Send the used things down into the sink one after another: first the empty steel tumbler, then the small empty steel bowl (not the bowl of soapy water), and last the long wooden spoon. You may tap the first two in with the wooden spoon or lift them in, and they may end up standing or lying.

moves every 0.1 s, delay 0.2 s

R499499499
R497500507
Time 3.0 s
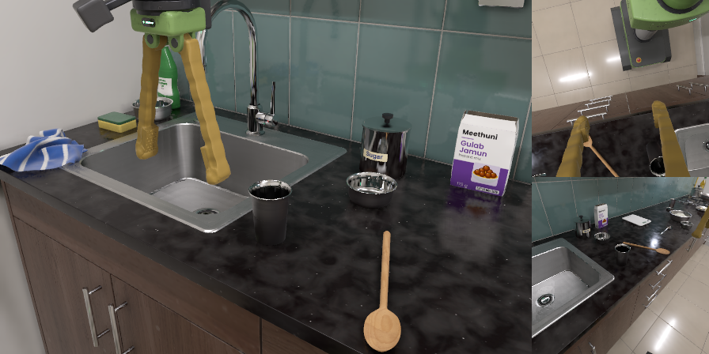C525 R478556373500600499421501561096e339462345

R494502521
R490503534
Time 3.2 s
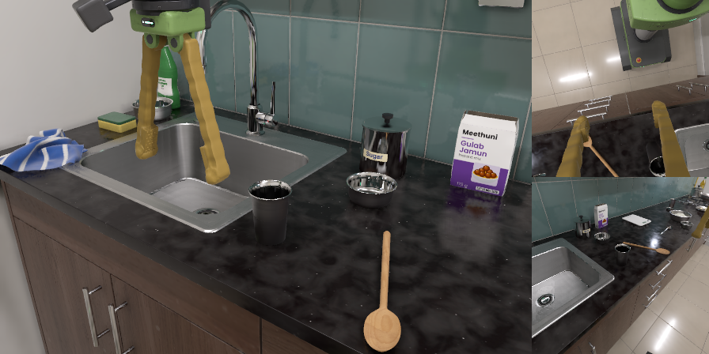C525 R478557374500600499421501561096e339462345

R487502544
R485502550
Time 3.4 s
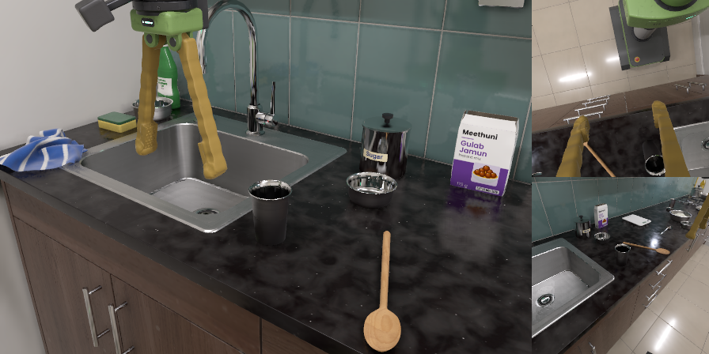C525 R475558384500600498421502561096e340462343

R485504552
R486504552
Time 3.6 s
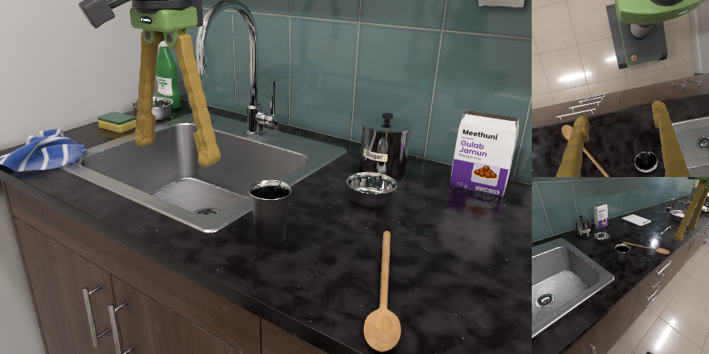C525 R473558392501600498421502561096e342462340

R486503552
R488504553
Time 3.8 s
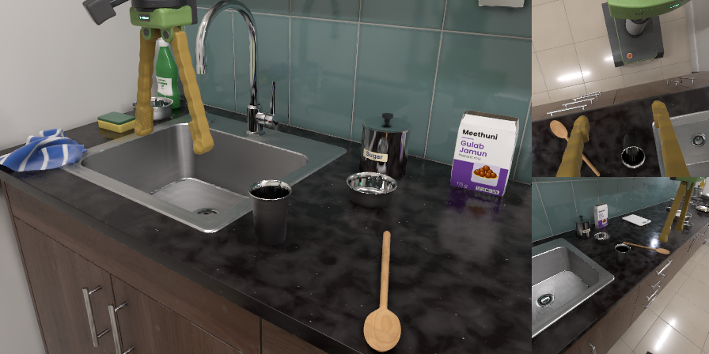C525 R470559404501600497421502561096e345461338

R493507553
R504510551
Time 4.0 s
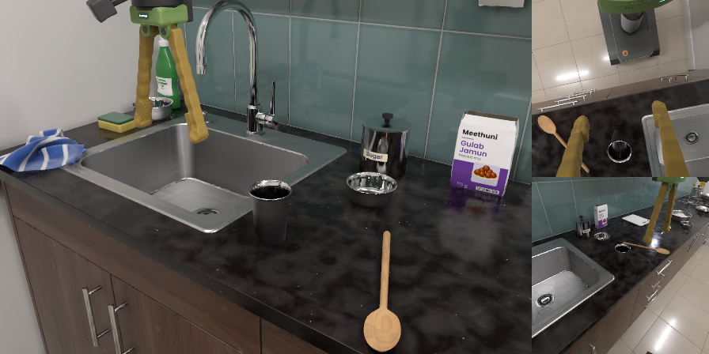C525 R467561418501600497421502561096e350460338

R516512547
R530515535
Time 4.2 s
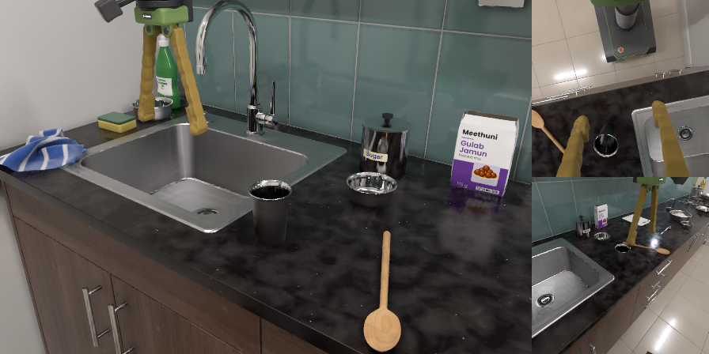C525 R468563427501600497421502561096e357459342

R542516519
R549517507
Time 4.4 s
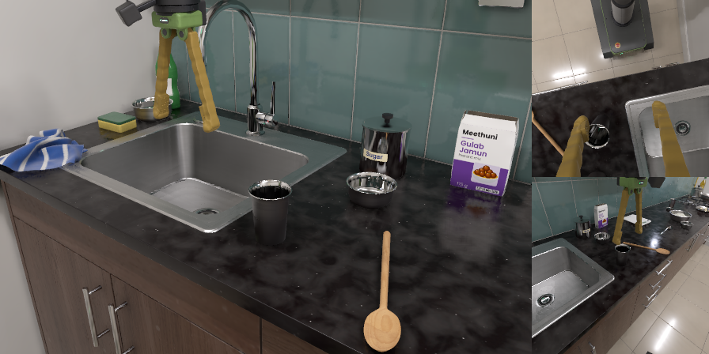C525 R476567436500600498421502561096e366458349

R550519501
R545524498
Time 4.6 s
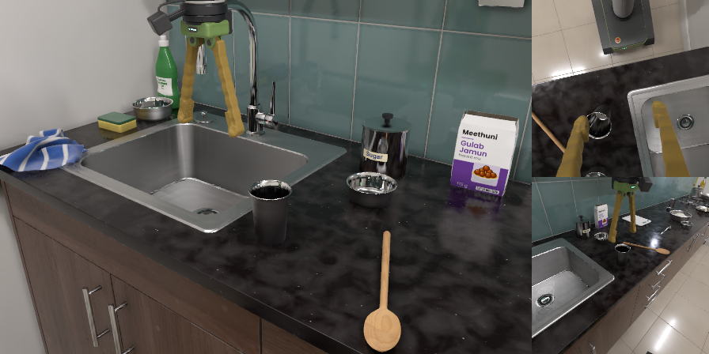C525 R485570437500600498421501561096e375459355

R539530498
R527531499
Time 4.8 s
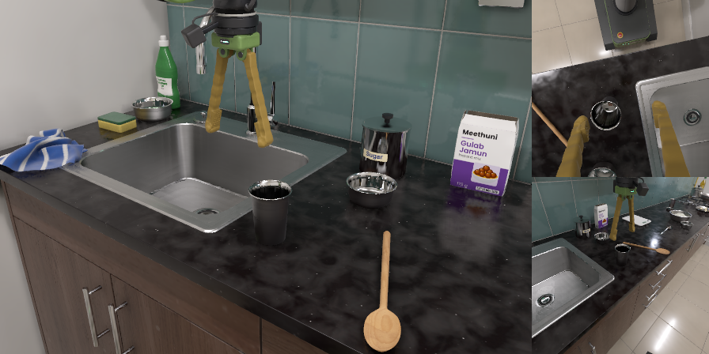C525 R497577437499600499421500561096e384460361

R515527499
R506516499
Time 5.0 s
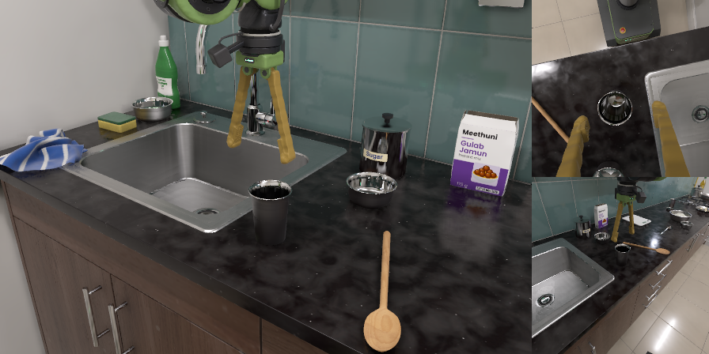C525 R501583437499600499421500561096e391461365

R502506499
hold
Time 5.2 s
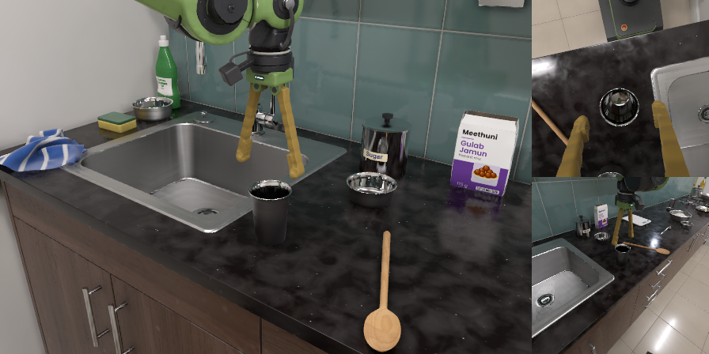C525 R503587437500600499421501561096e394462366

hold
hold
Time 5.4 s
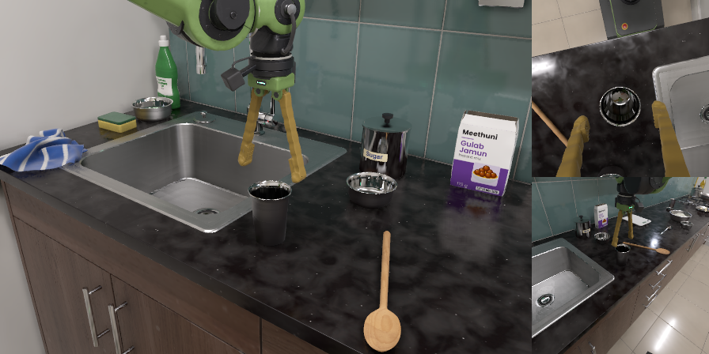C525 R503588437500600499421501561096e394462366

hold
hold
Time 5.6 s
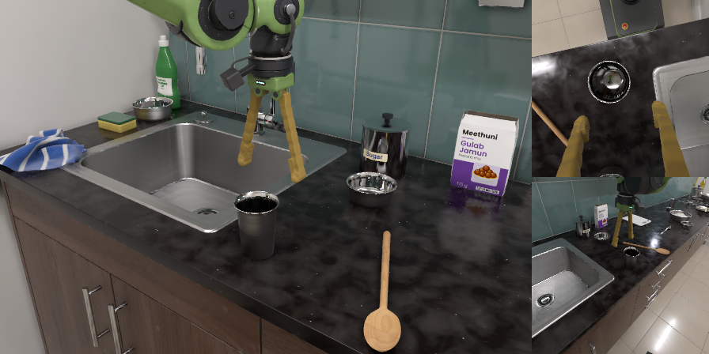C525 R503588437500600499421501561096e394462366

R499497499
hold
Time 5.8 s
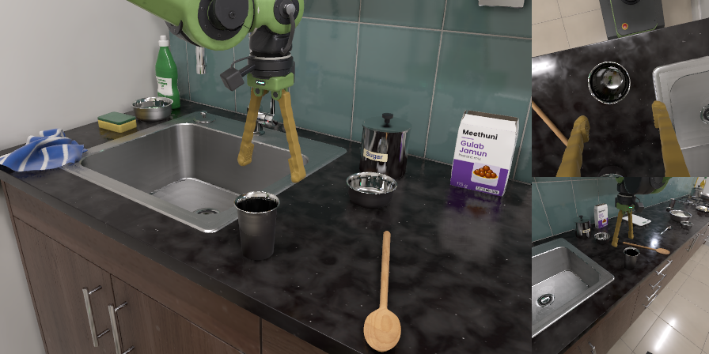C525 R503588437500600499421501561096e394462366

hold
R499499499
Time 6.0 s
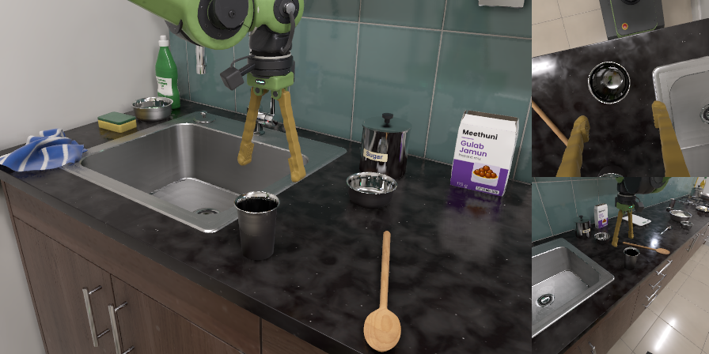C525 R503587437500600499421501561096e394462366

hold
R498499496
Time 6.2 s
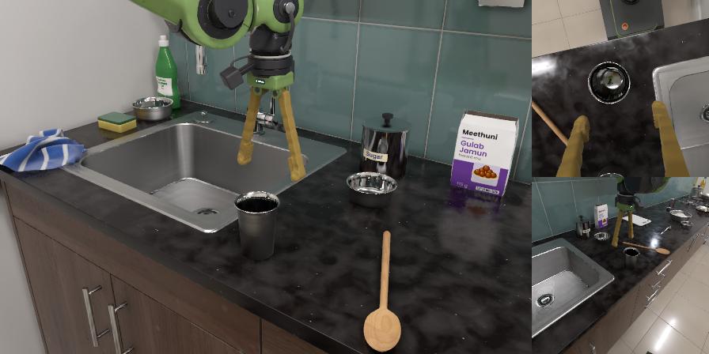C525 R503587437500600499421501561096e394462366

R495500488
R490502480
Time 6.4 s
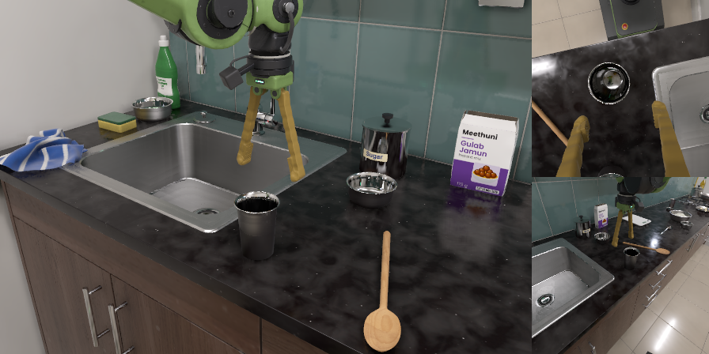C525 R503587437500600499421501561096e393462366

R488506475
R489511476
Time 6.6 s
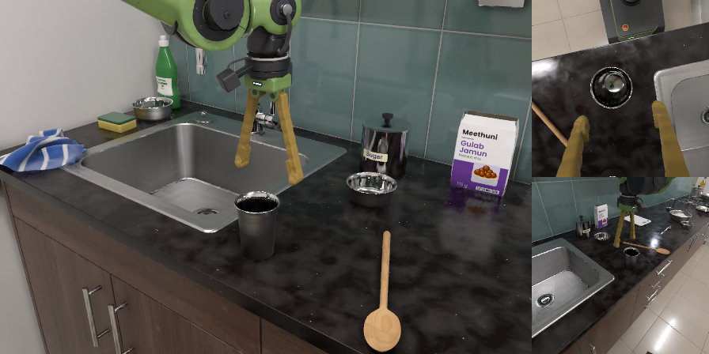C525 R500588431500600499421501561096e391461364

R494520484
R497527493
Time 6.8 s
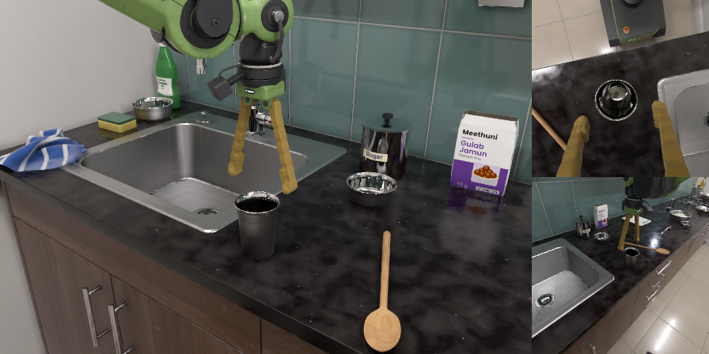C525 R498590427500600499421501561096e389461362

R499529498
R499526499
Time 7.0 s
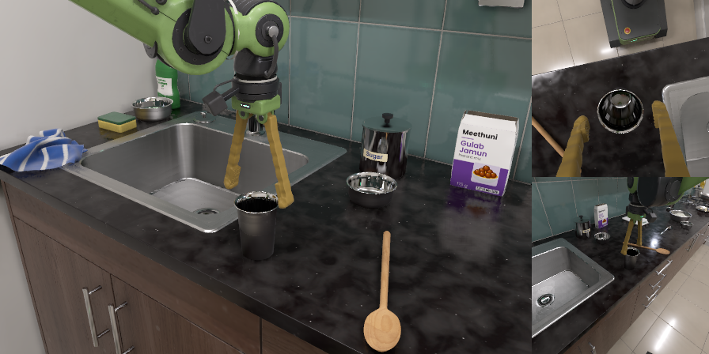C525 R498597426500600499421501561096e391461363

R499520500
R500514500
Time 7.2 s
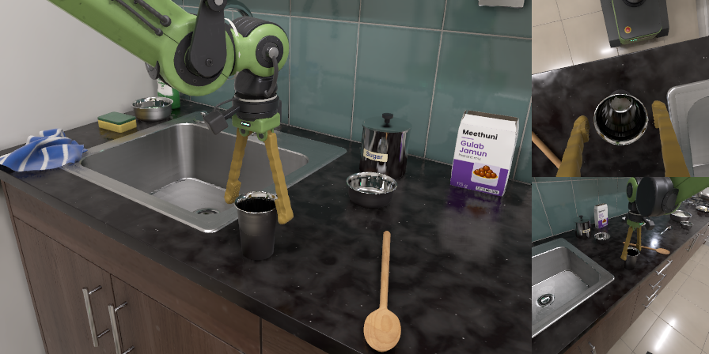C525 R498604426500600499421501561096e395462365

R499506499
hold
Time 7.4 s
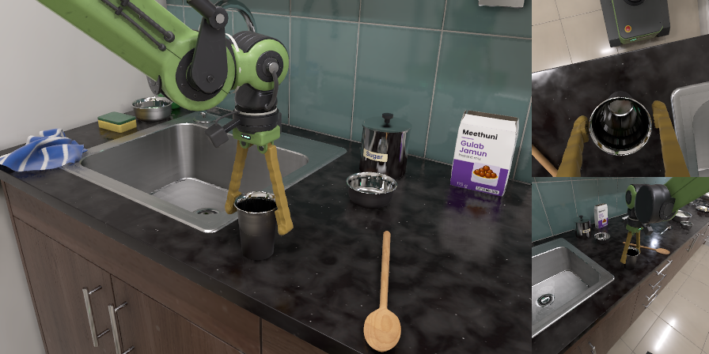C525 R498607426500600499421501561096e397463366

R500498499500500500460
R500498499
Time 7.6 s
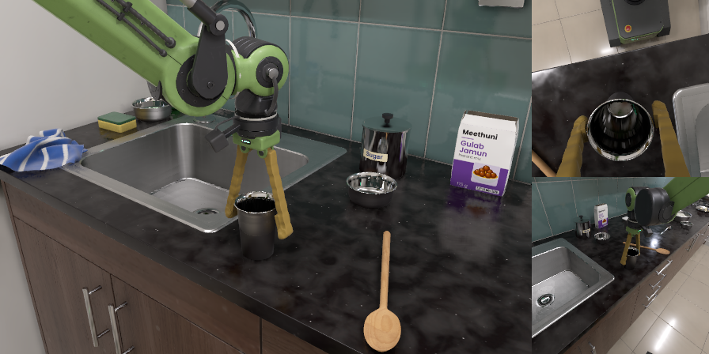C525 R498607426500600499421501561096e397463367

hold
hold
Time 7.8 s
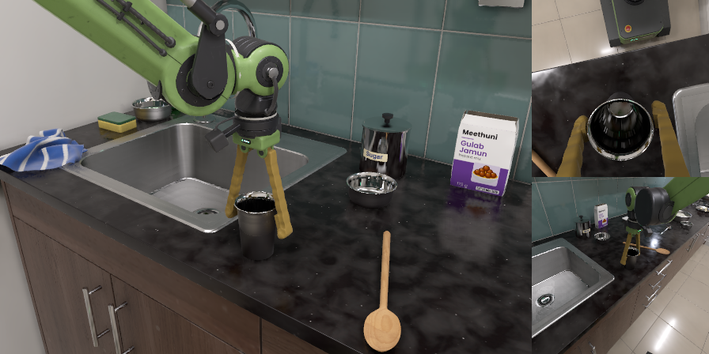C525 R498607426500600499421501561089e397463367

hold
hold
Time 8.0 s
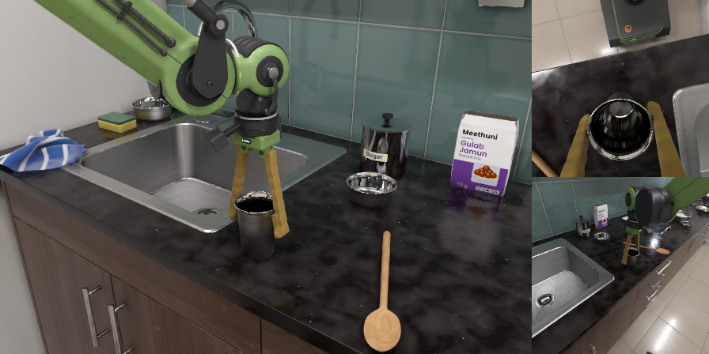C525 R498607426500600499421501561076e397463367

hold
hold
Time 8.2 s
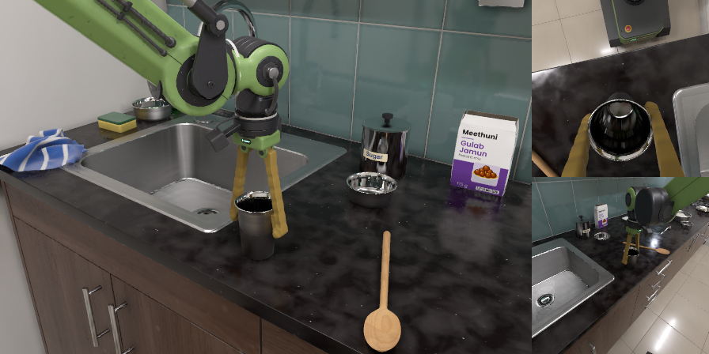C525 R498607426500600499421501561074e397463367

R499497499
R499486499
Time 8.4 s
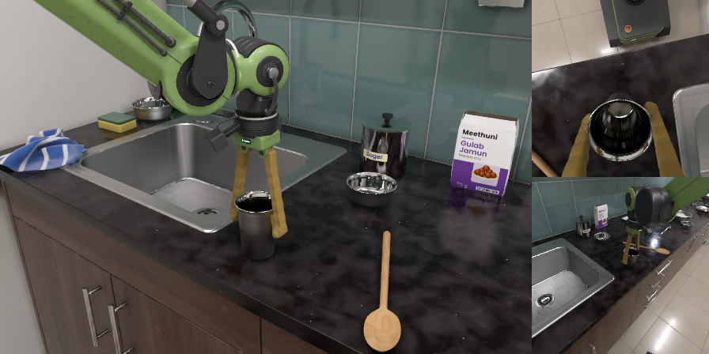C525 R498607426500600499421501561073e397463367

R500473498
R500465498
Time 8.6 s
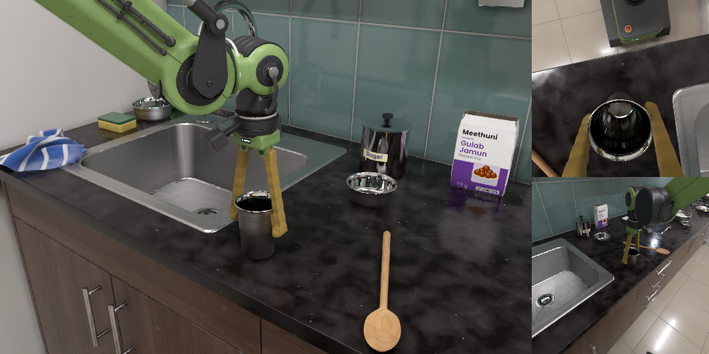C525 R498605426500600499421501561073e396463366

R500466499
R500478499
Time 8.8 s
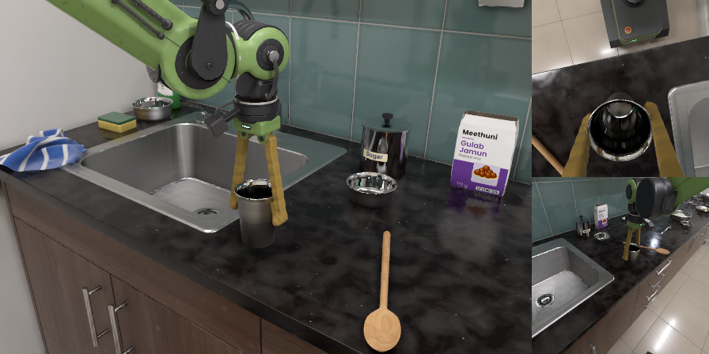C525 R498595426500600499421501561073e392461363

hold
hold
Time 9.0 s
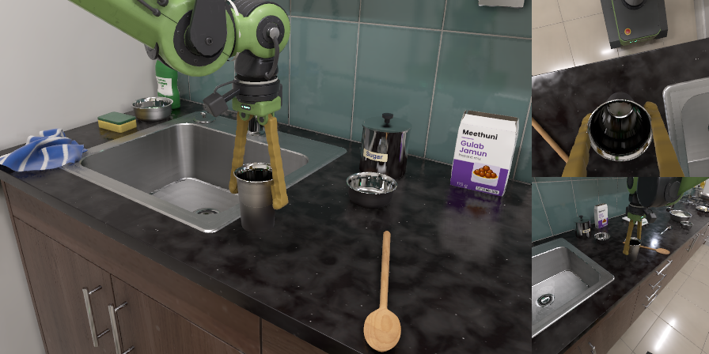C525 R498592426500600499421501561073e389461362

R499499499
R498499501
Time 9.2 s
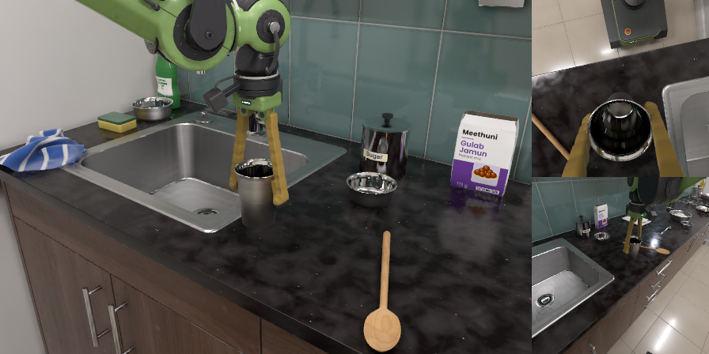C525 R498592426500600499421501561073e389461362

R496499512
R492499524
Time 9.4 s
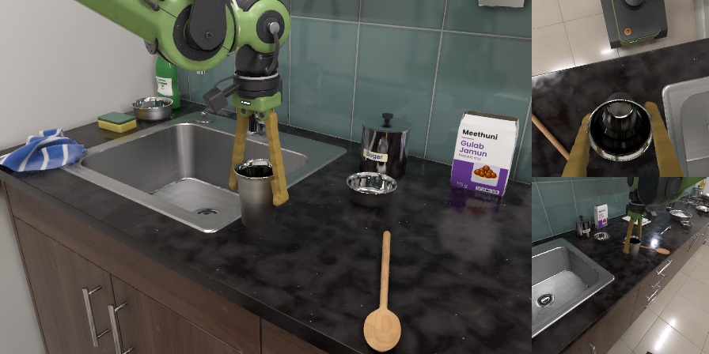C525 R498592427500600499421501561073e389461362

R489499537
R487498545501500500500
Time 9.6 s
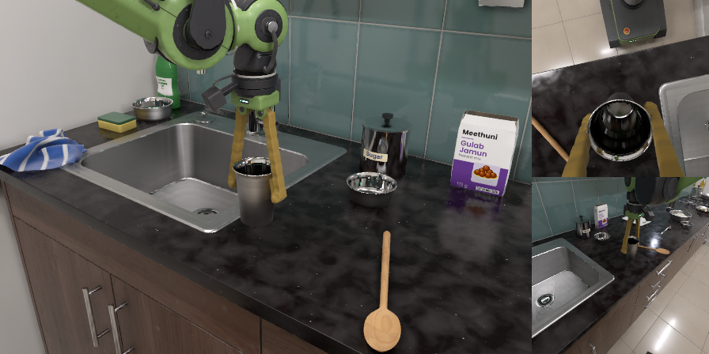C525 R496592433501600498421502561073e390461363

R486498550
R485498550
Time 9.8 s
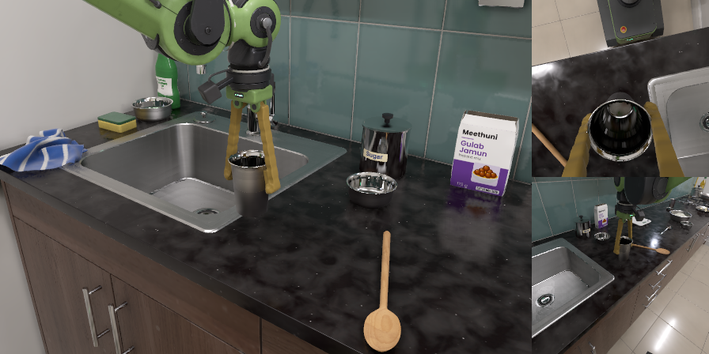C525 R494592441501600498421502561073e391462366

R485497549
R484497549
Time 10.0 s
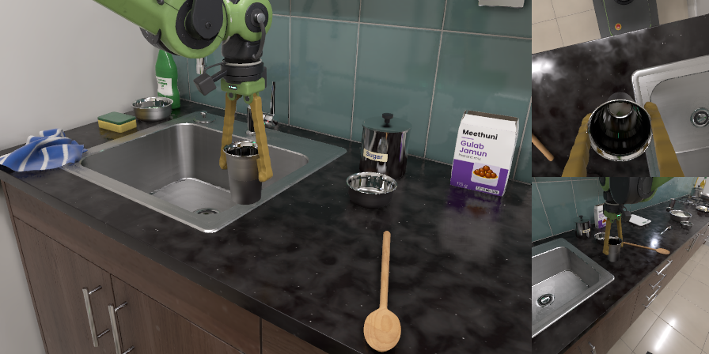C525 R490592455501600498421502561073e393463370

R484497549
R485499549
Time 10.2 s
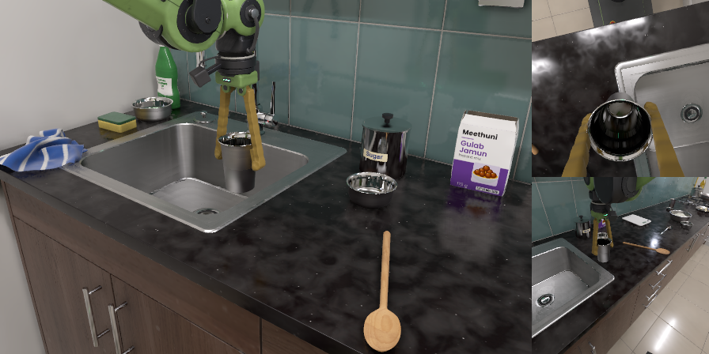C525 R487591463501600498421502561073e394464374

R485500549
R485502548
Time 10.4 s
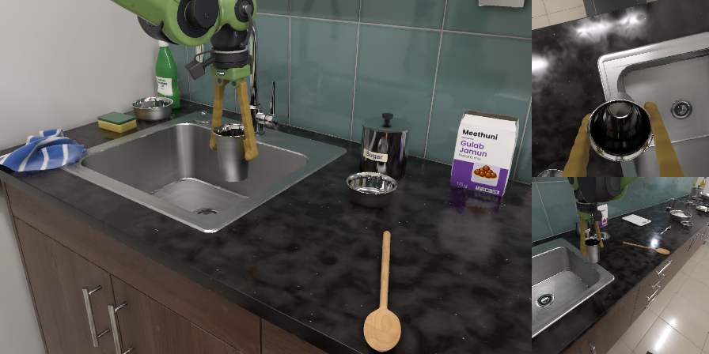C525 R484592474501600498421502561073e395465379

R486512545
R488524540
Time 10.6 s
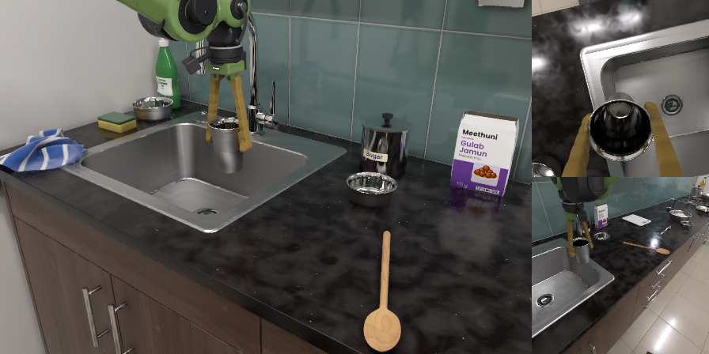C525 R480593487501600498421502561073e397467385

R491536529
R494543517
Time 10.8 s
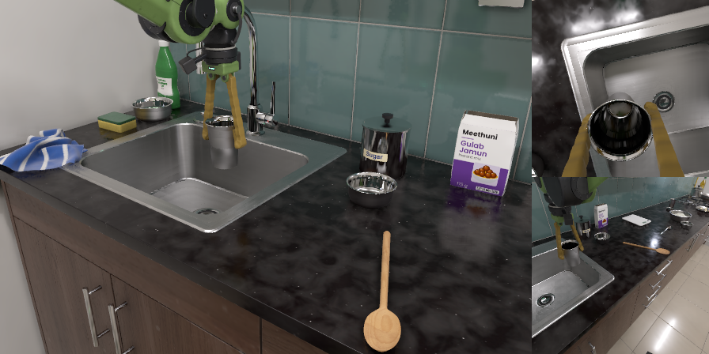C525 R478598494501600498421502561073e400470391

R497547507
R499549502
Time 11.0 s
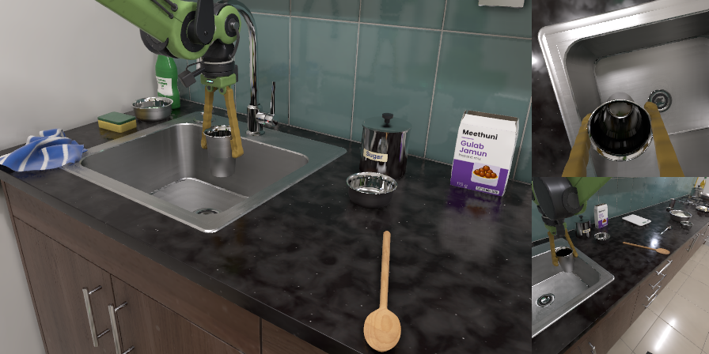C525 R477610499501600499421501561073e403473397

R500549499
R500548499
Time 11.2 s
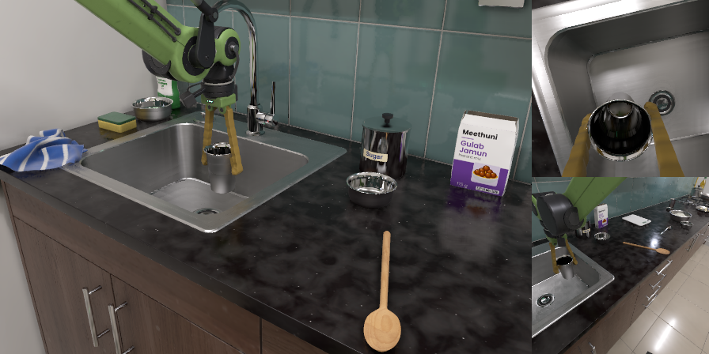C525 R477619499501600499421501561073e406477402

R500545498
R500541498
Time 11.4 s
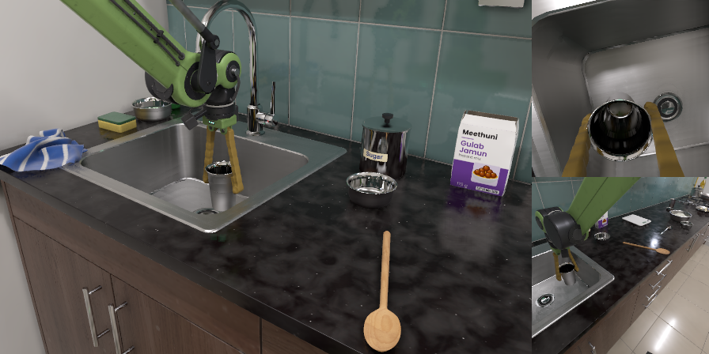C525 R477630499501600499421501561073e410481407

R501532499
R501523499
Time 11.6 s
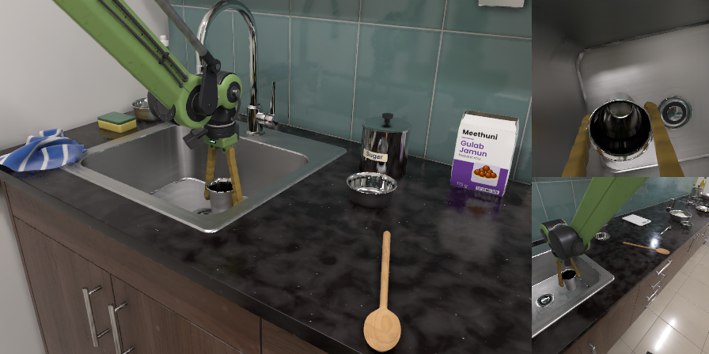C525 R477639498501600499421501561073e414485412

R500512499
hold
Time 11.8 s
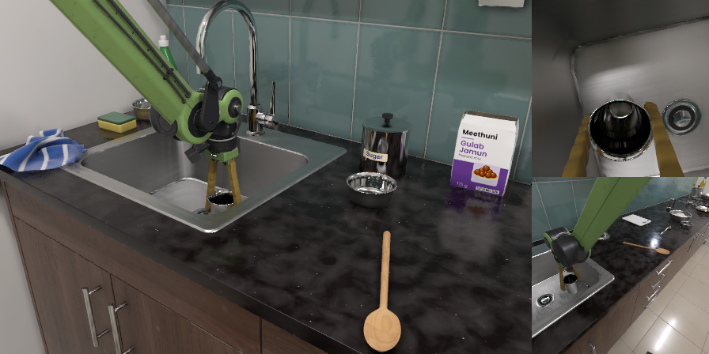C525 R477645498500600499421501561073e416488415

hold
hold
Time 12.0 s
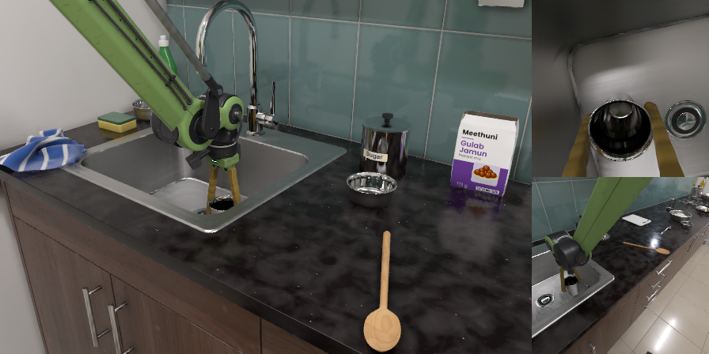C525 R477646498500600499421501561073e416488415

hold
R500501500
R500503500
R500504499
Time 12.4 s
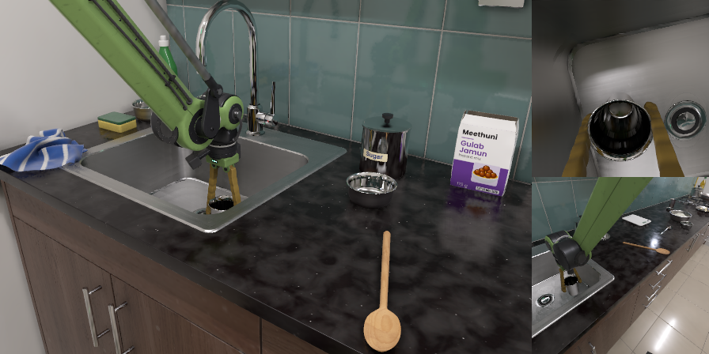C525 R477646498500600499421501561073e416489415

R499504499
R500504499
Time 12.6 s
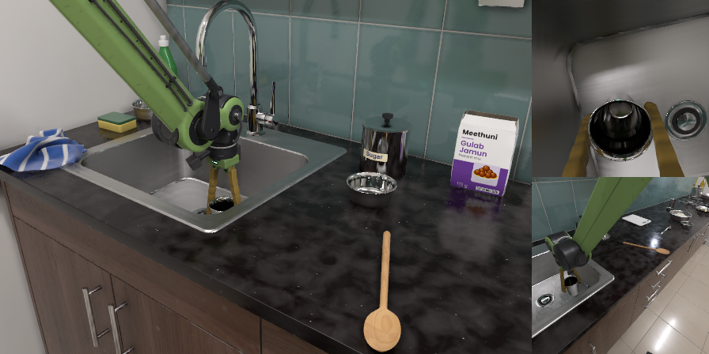C525 R477648498500600499421501561073e417489416

R500503500
R500503500
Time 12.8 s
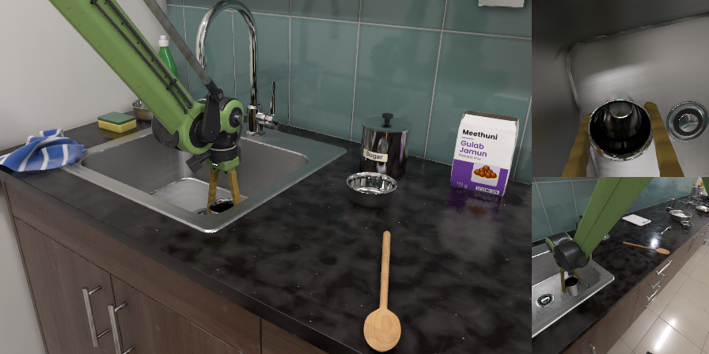C525 R477649498500600499421501561073e417490417

R499504500
R499499499
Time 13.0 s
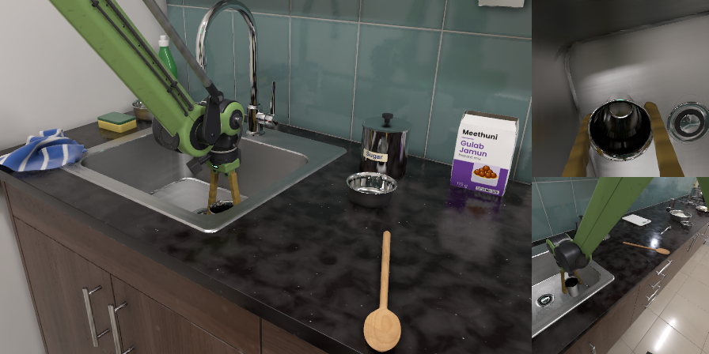C525 R478650498500600499421501561073e418490417

hold
hold
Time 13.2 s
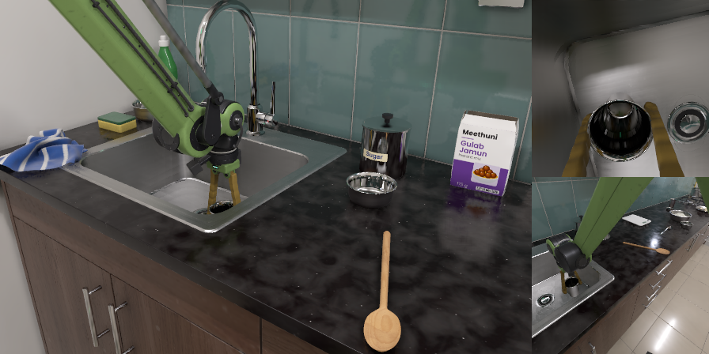C525 R478650498500600499421501561072e418490417

hold
R500498500
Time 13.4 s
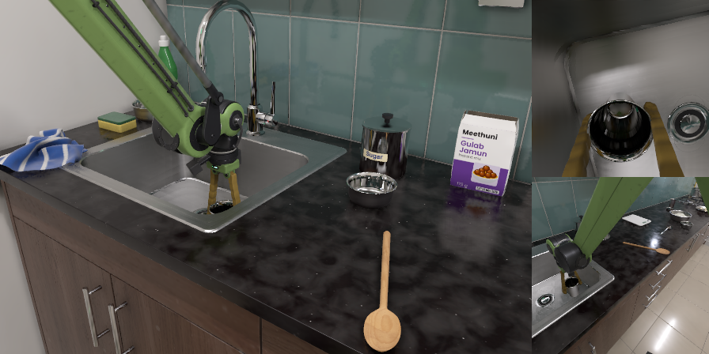C525 R477650498500600499421501561072e417490417

hold
R499499500500500500523
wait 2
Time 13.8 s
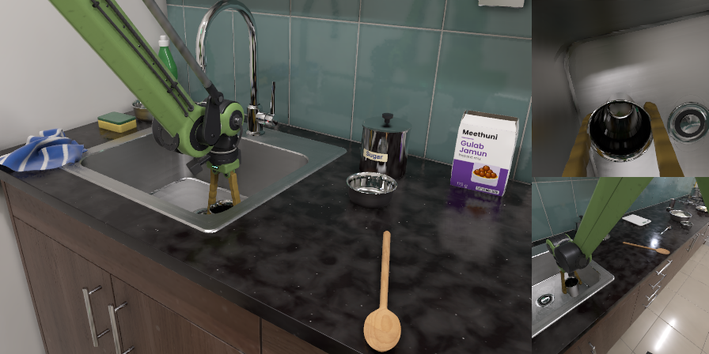C525 R477650498500600499421501561072e417490417

hold
hold
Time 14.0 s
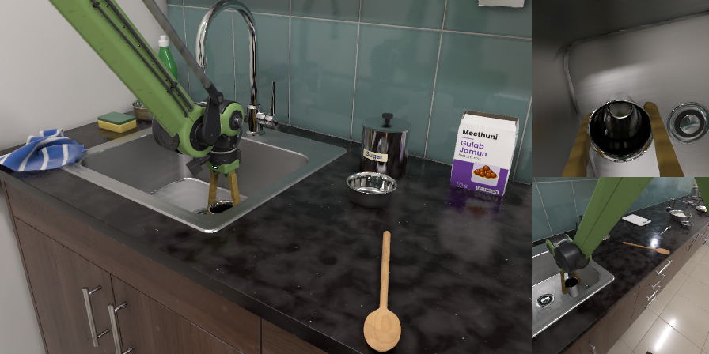C525 R477650499500600499421501561081e417490417

hold
hold
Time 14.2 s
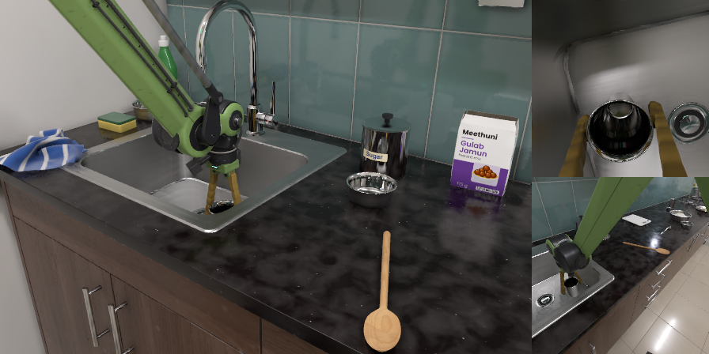C525 R477650499500600499421501561095e417490417

hold
R500486500
R500471500
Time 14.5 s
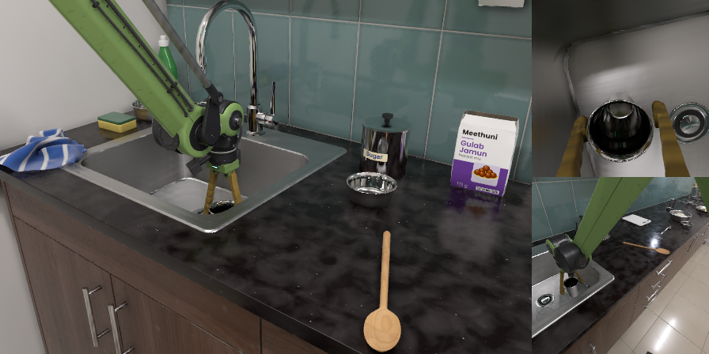C525 R477650499500600499421501561095e417490417

R499459498
R500453498
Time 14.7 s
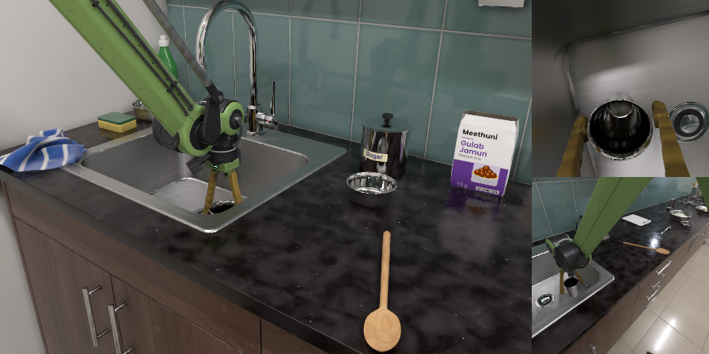C525 R478646499500600499421501561095e415487414

R501449499500497499500
R502448500500493499460
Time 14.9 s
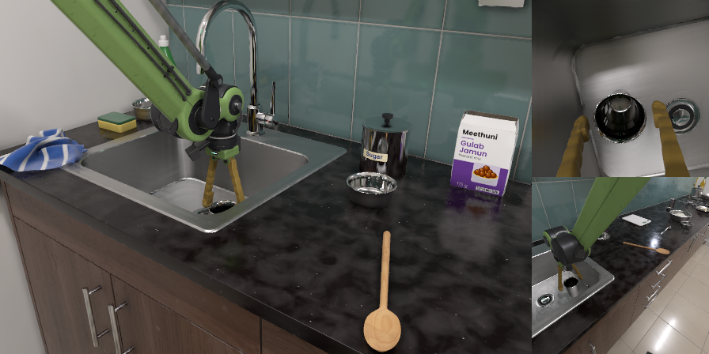C525 R477634498500600499421501561095e412483409

R504448498500489499460
R508449494499486498460
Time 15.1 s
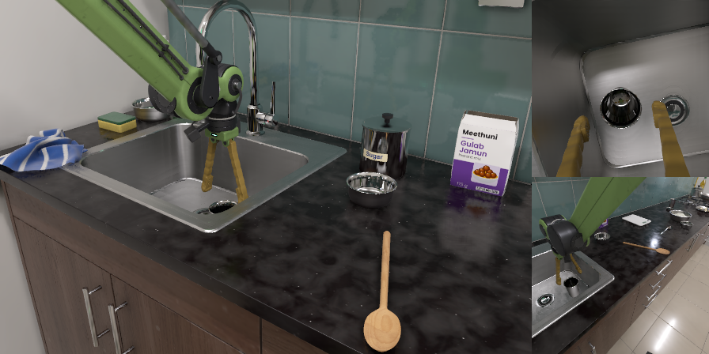C525 R478625498501600499419501559095e408478404

R515455490499484498500
R523463488499482498500
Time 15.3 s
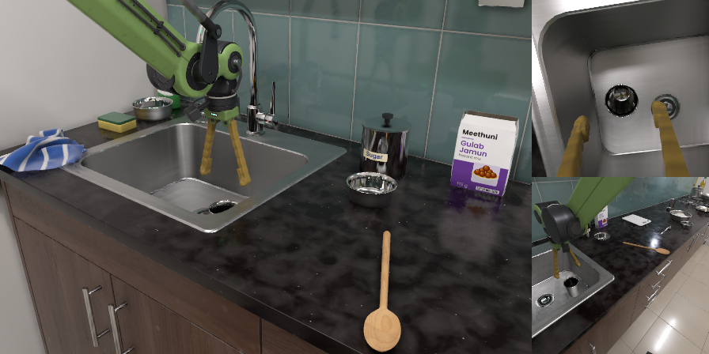C525 R479614498501600498414502551095e405475399

R531473484500482498460
R534483482500483497460
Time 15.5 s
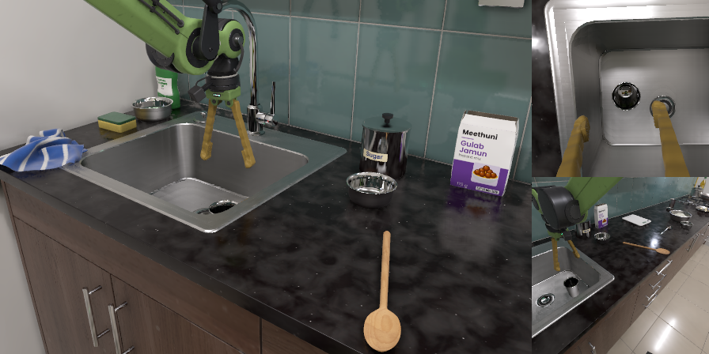C525 R484604495503600498407504537087e404473396

R536491482500483497460
R537495483499482497468
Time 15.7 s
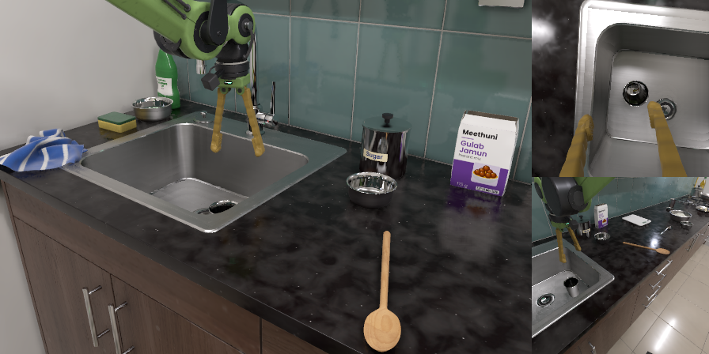C525 R490600492504600498404505527075e405472393

R539497482499482497500
R539498481500483497500
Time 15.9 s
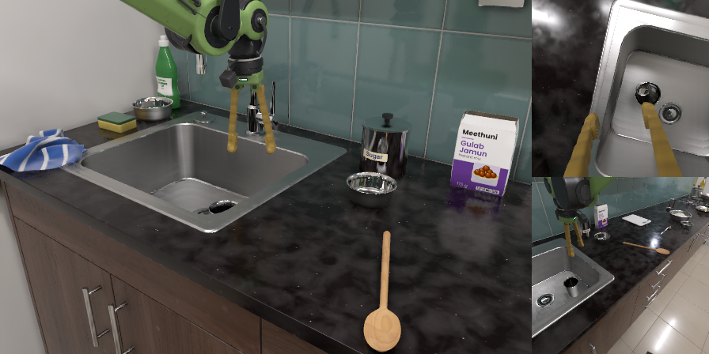C525 R500599488507600499401507511052e408473392

R539499480500483497500
R541499480500483497500
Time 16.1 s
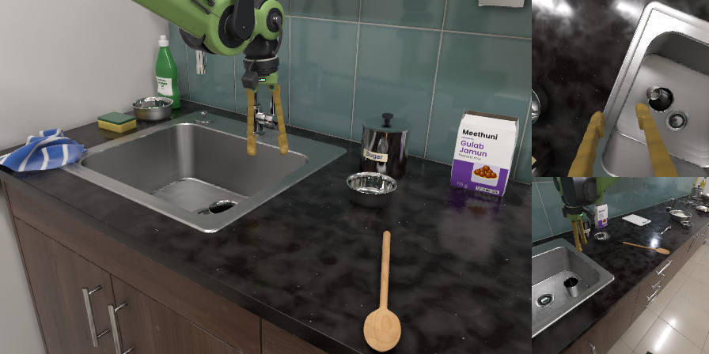C525 R506599485508600500400508501039e411474392

R544499479500483497500
R546498477500484498500
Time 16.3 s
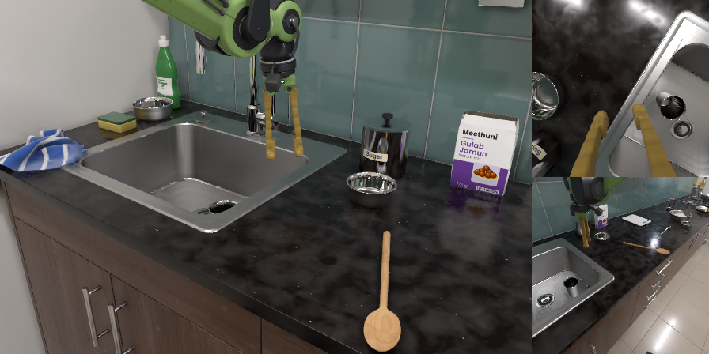C525 R517599480510599501402510484038e414475391

R545500478500486498500
R541502480501489498500
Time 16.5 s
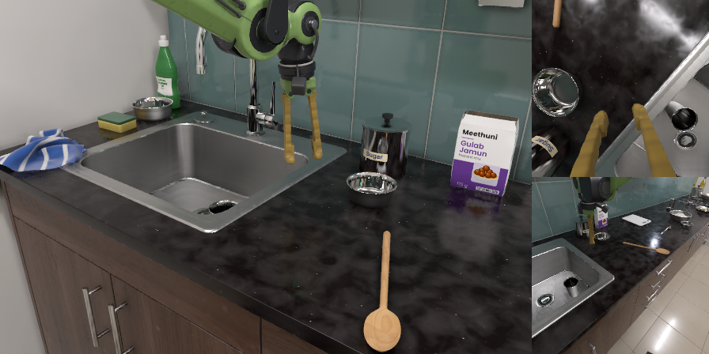C525 R528599475511599503405511472038e419476390

R531505485501494498500
R521507489
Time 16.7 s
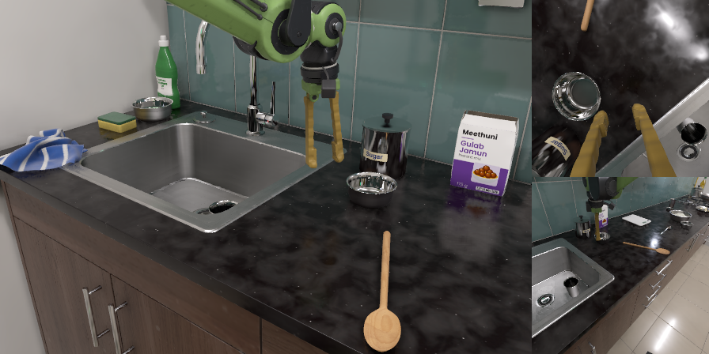C525 R535599471511599504407512466038e423478389

R511505494
hold
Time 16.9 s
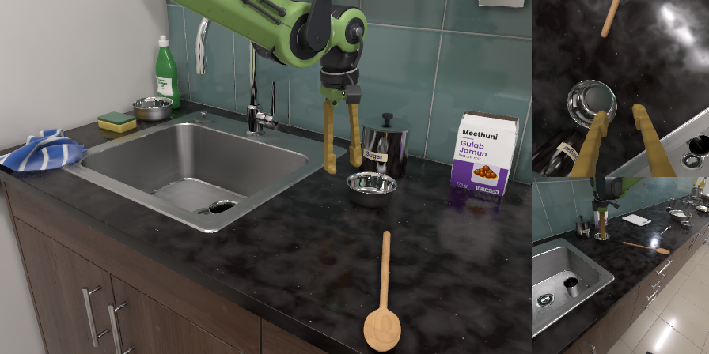C525 R541601468512599505408513462038e426480389

hold
hold
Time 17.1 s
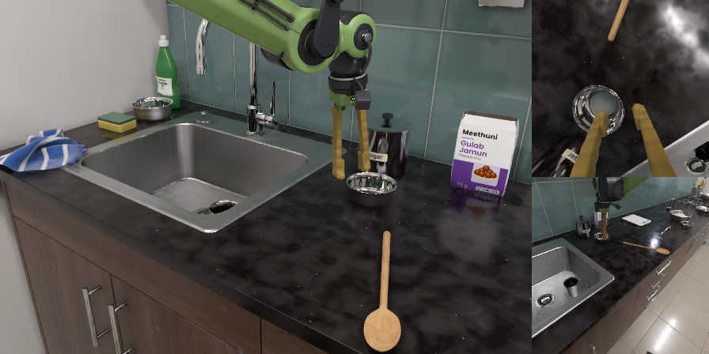C525 R543602467512599505408513463038e427480389

R500508501
R501518503
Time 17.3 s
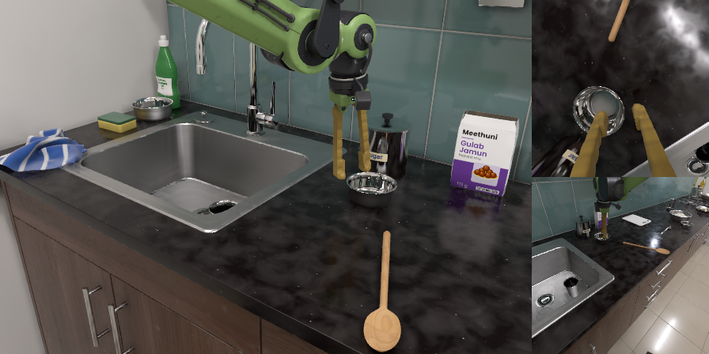C525 R543602468512599505408513463038e427480389

R502524503
R502524501500500500488
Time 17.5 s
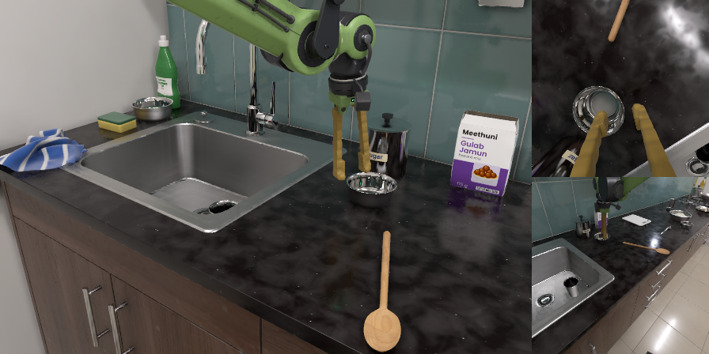C525 R543604468513599505408513463038e428482391

R501519499
R501514499
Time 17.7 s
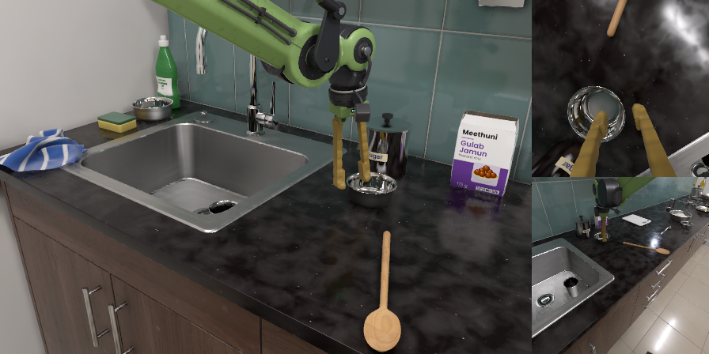C525 R544611469513599505408513463037e431484392

R500506499
hold
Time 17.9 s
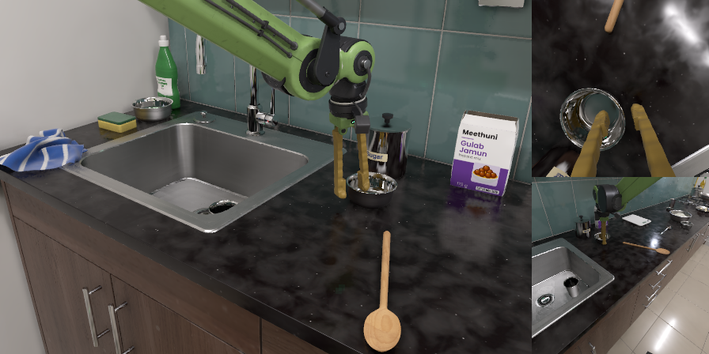C525 R544615469513599505408513463026e432485393

R499498500500500500474
hold
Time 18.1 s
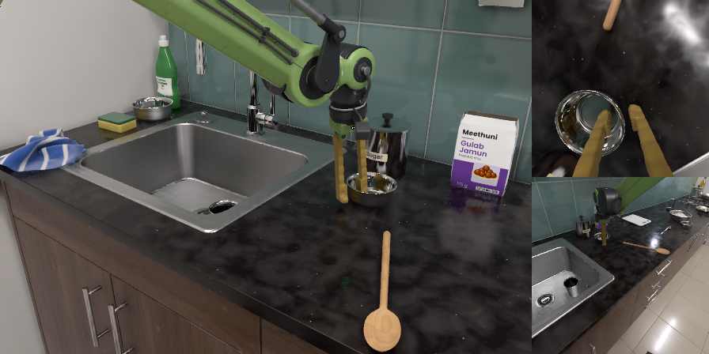C525 R544616469513599505408513463026e432485393

hold
R500499499
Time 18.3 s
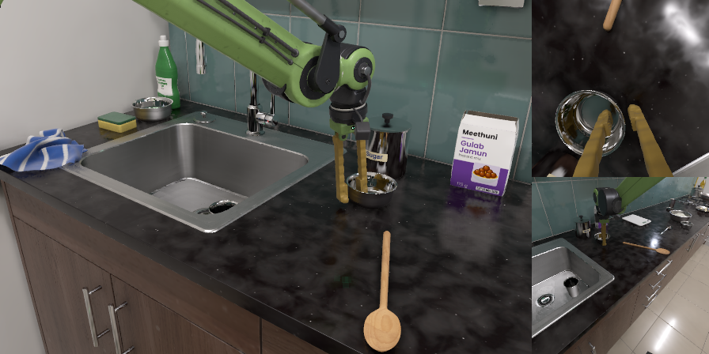C525 R544615469512599505408513463018e432485393

hold
hold
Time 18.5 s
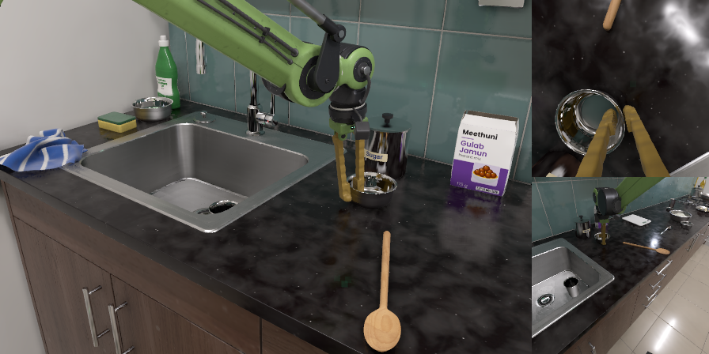C525 R544615469512599505408513463004e432485393

hold
hold
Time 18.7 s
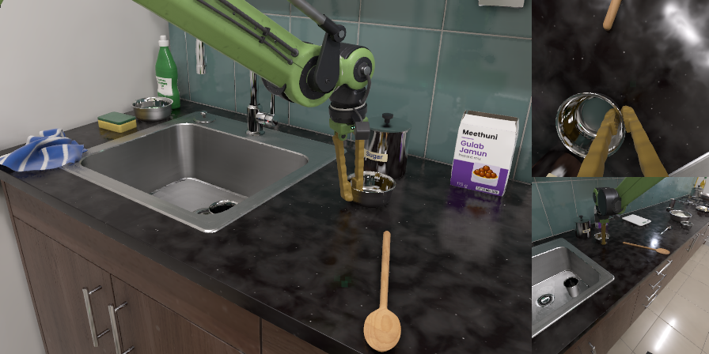C525 R544615469512599505408513463003e432485393

R499489499
R499478499
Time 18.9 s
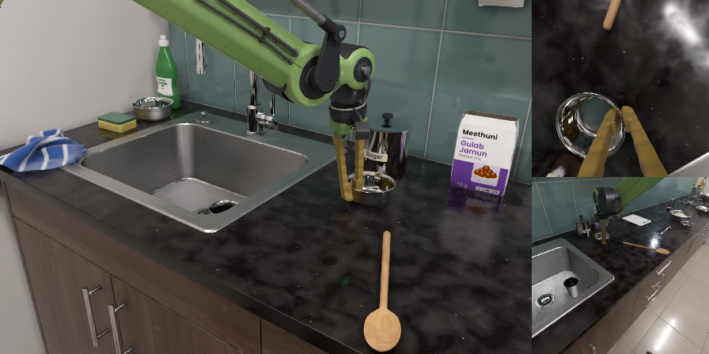C525 R544615469512599505408513463003e432485393

R499471498
R499472498
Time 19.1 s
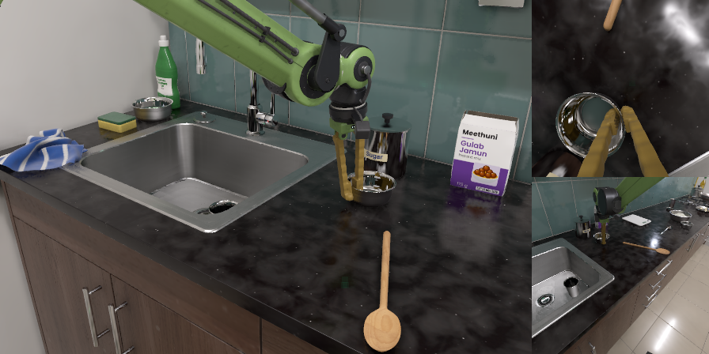C525 R544613469512599504408513463003e431484392

R499481499
hold
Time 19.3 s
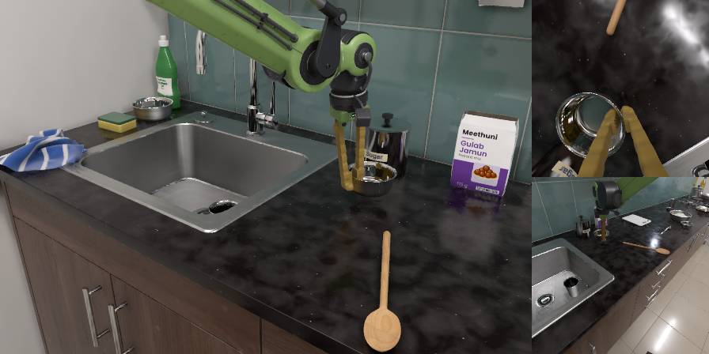C525 R544605469512599504408513463003e429482391

hold
R500499499
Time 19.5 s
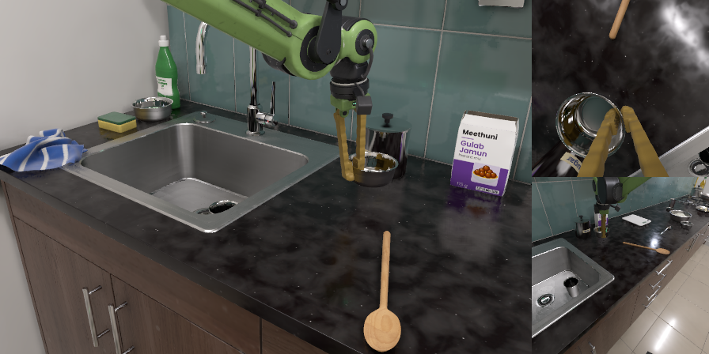C525 R544603469512599505408513463003e428481390

R498498500
R490498507
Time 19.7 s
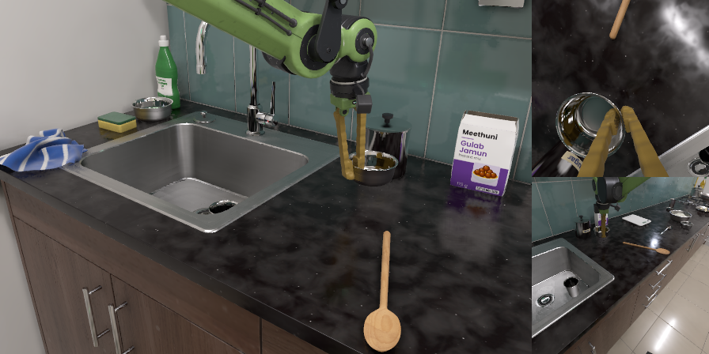C525 R544604469512599505408513463003e428481390

R480498516
R471497526
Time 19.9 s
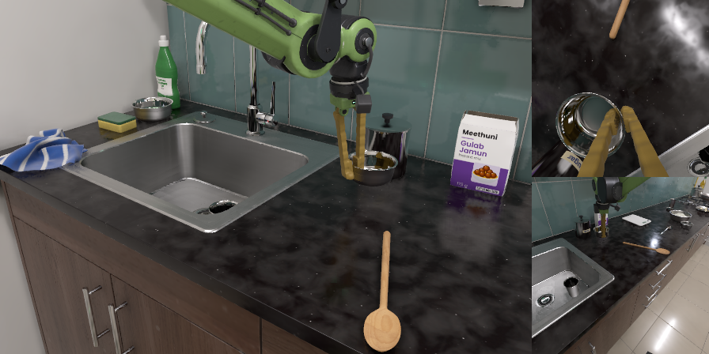C525 R541603471512599505408513463003e427481391

R466497533
R463496536
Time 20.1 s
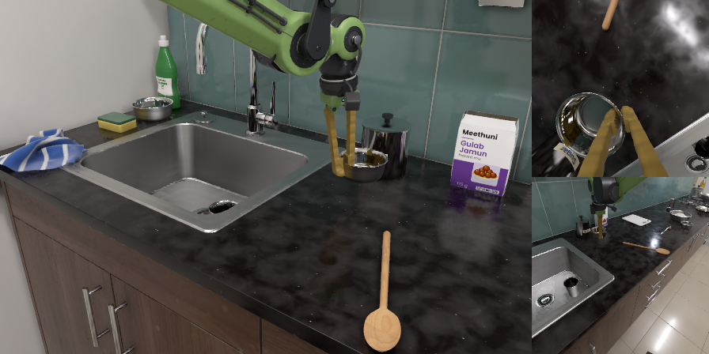C525 R536603475513599504408513463003e424480392

R463497536
R464497535
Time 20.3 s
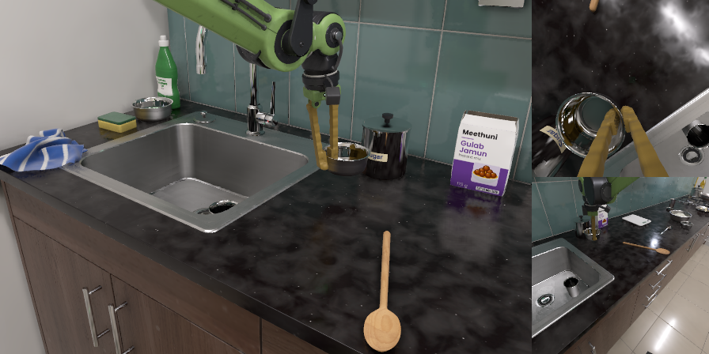C525 R528603484513599504408513463003e421480395

R465497534
R464496535
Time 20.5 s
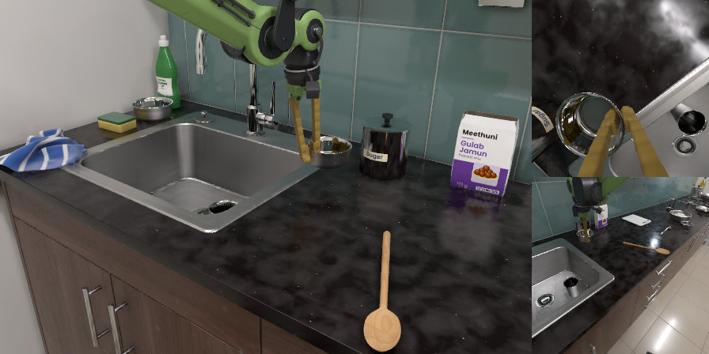C525 R518603493513599504408513463003e418479398

R462497536
R461500536
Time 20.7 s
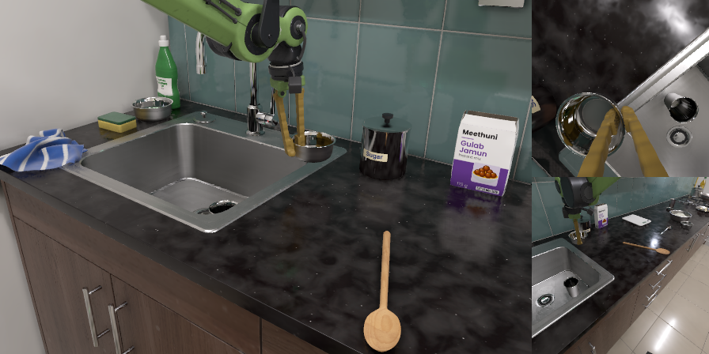C525 R513602499513599504408513463003e415479400

R462505535
R466516532
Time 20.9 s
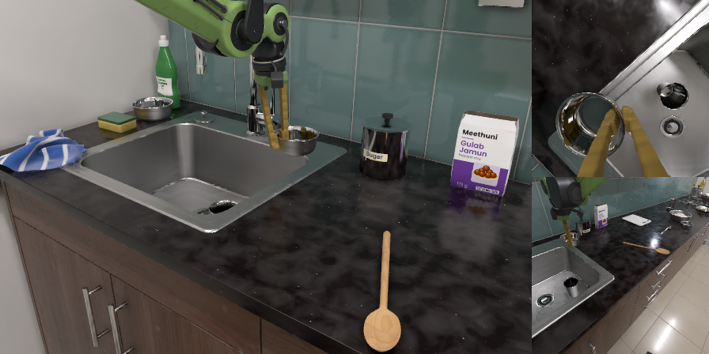C525 R504602507513599504408514463003e412479403

R472528527
R482538518
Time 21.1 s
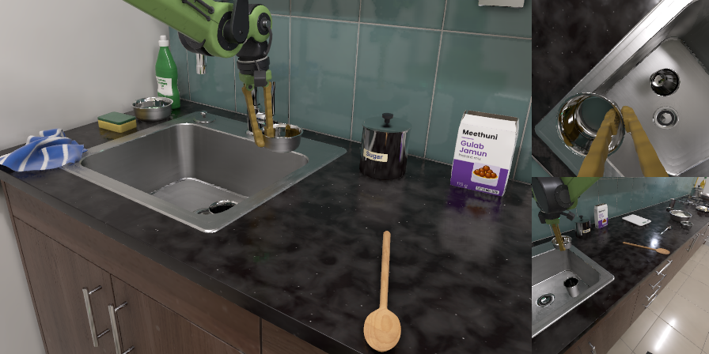C525 R497606515513599504408514463003e411481407

R489545509
R495548503
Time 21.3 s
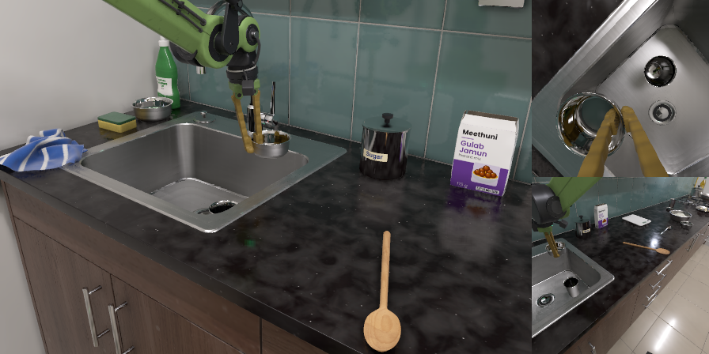C525 R492617520513599504408514463003e411484412

R498549501
R500548500
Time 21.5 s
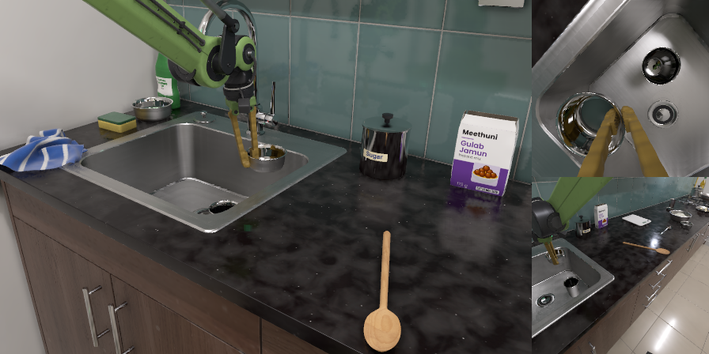C525 R491628520513599505408514463003e414488416

R500547499
R499541499
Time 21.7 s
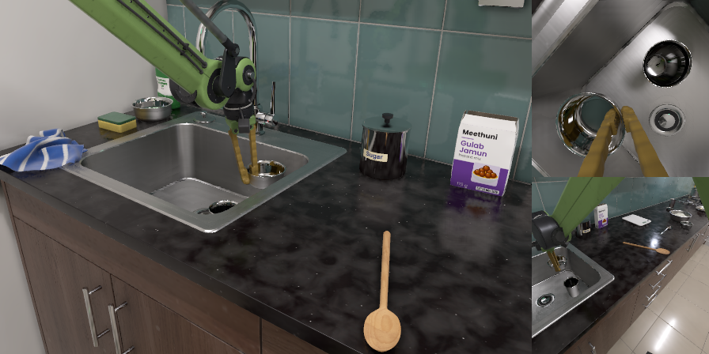C525 R491636520513599505408513463003e417493421

R499535499
R499528499
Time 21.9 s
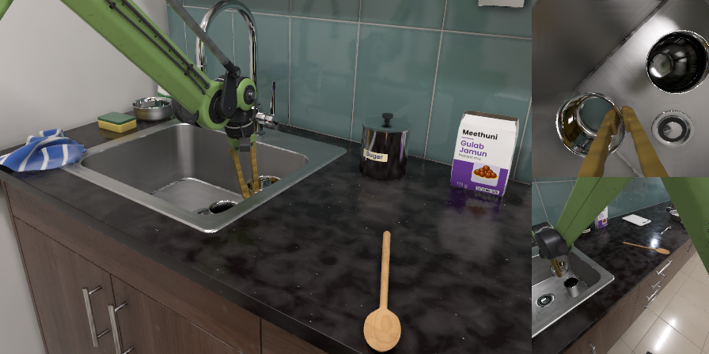C525 R491646520513599505408513463003e420497424

R500522499
R500515499
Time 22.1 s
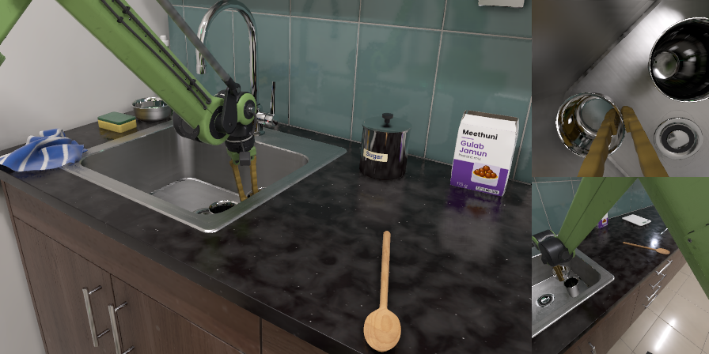C525 R491653520513599505408513463003e422501427

R500509500
R499504500
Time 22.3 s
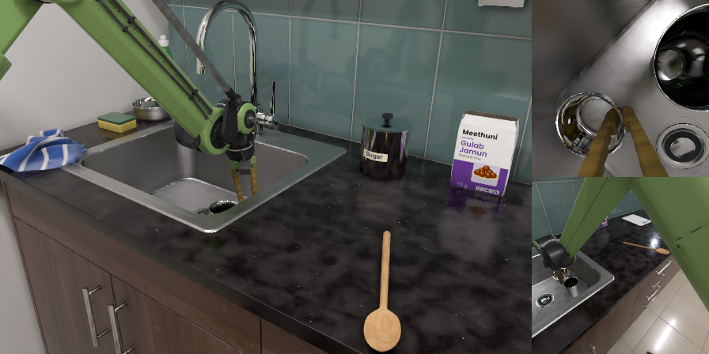C525 R491657520512599505408513463003e423503429

hold
hold
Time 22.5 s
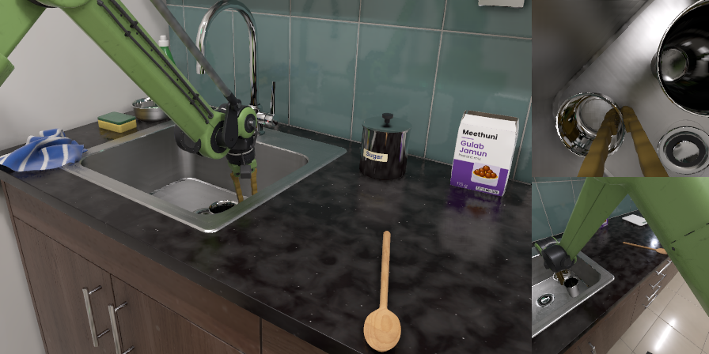C525 R491658520513599505408514463003e423504429

R500499499
hold
hold
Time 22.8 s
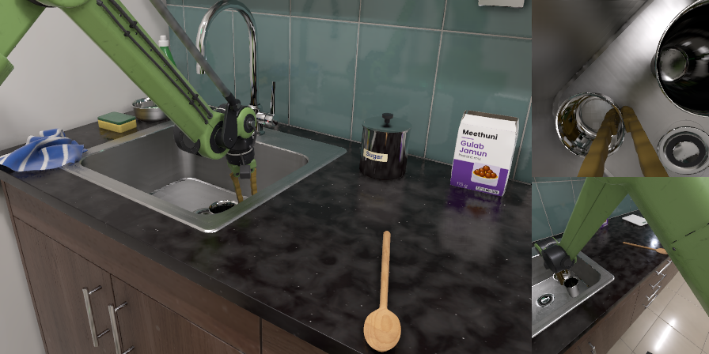C525 R491658520513599505408514463003e423504429

hold
hold
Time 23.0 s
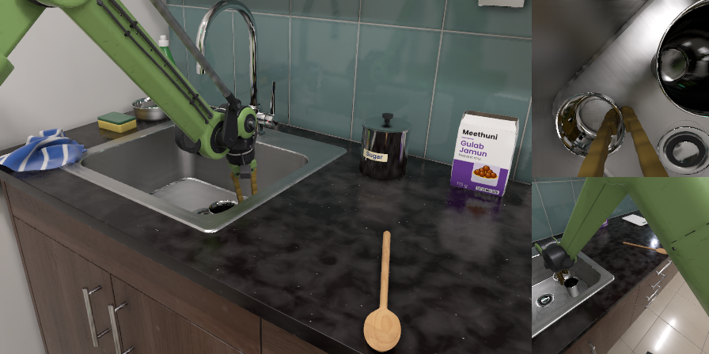C525 R491658520513599505408513463003e423504429

hold
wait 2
R499499499500500500532
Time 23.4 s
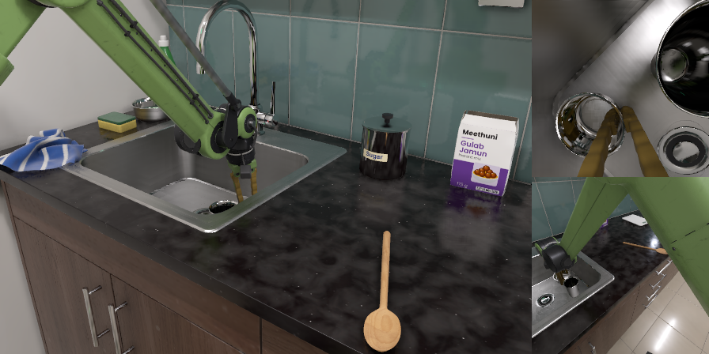C525 R491658520513599505408513463003e423504429

hold
hold
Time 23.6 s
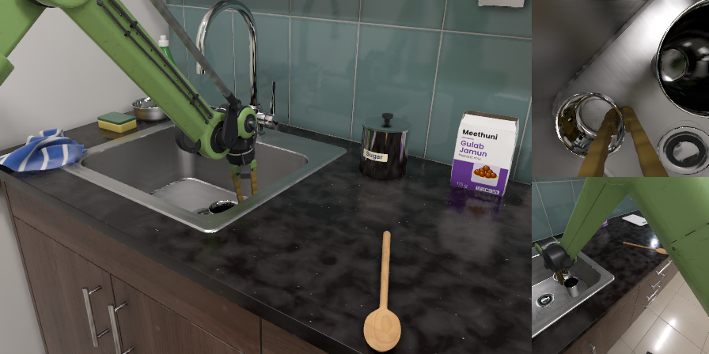C525 R491658520513599505408513463005e423504429

R500498500
hold
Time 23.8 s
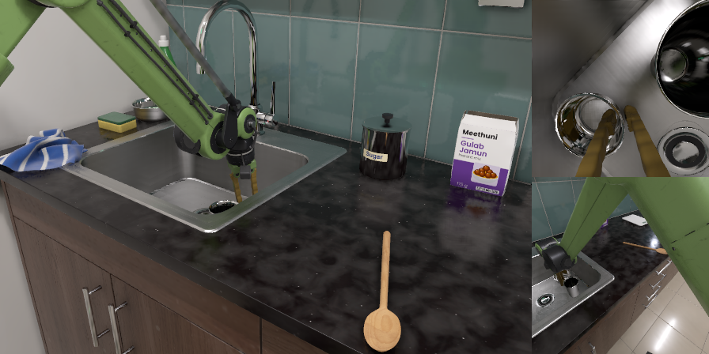C525 R491658520512599505408513463026e423504429

hold
hold
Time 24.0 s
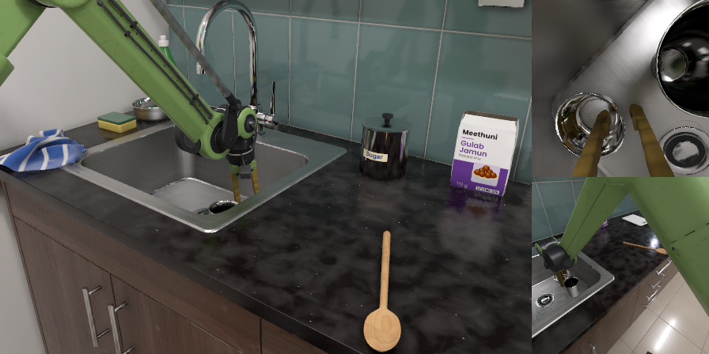C525 R491658520512599505408513463038e423504429

hold
R499485499
R499469499
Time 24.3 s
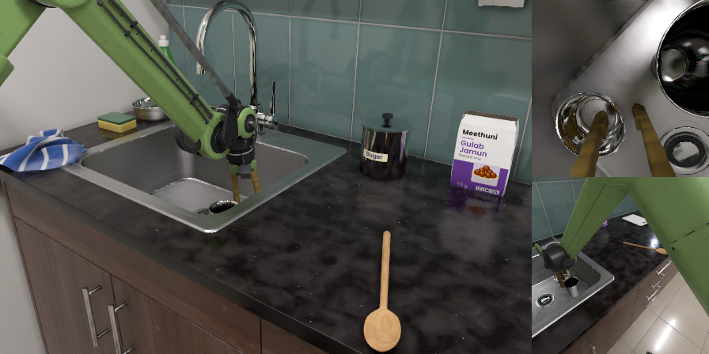C525 R491658520512599505408513463038e423504429

R499455499
R499449500
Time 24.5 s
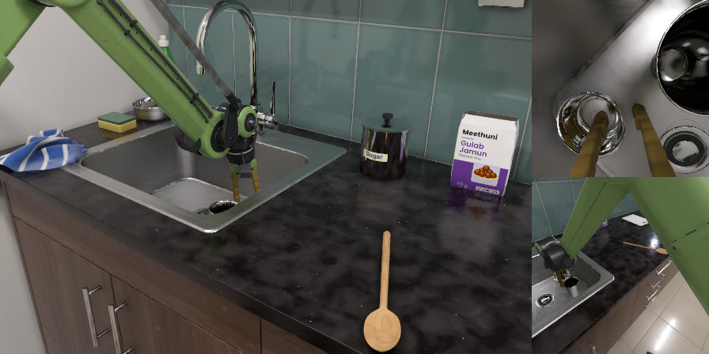C525 R491652520512599505408513463038e421500427

R499445500
R500444500
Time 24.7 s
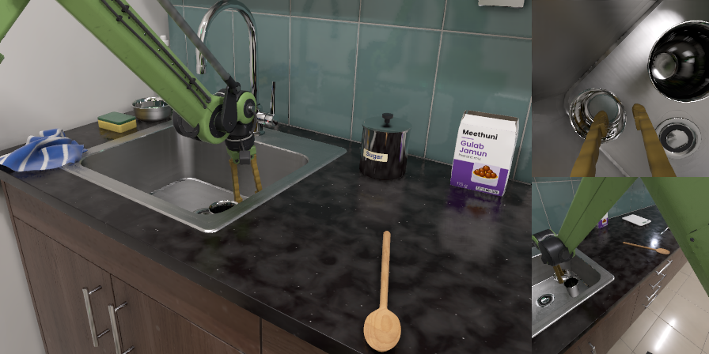C525 R491644520512599504408513463038e418495422

R501445498500502500500
R501446494500504501500
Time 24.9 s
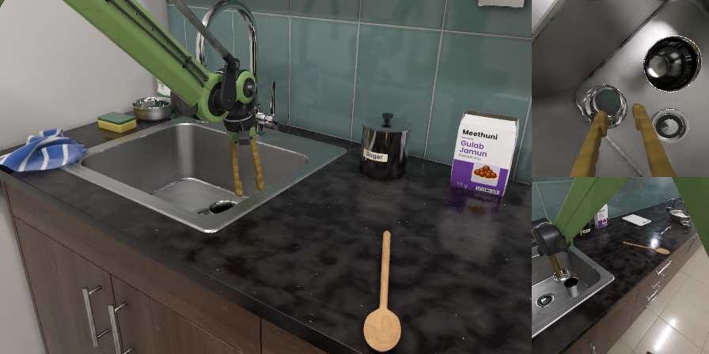C525 R491629520512599504408513463038e415489418

R505450485500505501500
R510455474500506501500
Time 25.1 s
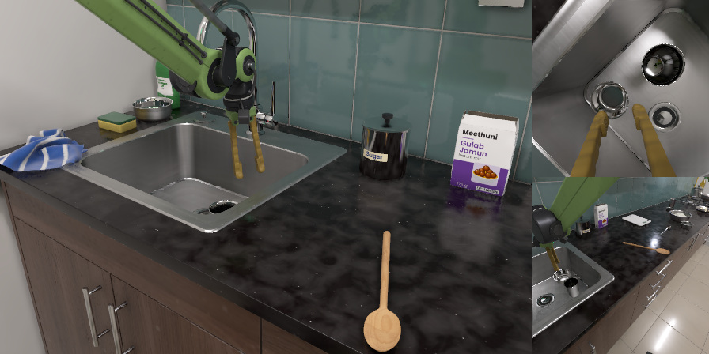C525 R491620519512599504407512465038e412485413

R516467461500507501500
R521481454500507501500
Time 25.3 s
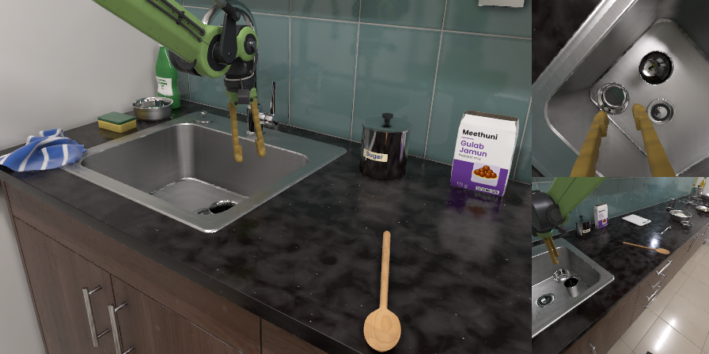C525 R493610516511599503406512468038e410481407

R524492450499507501500
R524497449499508501500
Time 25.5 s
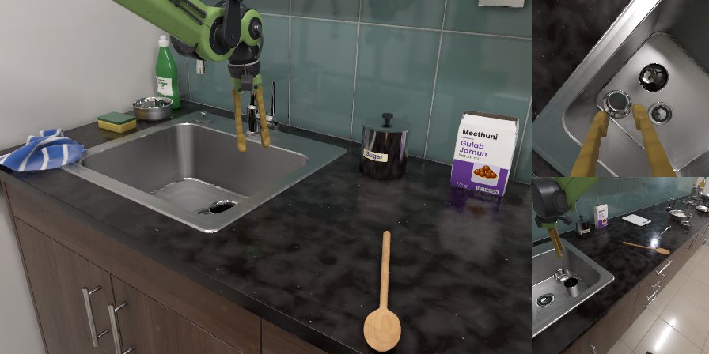C525 R496604507510599503404511473038e410477401

R523499449499508501500
R522499448499508501500
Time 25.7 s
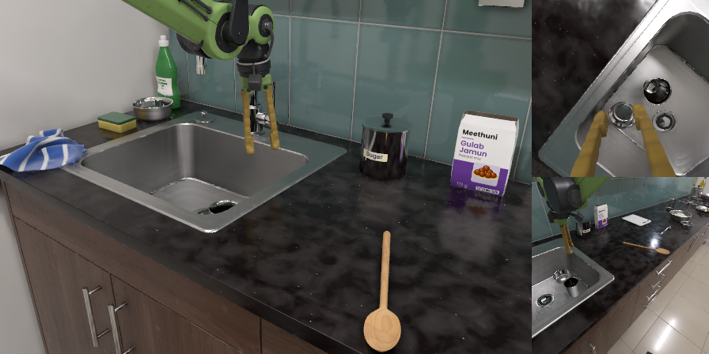C525 R503603493509600502402509480038e411475396

R522499449499508501500
R522499449499508501500
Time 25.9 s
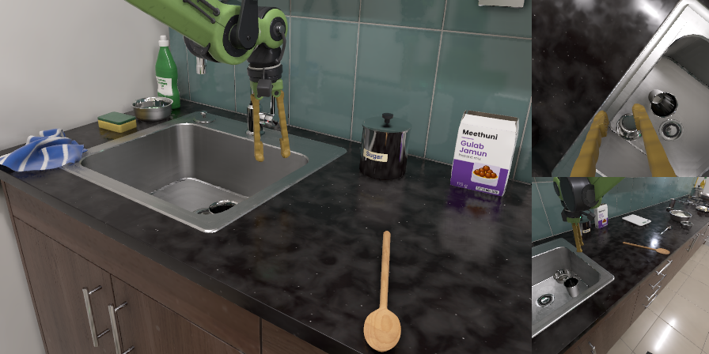C525 R507603485508600501402508485038e411474391

R521498448499508502500
R521498448499509502500
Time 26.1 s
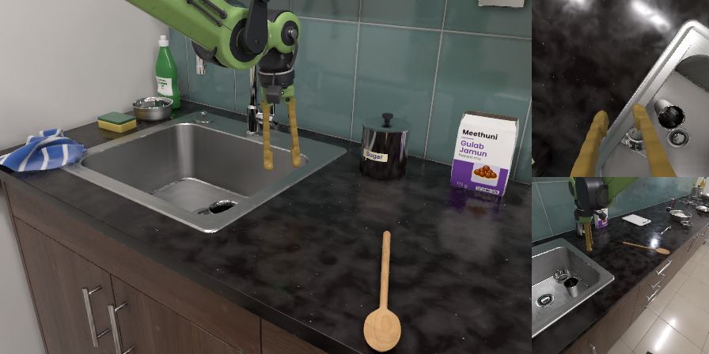C525 R512603474507600501401507491038e412473387

R522498449499509501500
R522498450499508501500
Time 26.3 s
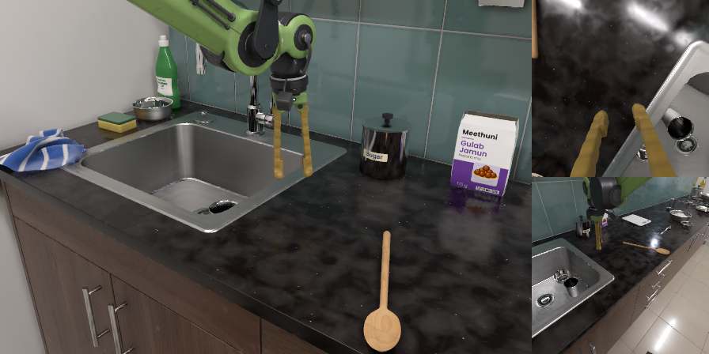C525 R516603462505600500400505497038e413472383

R522499450500507501500
R522500450500507501500
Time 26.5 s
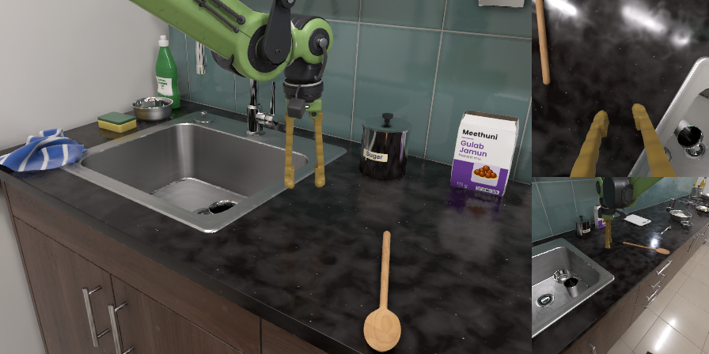C525 R521602451505600500400505504038e415471379

R522499449499507501500
R522499450499507501500
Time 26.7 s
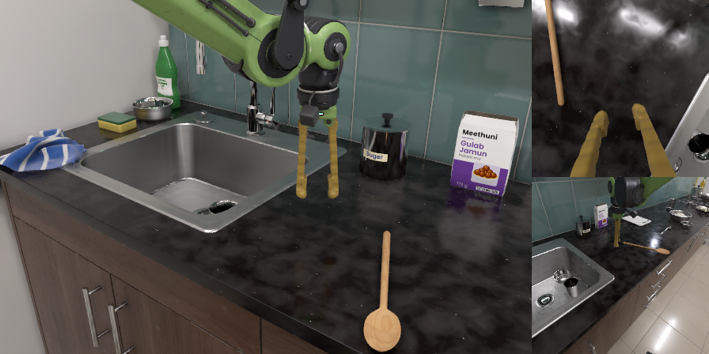C525 R526603440503600500400503509038e416471376

R523499450499507501500
R523499451499506501500
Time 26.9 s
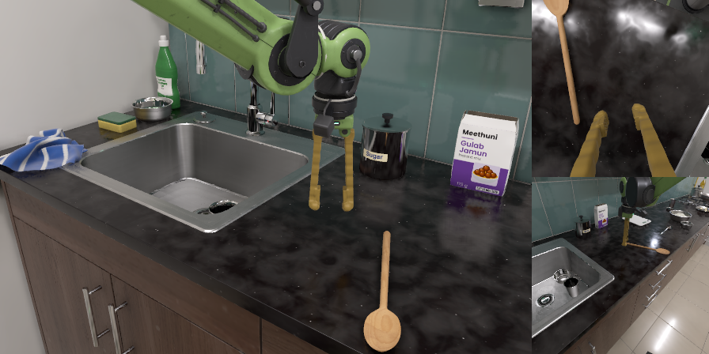C525 R533603427502600500401502516038e418471372

R523500453499505500500
R521501456499504500500
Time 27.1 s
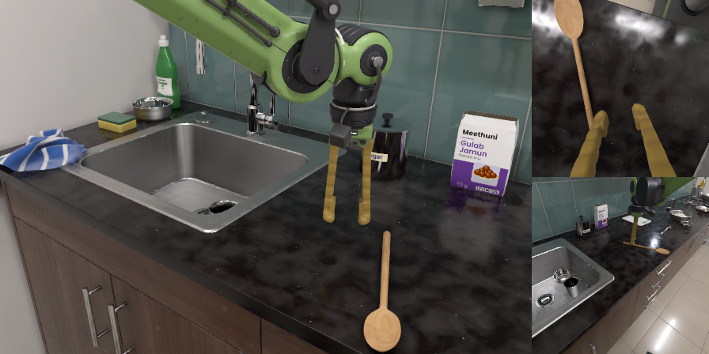C525 R536603419501600500402501519038e420472369

R515504464
R510508474
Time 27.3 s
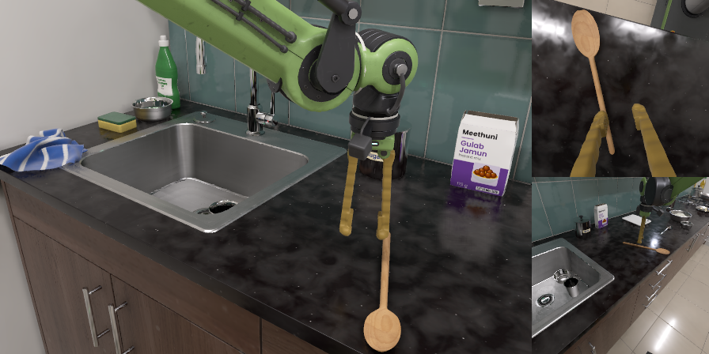C525 R543603407501600500403501524038e423472367

R504505486
R501501495
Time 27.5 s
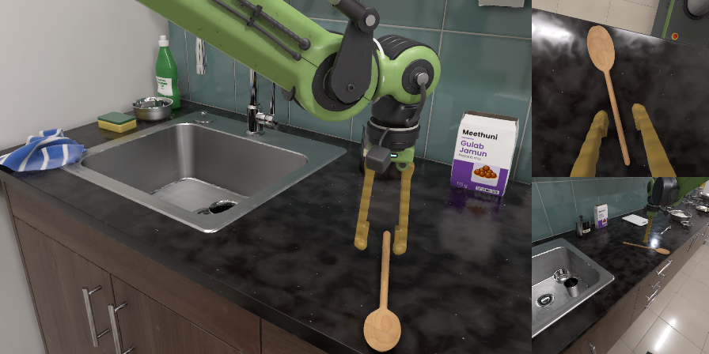C525 R545605401500600500403500524038e425473365

hold
hold
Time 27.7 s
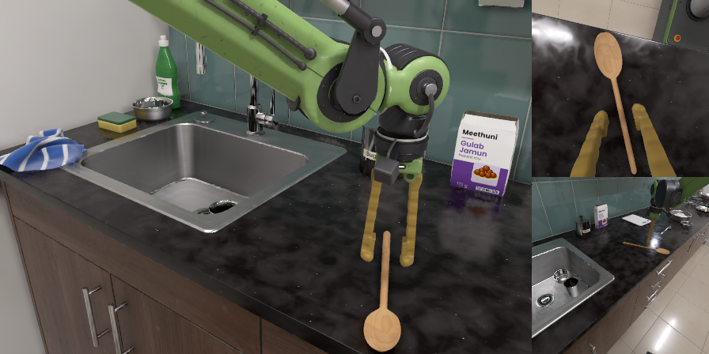C525 R545605400500600499403501524038e425473365

R499508499
R499516498
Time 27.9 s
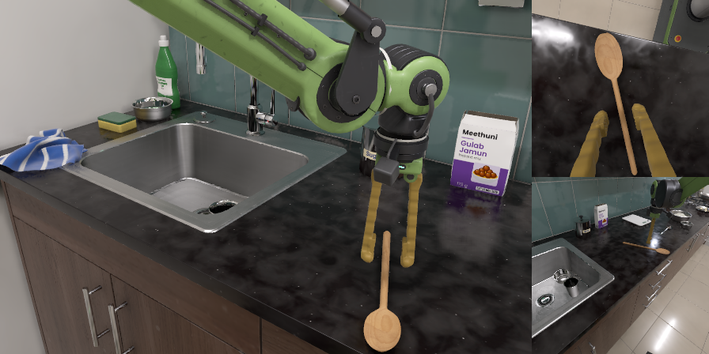C525 R545605400501600499403501524038e425473365

R500522498
R500522498501500500488
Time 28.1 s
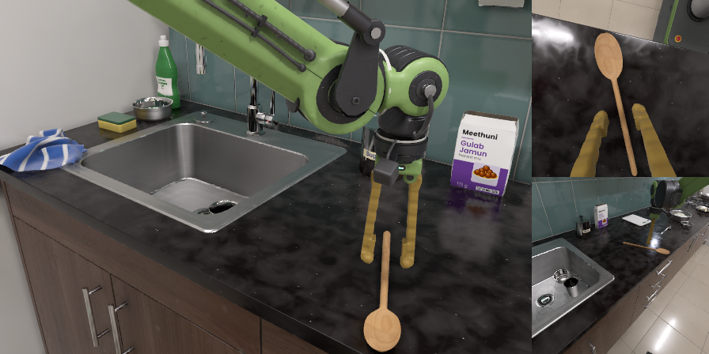C525 R545609400501600499403501524038e427474365

R500518498
R500512499500500500500
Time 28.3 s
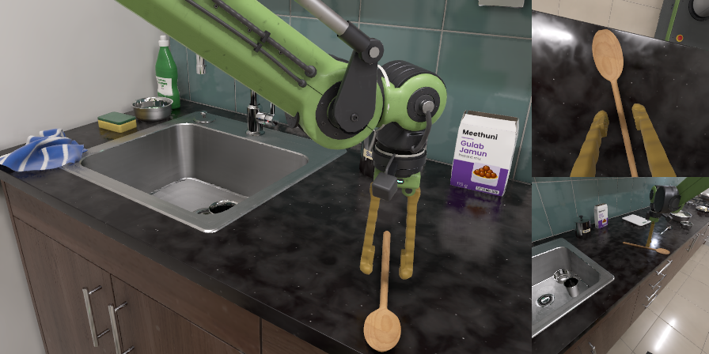C525 R545614399501600499403501524038e430476366

R499505499
hold
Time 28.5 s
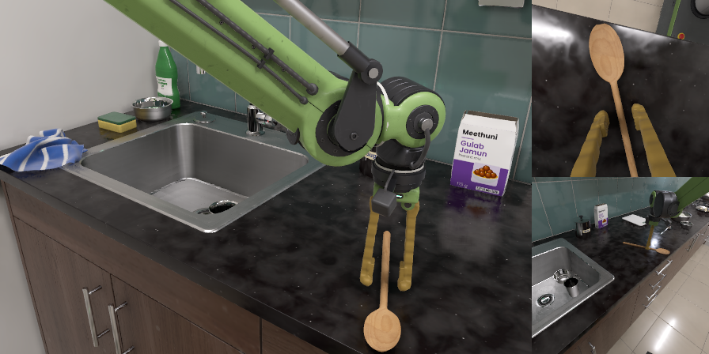C525 R545617399501600500403501524030e431477366

hold
R500499500500500500474
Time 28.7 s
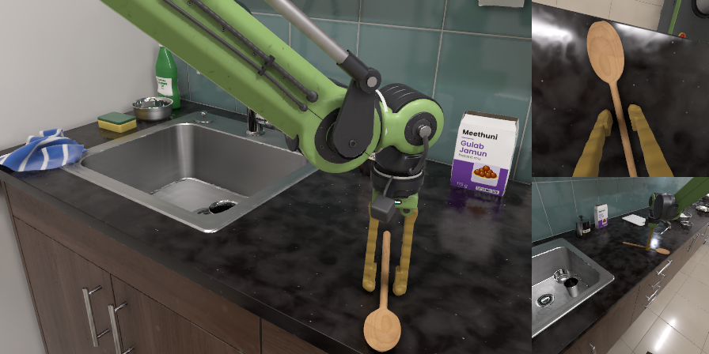C525 R545618399501600499403501524026e431477366

hold
hold
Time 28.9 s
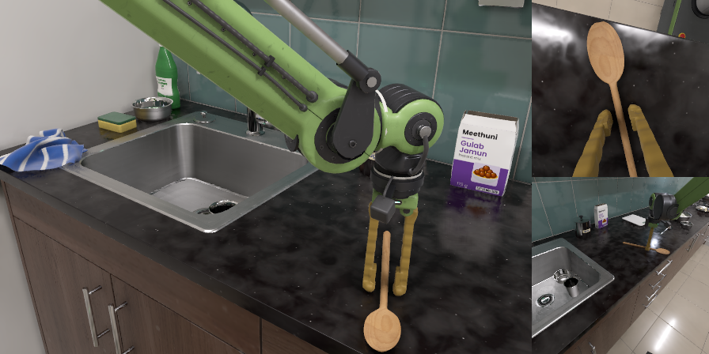C525 R545618399501600499403501524022e432477366

hold
hold
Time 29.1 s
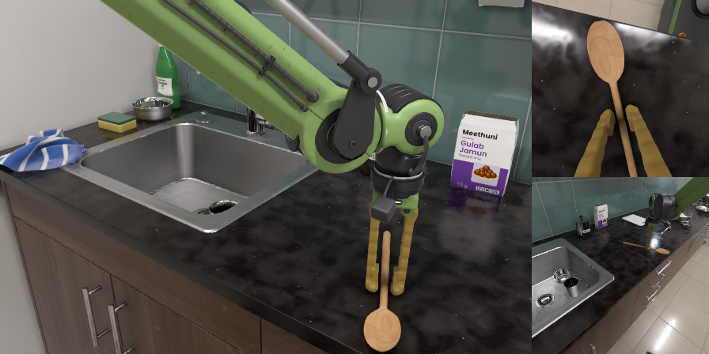C525 R545618399501600499403501524010e432477367

hold
hold
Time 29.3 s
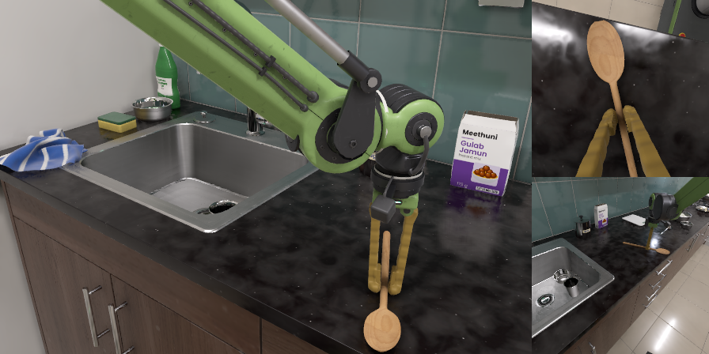C525 R545618399501600499403501524010e432477367

hold
R499489499
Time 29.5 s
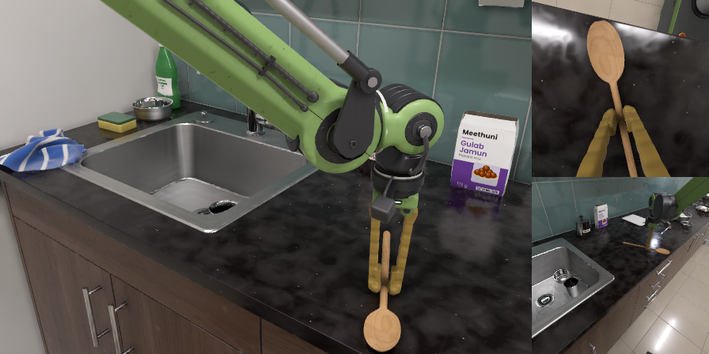C525 R545618399501600499403501524009e432477367

R499478499
R499471499
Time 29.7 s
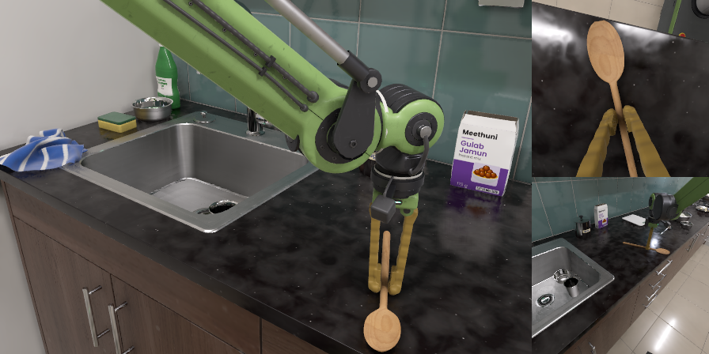C525 R545616399501600499403501524009e431477366

R500471499
R500481499
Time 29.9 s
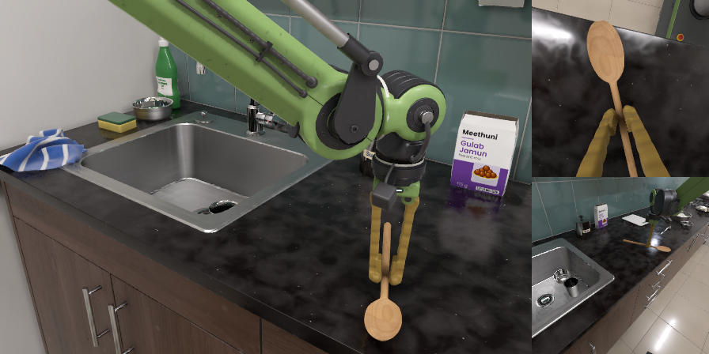C525 R545610399501600499403501524009e428475365

hold
hold
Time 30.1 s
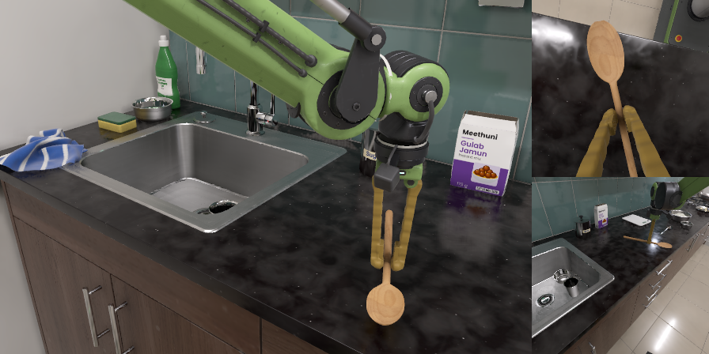C525 R545606399501600499403501524009e426473365

R499499499
R497499501
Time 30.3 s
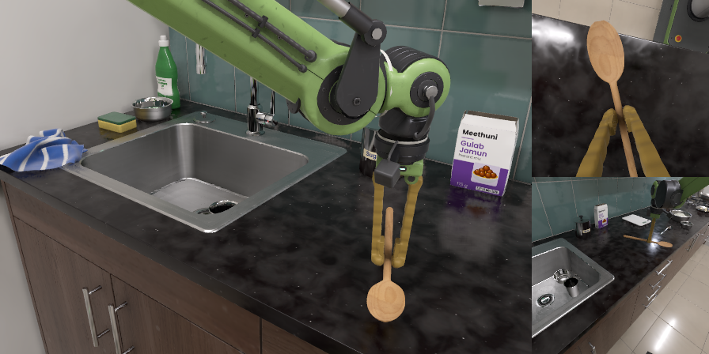C525 R545606399501600499403501524009e426473365

R490499509500497500500
R480498518500494500500
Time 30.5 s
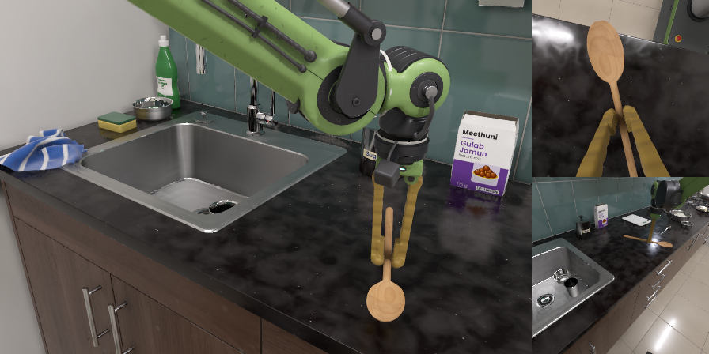C525 R545606400501600499403501524009e425473365

R470498527500491500500
R463499533500489500500
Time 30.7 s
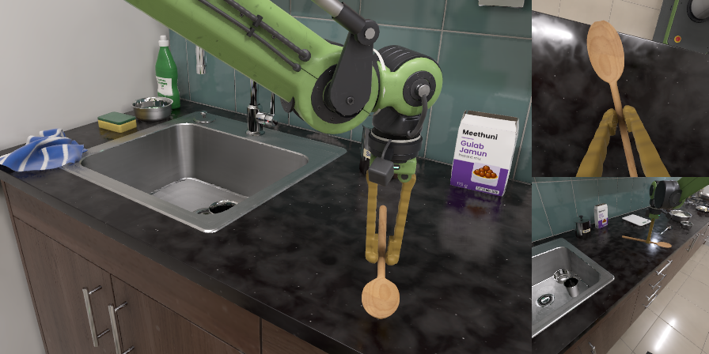C525 R541606403501600499402501519009e423472366

R460499535501487500500
R461499536501485501500
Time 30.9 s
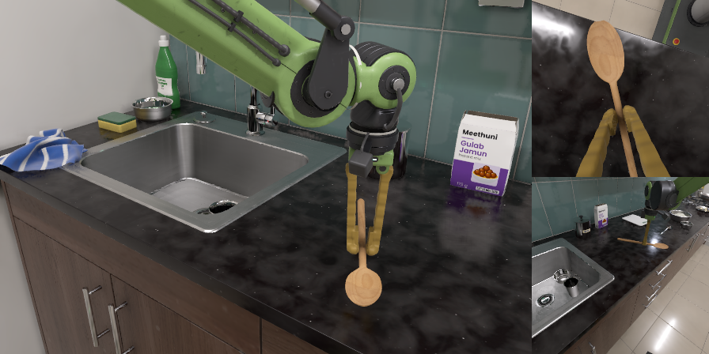C525 R533606411501600499401502511009e418470368

R462498537501484501500
R462498538501483501500
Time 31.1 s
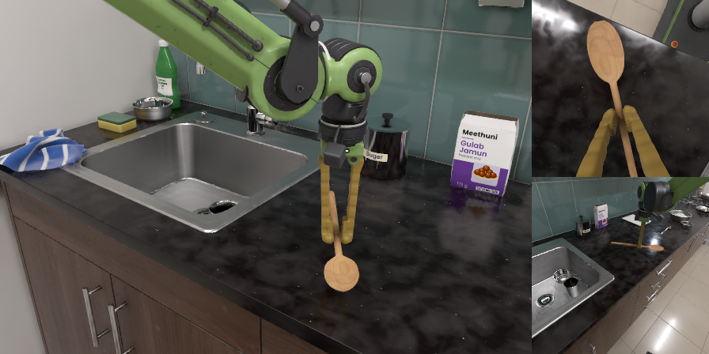C525 R525606419502600499400502500009e413469369

R462496537501483501500
R463496537501483501500
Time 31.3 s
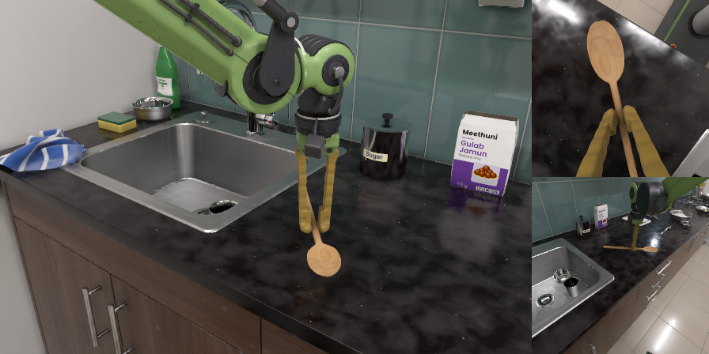C525 R514606429501600499401501484009e409467371

R462496537501482501500
R462497536501481500500
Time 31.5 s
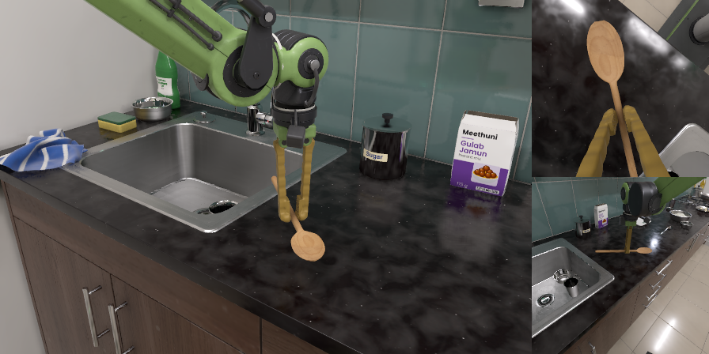C525 R506605437501600499404501471009e405466372

R461498535501482500500
R461498535501483501500
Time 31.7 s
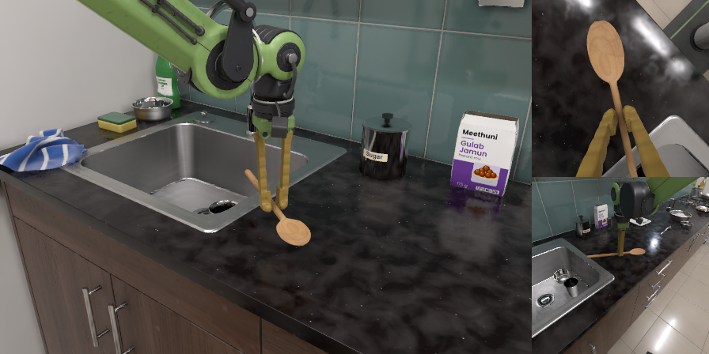C525 R500605443502600499408501461009e402465373

R462498537501483501500
R462498538501483501500
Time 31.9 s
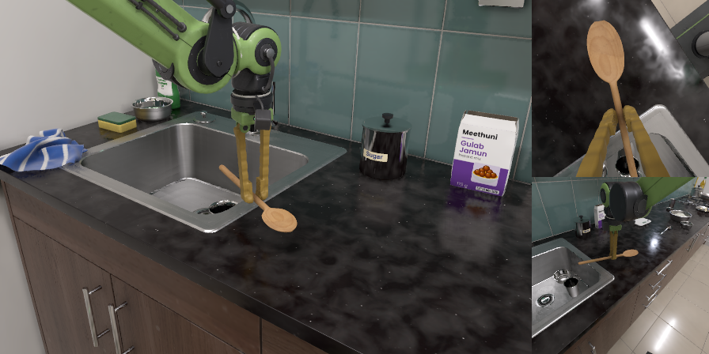C525 R491605451502600500414501449009e399465375

R461499536501484501500
R461500535501485501500
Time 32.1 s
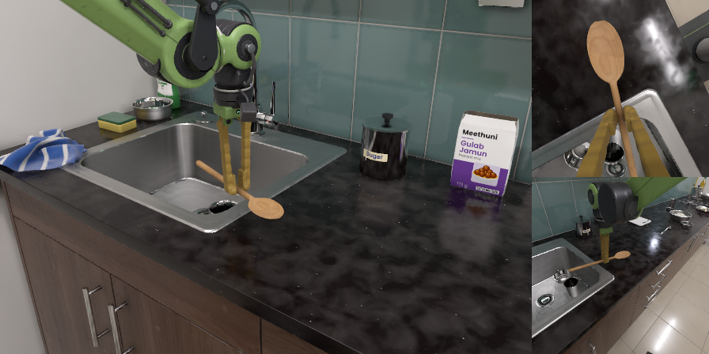C525 R483604460502600500421501439009e396465377

R461499536501487501500
R462497538501489501500
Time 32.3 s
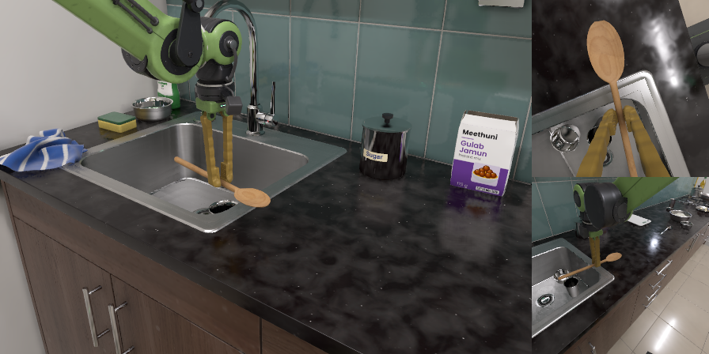C525 R473605469501600500431501428009e394465379

R463497537501492501500
R463500536501495500500
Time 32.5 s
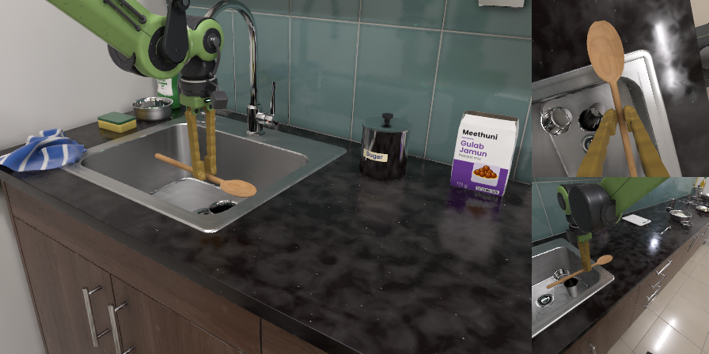C525 R466604476501600500435501424009e392465381

R465511534
R469524530
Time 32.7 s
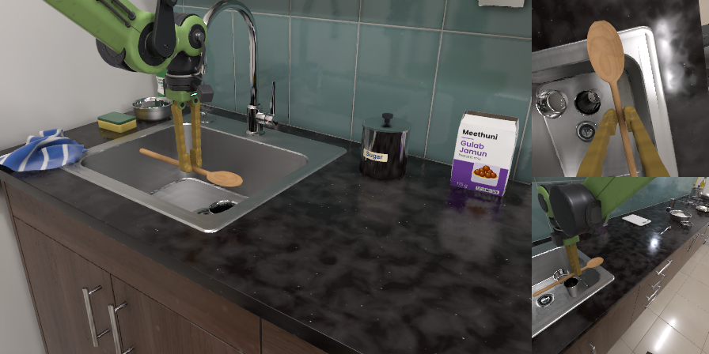C525 R456605486502600500439501421009e391465384

R478538521
R486546513
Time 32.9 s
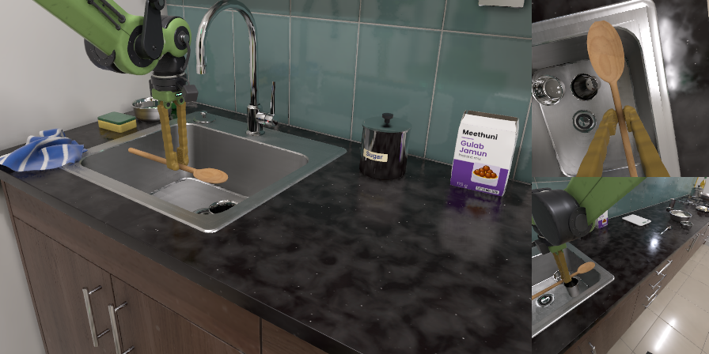C525 R451610491502600500439502421009e391467389

R494550507500500501500
R498550503
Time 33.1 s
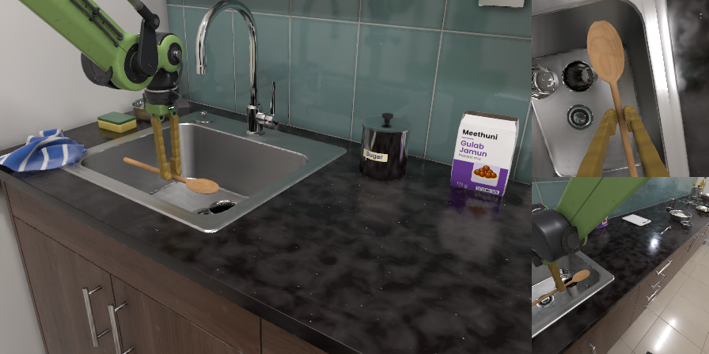C525 R448623494502600501439502421009e394470396

R499549500
R499547499
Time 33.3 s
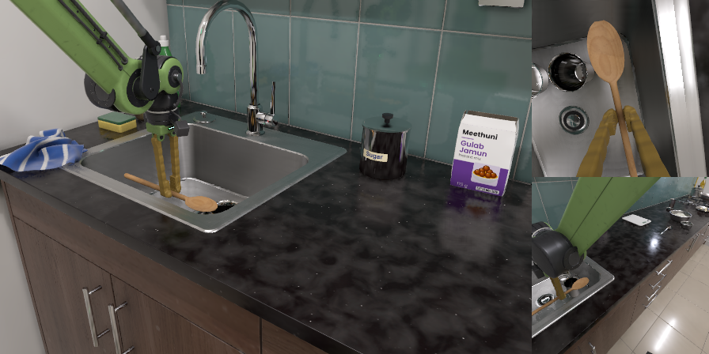C525 R448632495501600500439501421009e398475404

R499543499
R499538498
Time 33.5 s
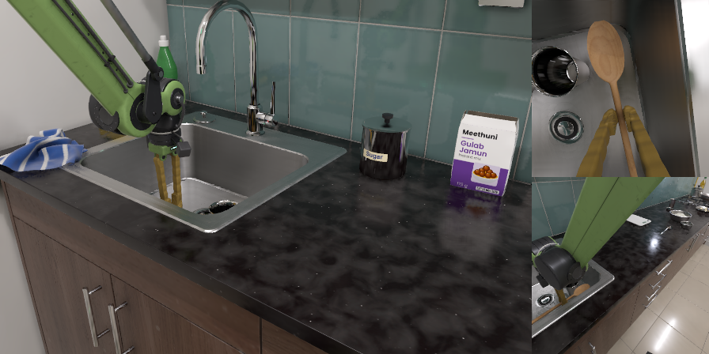C525 R447643495501600501439501421009e401479411

R499531498
R500524500
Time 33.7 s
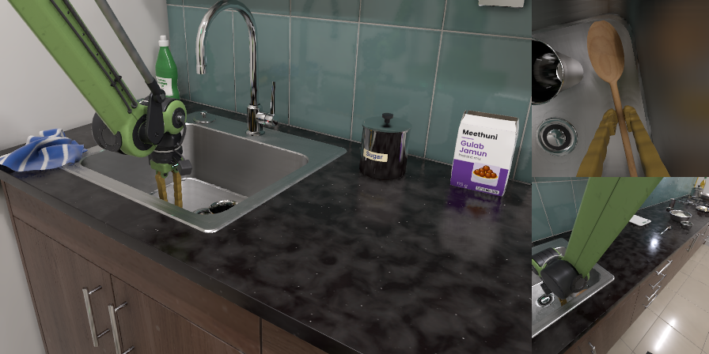C525 R447651494501600501439501421009e404484417

R500516500
R500510500
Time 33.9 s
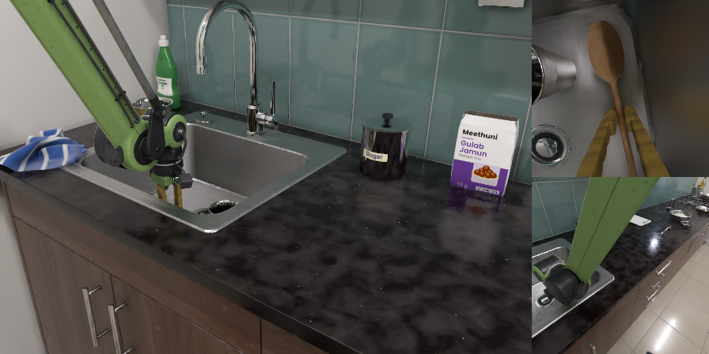C525 R447657494501600501439501421009e407488420

R500504500
hold
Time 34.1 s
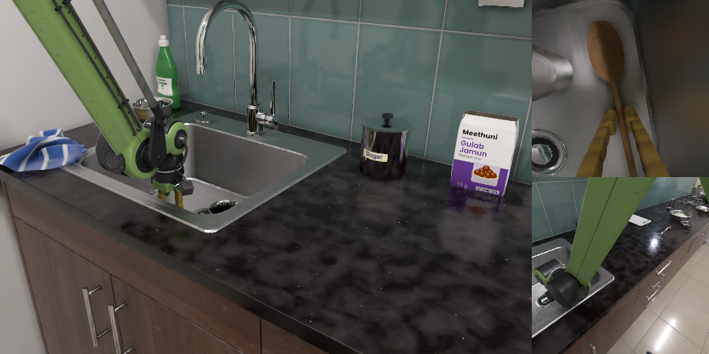C525 R447660495501600500439501421009e408489422

hold
hold
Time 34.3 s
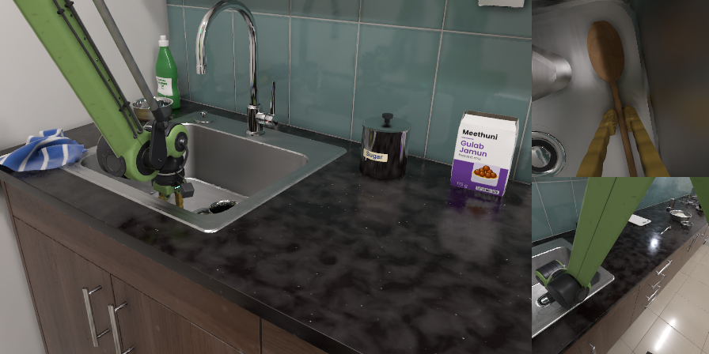C525 R448660495501600500439501421009e408490422

R499499499500500500528
hold
hold
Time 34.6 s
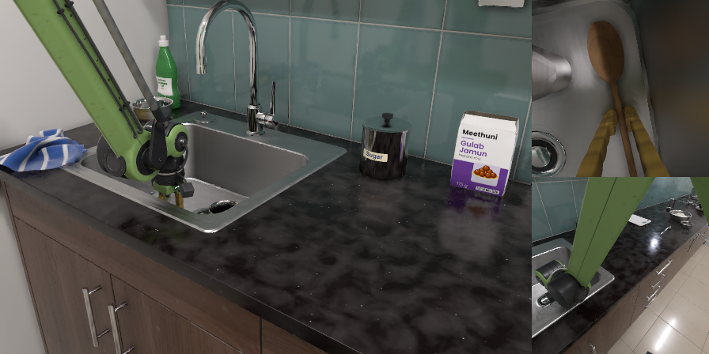C525 R448660495501600500439501421009e408490422

hold
hold
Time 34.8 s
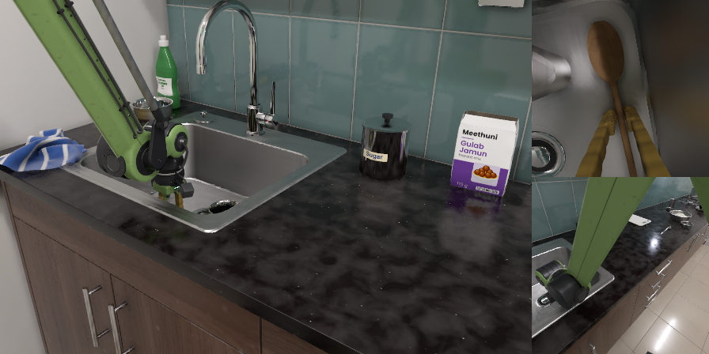C525 R447660494501600500439501421023e408490422

R500499500
hold
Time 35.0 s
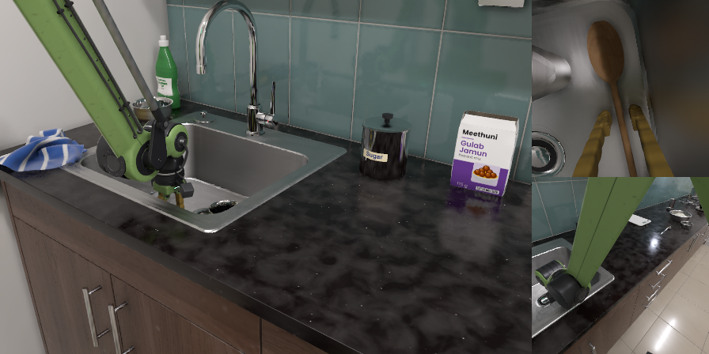C525 R447660494501600500439501421036e408490422

hold
R500493499
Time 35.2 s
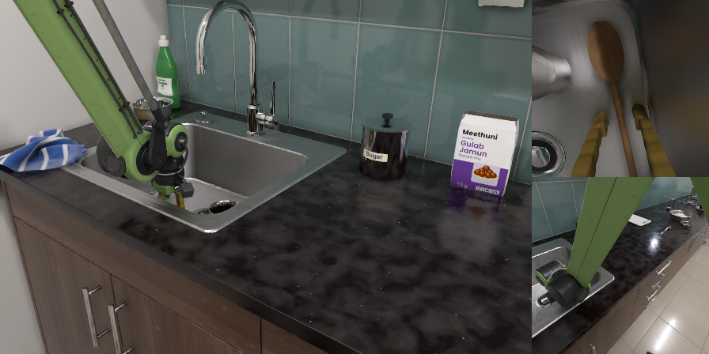C525 R447660495501600500439501421037e408490422

R500482500
R499469500
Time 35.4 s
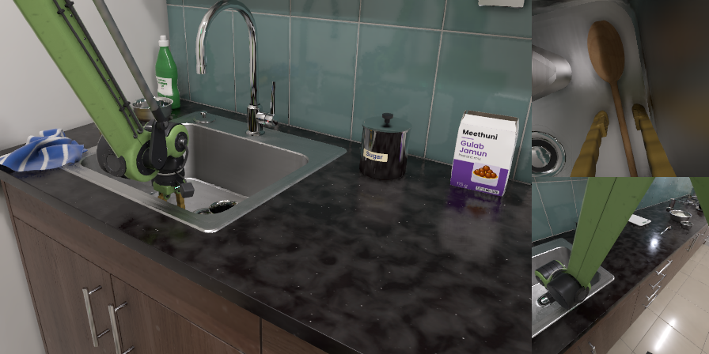C525 R448660495501600500439501421037e407489422

R499459499
R499453498
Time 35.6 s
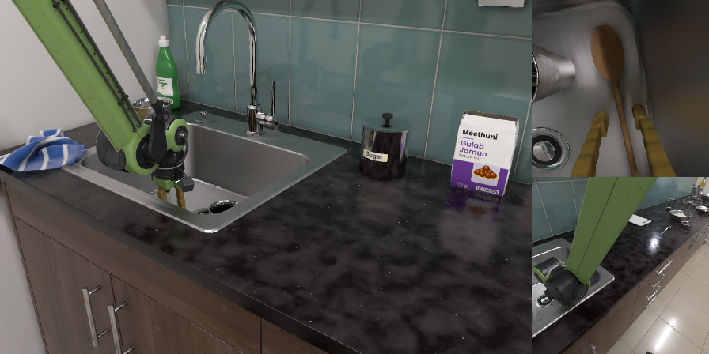C525 R448653495501600500439501421037e405485418

R499451498
R500451499501500500540
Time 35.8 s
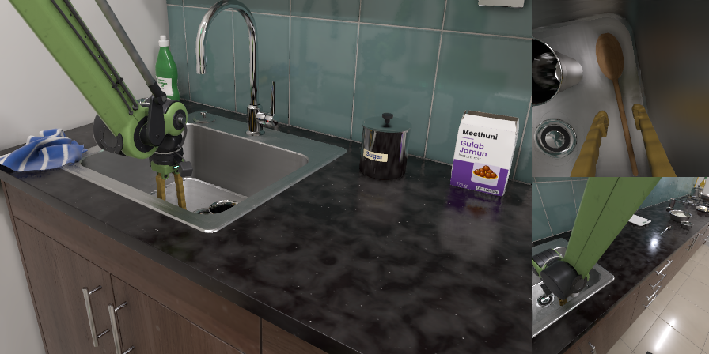C525 R447643494501600500439501421037e402480411

R500450500501500500540
R500450500500500500540
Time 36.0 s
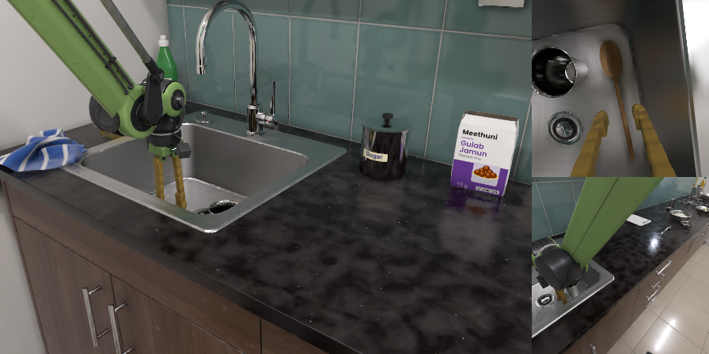C525 R448633494501600500439501421037e398475405

R499449499500500500540
R500451499500500500537
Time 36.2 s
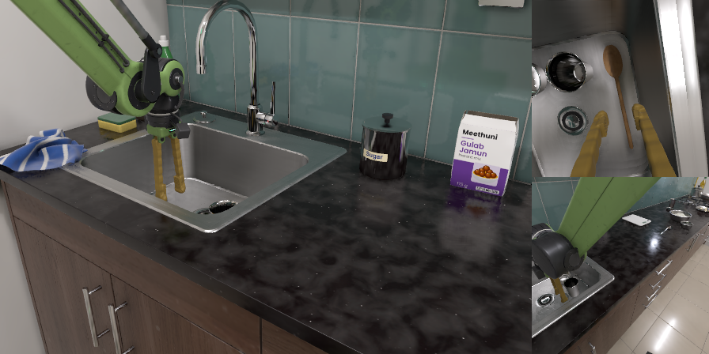C525 R448622495501600500439500421042e394471398

R500456499
R500464500
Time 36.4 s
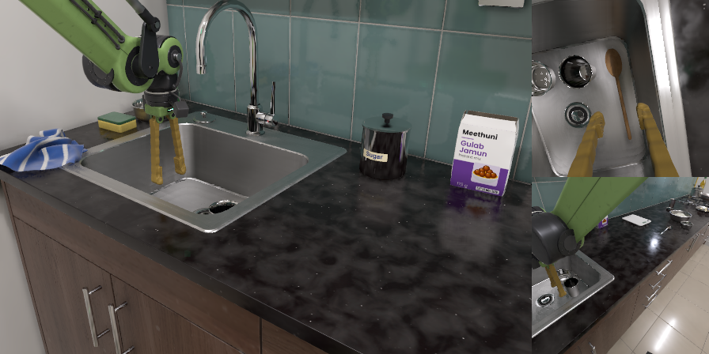C525 R448609494501600500439500421063e391468392

R499471499
R499481500
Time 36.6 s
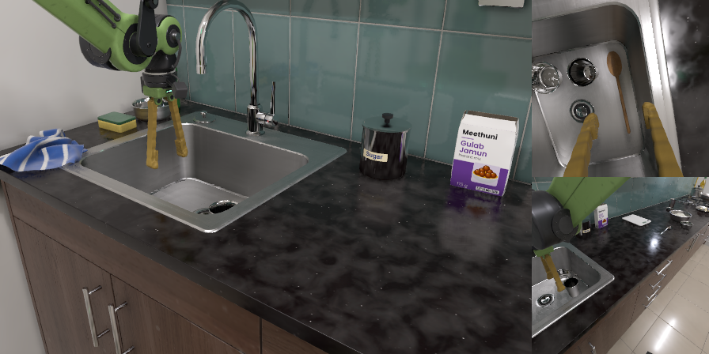C525 R448602494501600500439500421079e389466388

R500491500
hold
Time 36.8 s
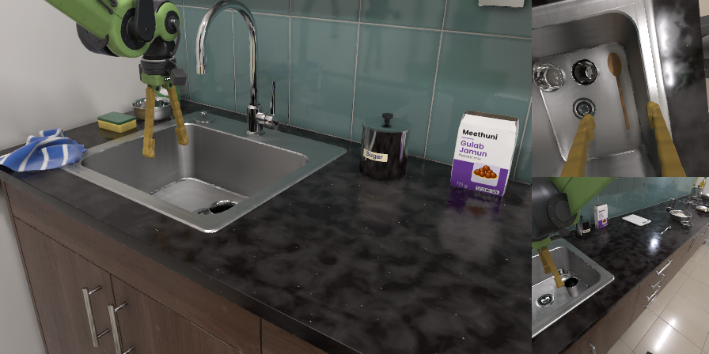C525 R448598494501600500439500421079e387465385

hold
hold
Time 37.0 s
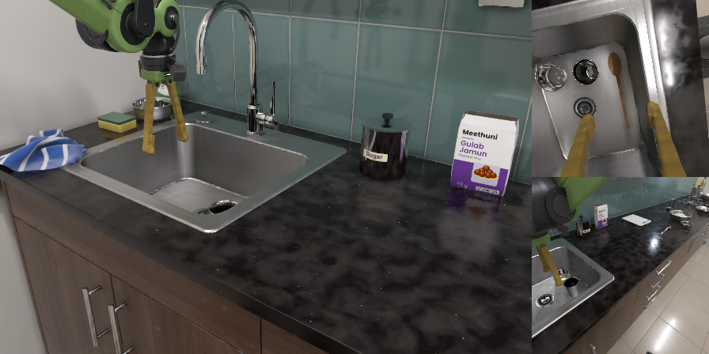C525 R448598494501600500439500421079e387465385

hold
R499499499
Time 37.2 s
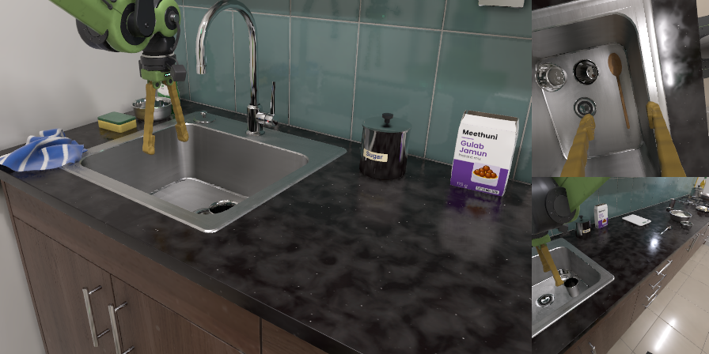C525 R448598494501600500439500421079e387465385

hold
hold
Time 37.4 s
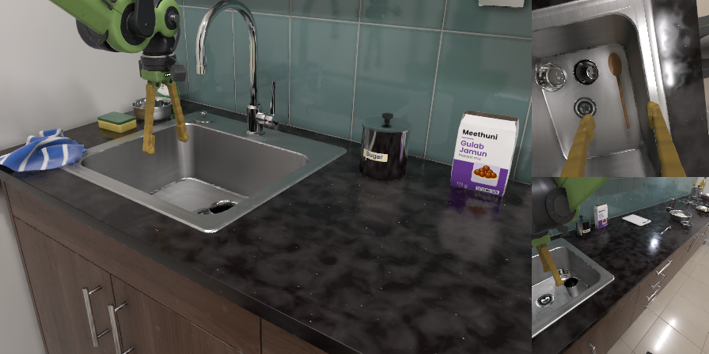C525 R448598494501600500439500421079e387465385

hold
hold
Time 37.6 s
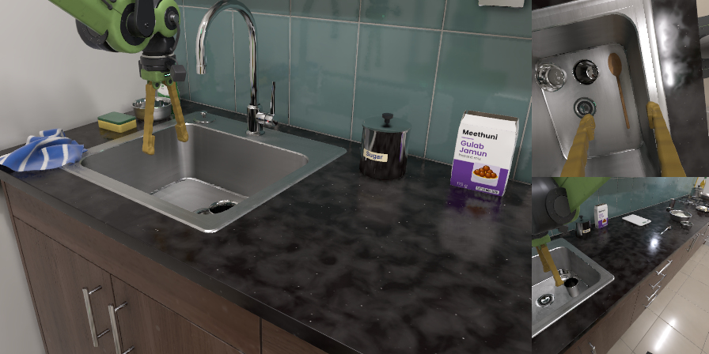C525 R448598494501600500439500421079e387465385

done
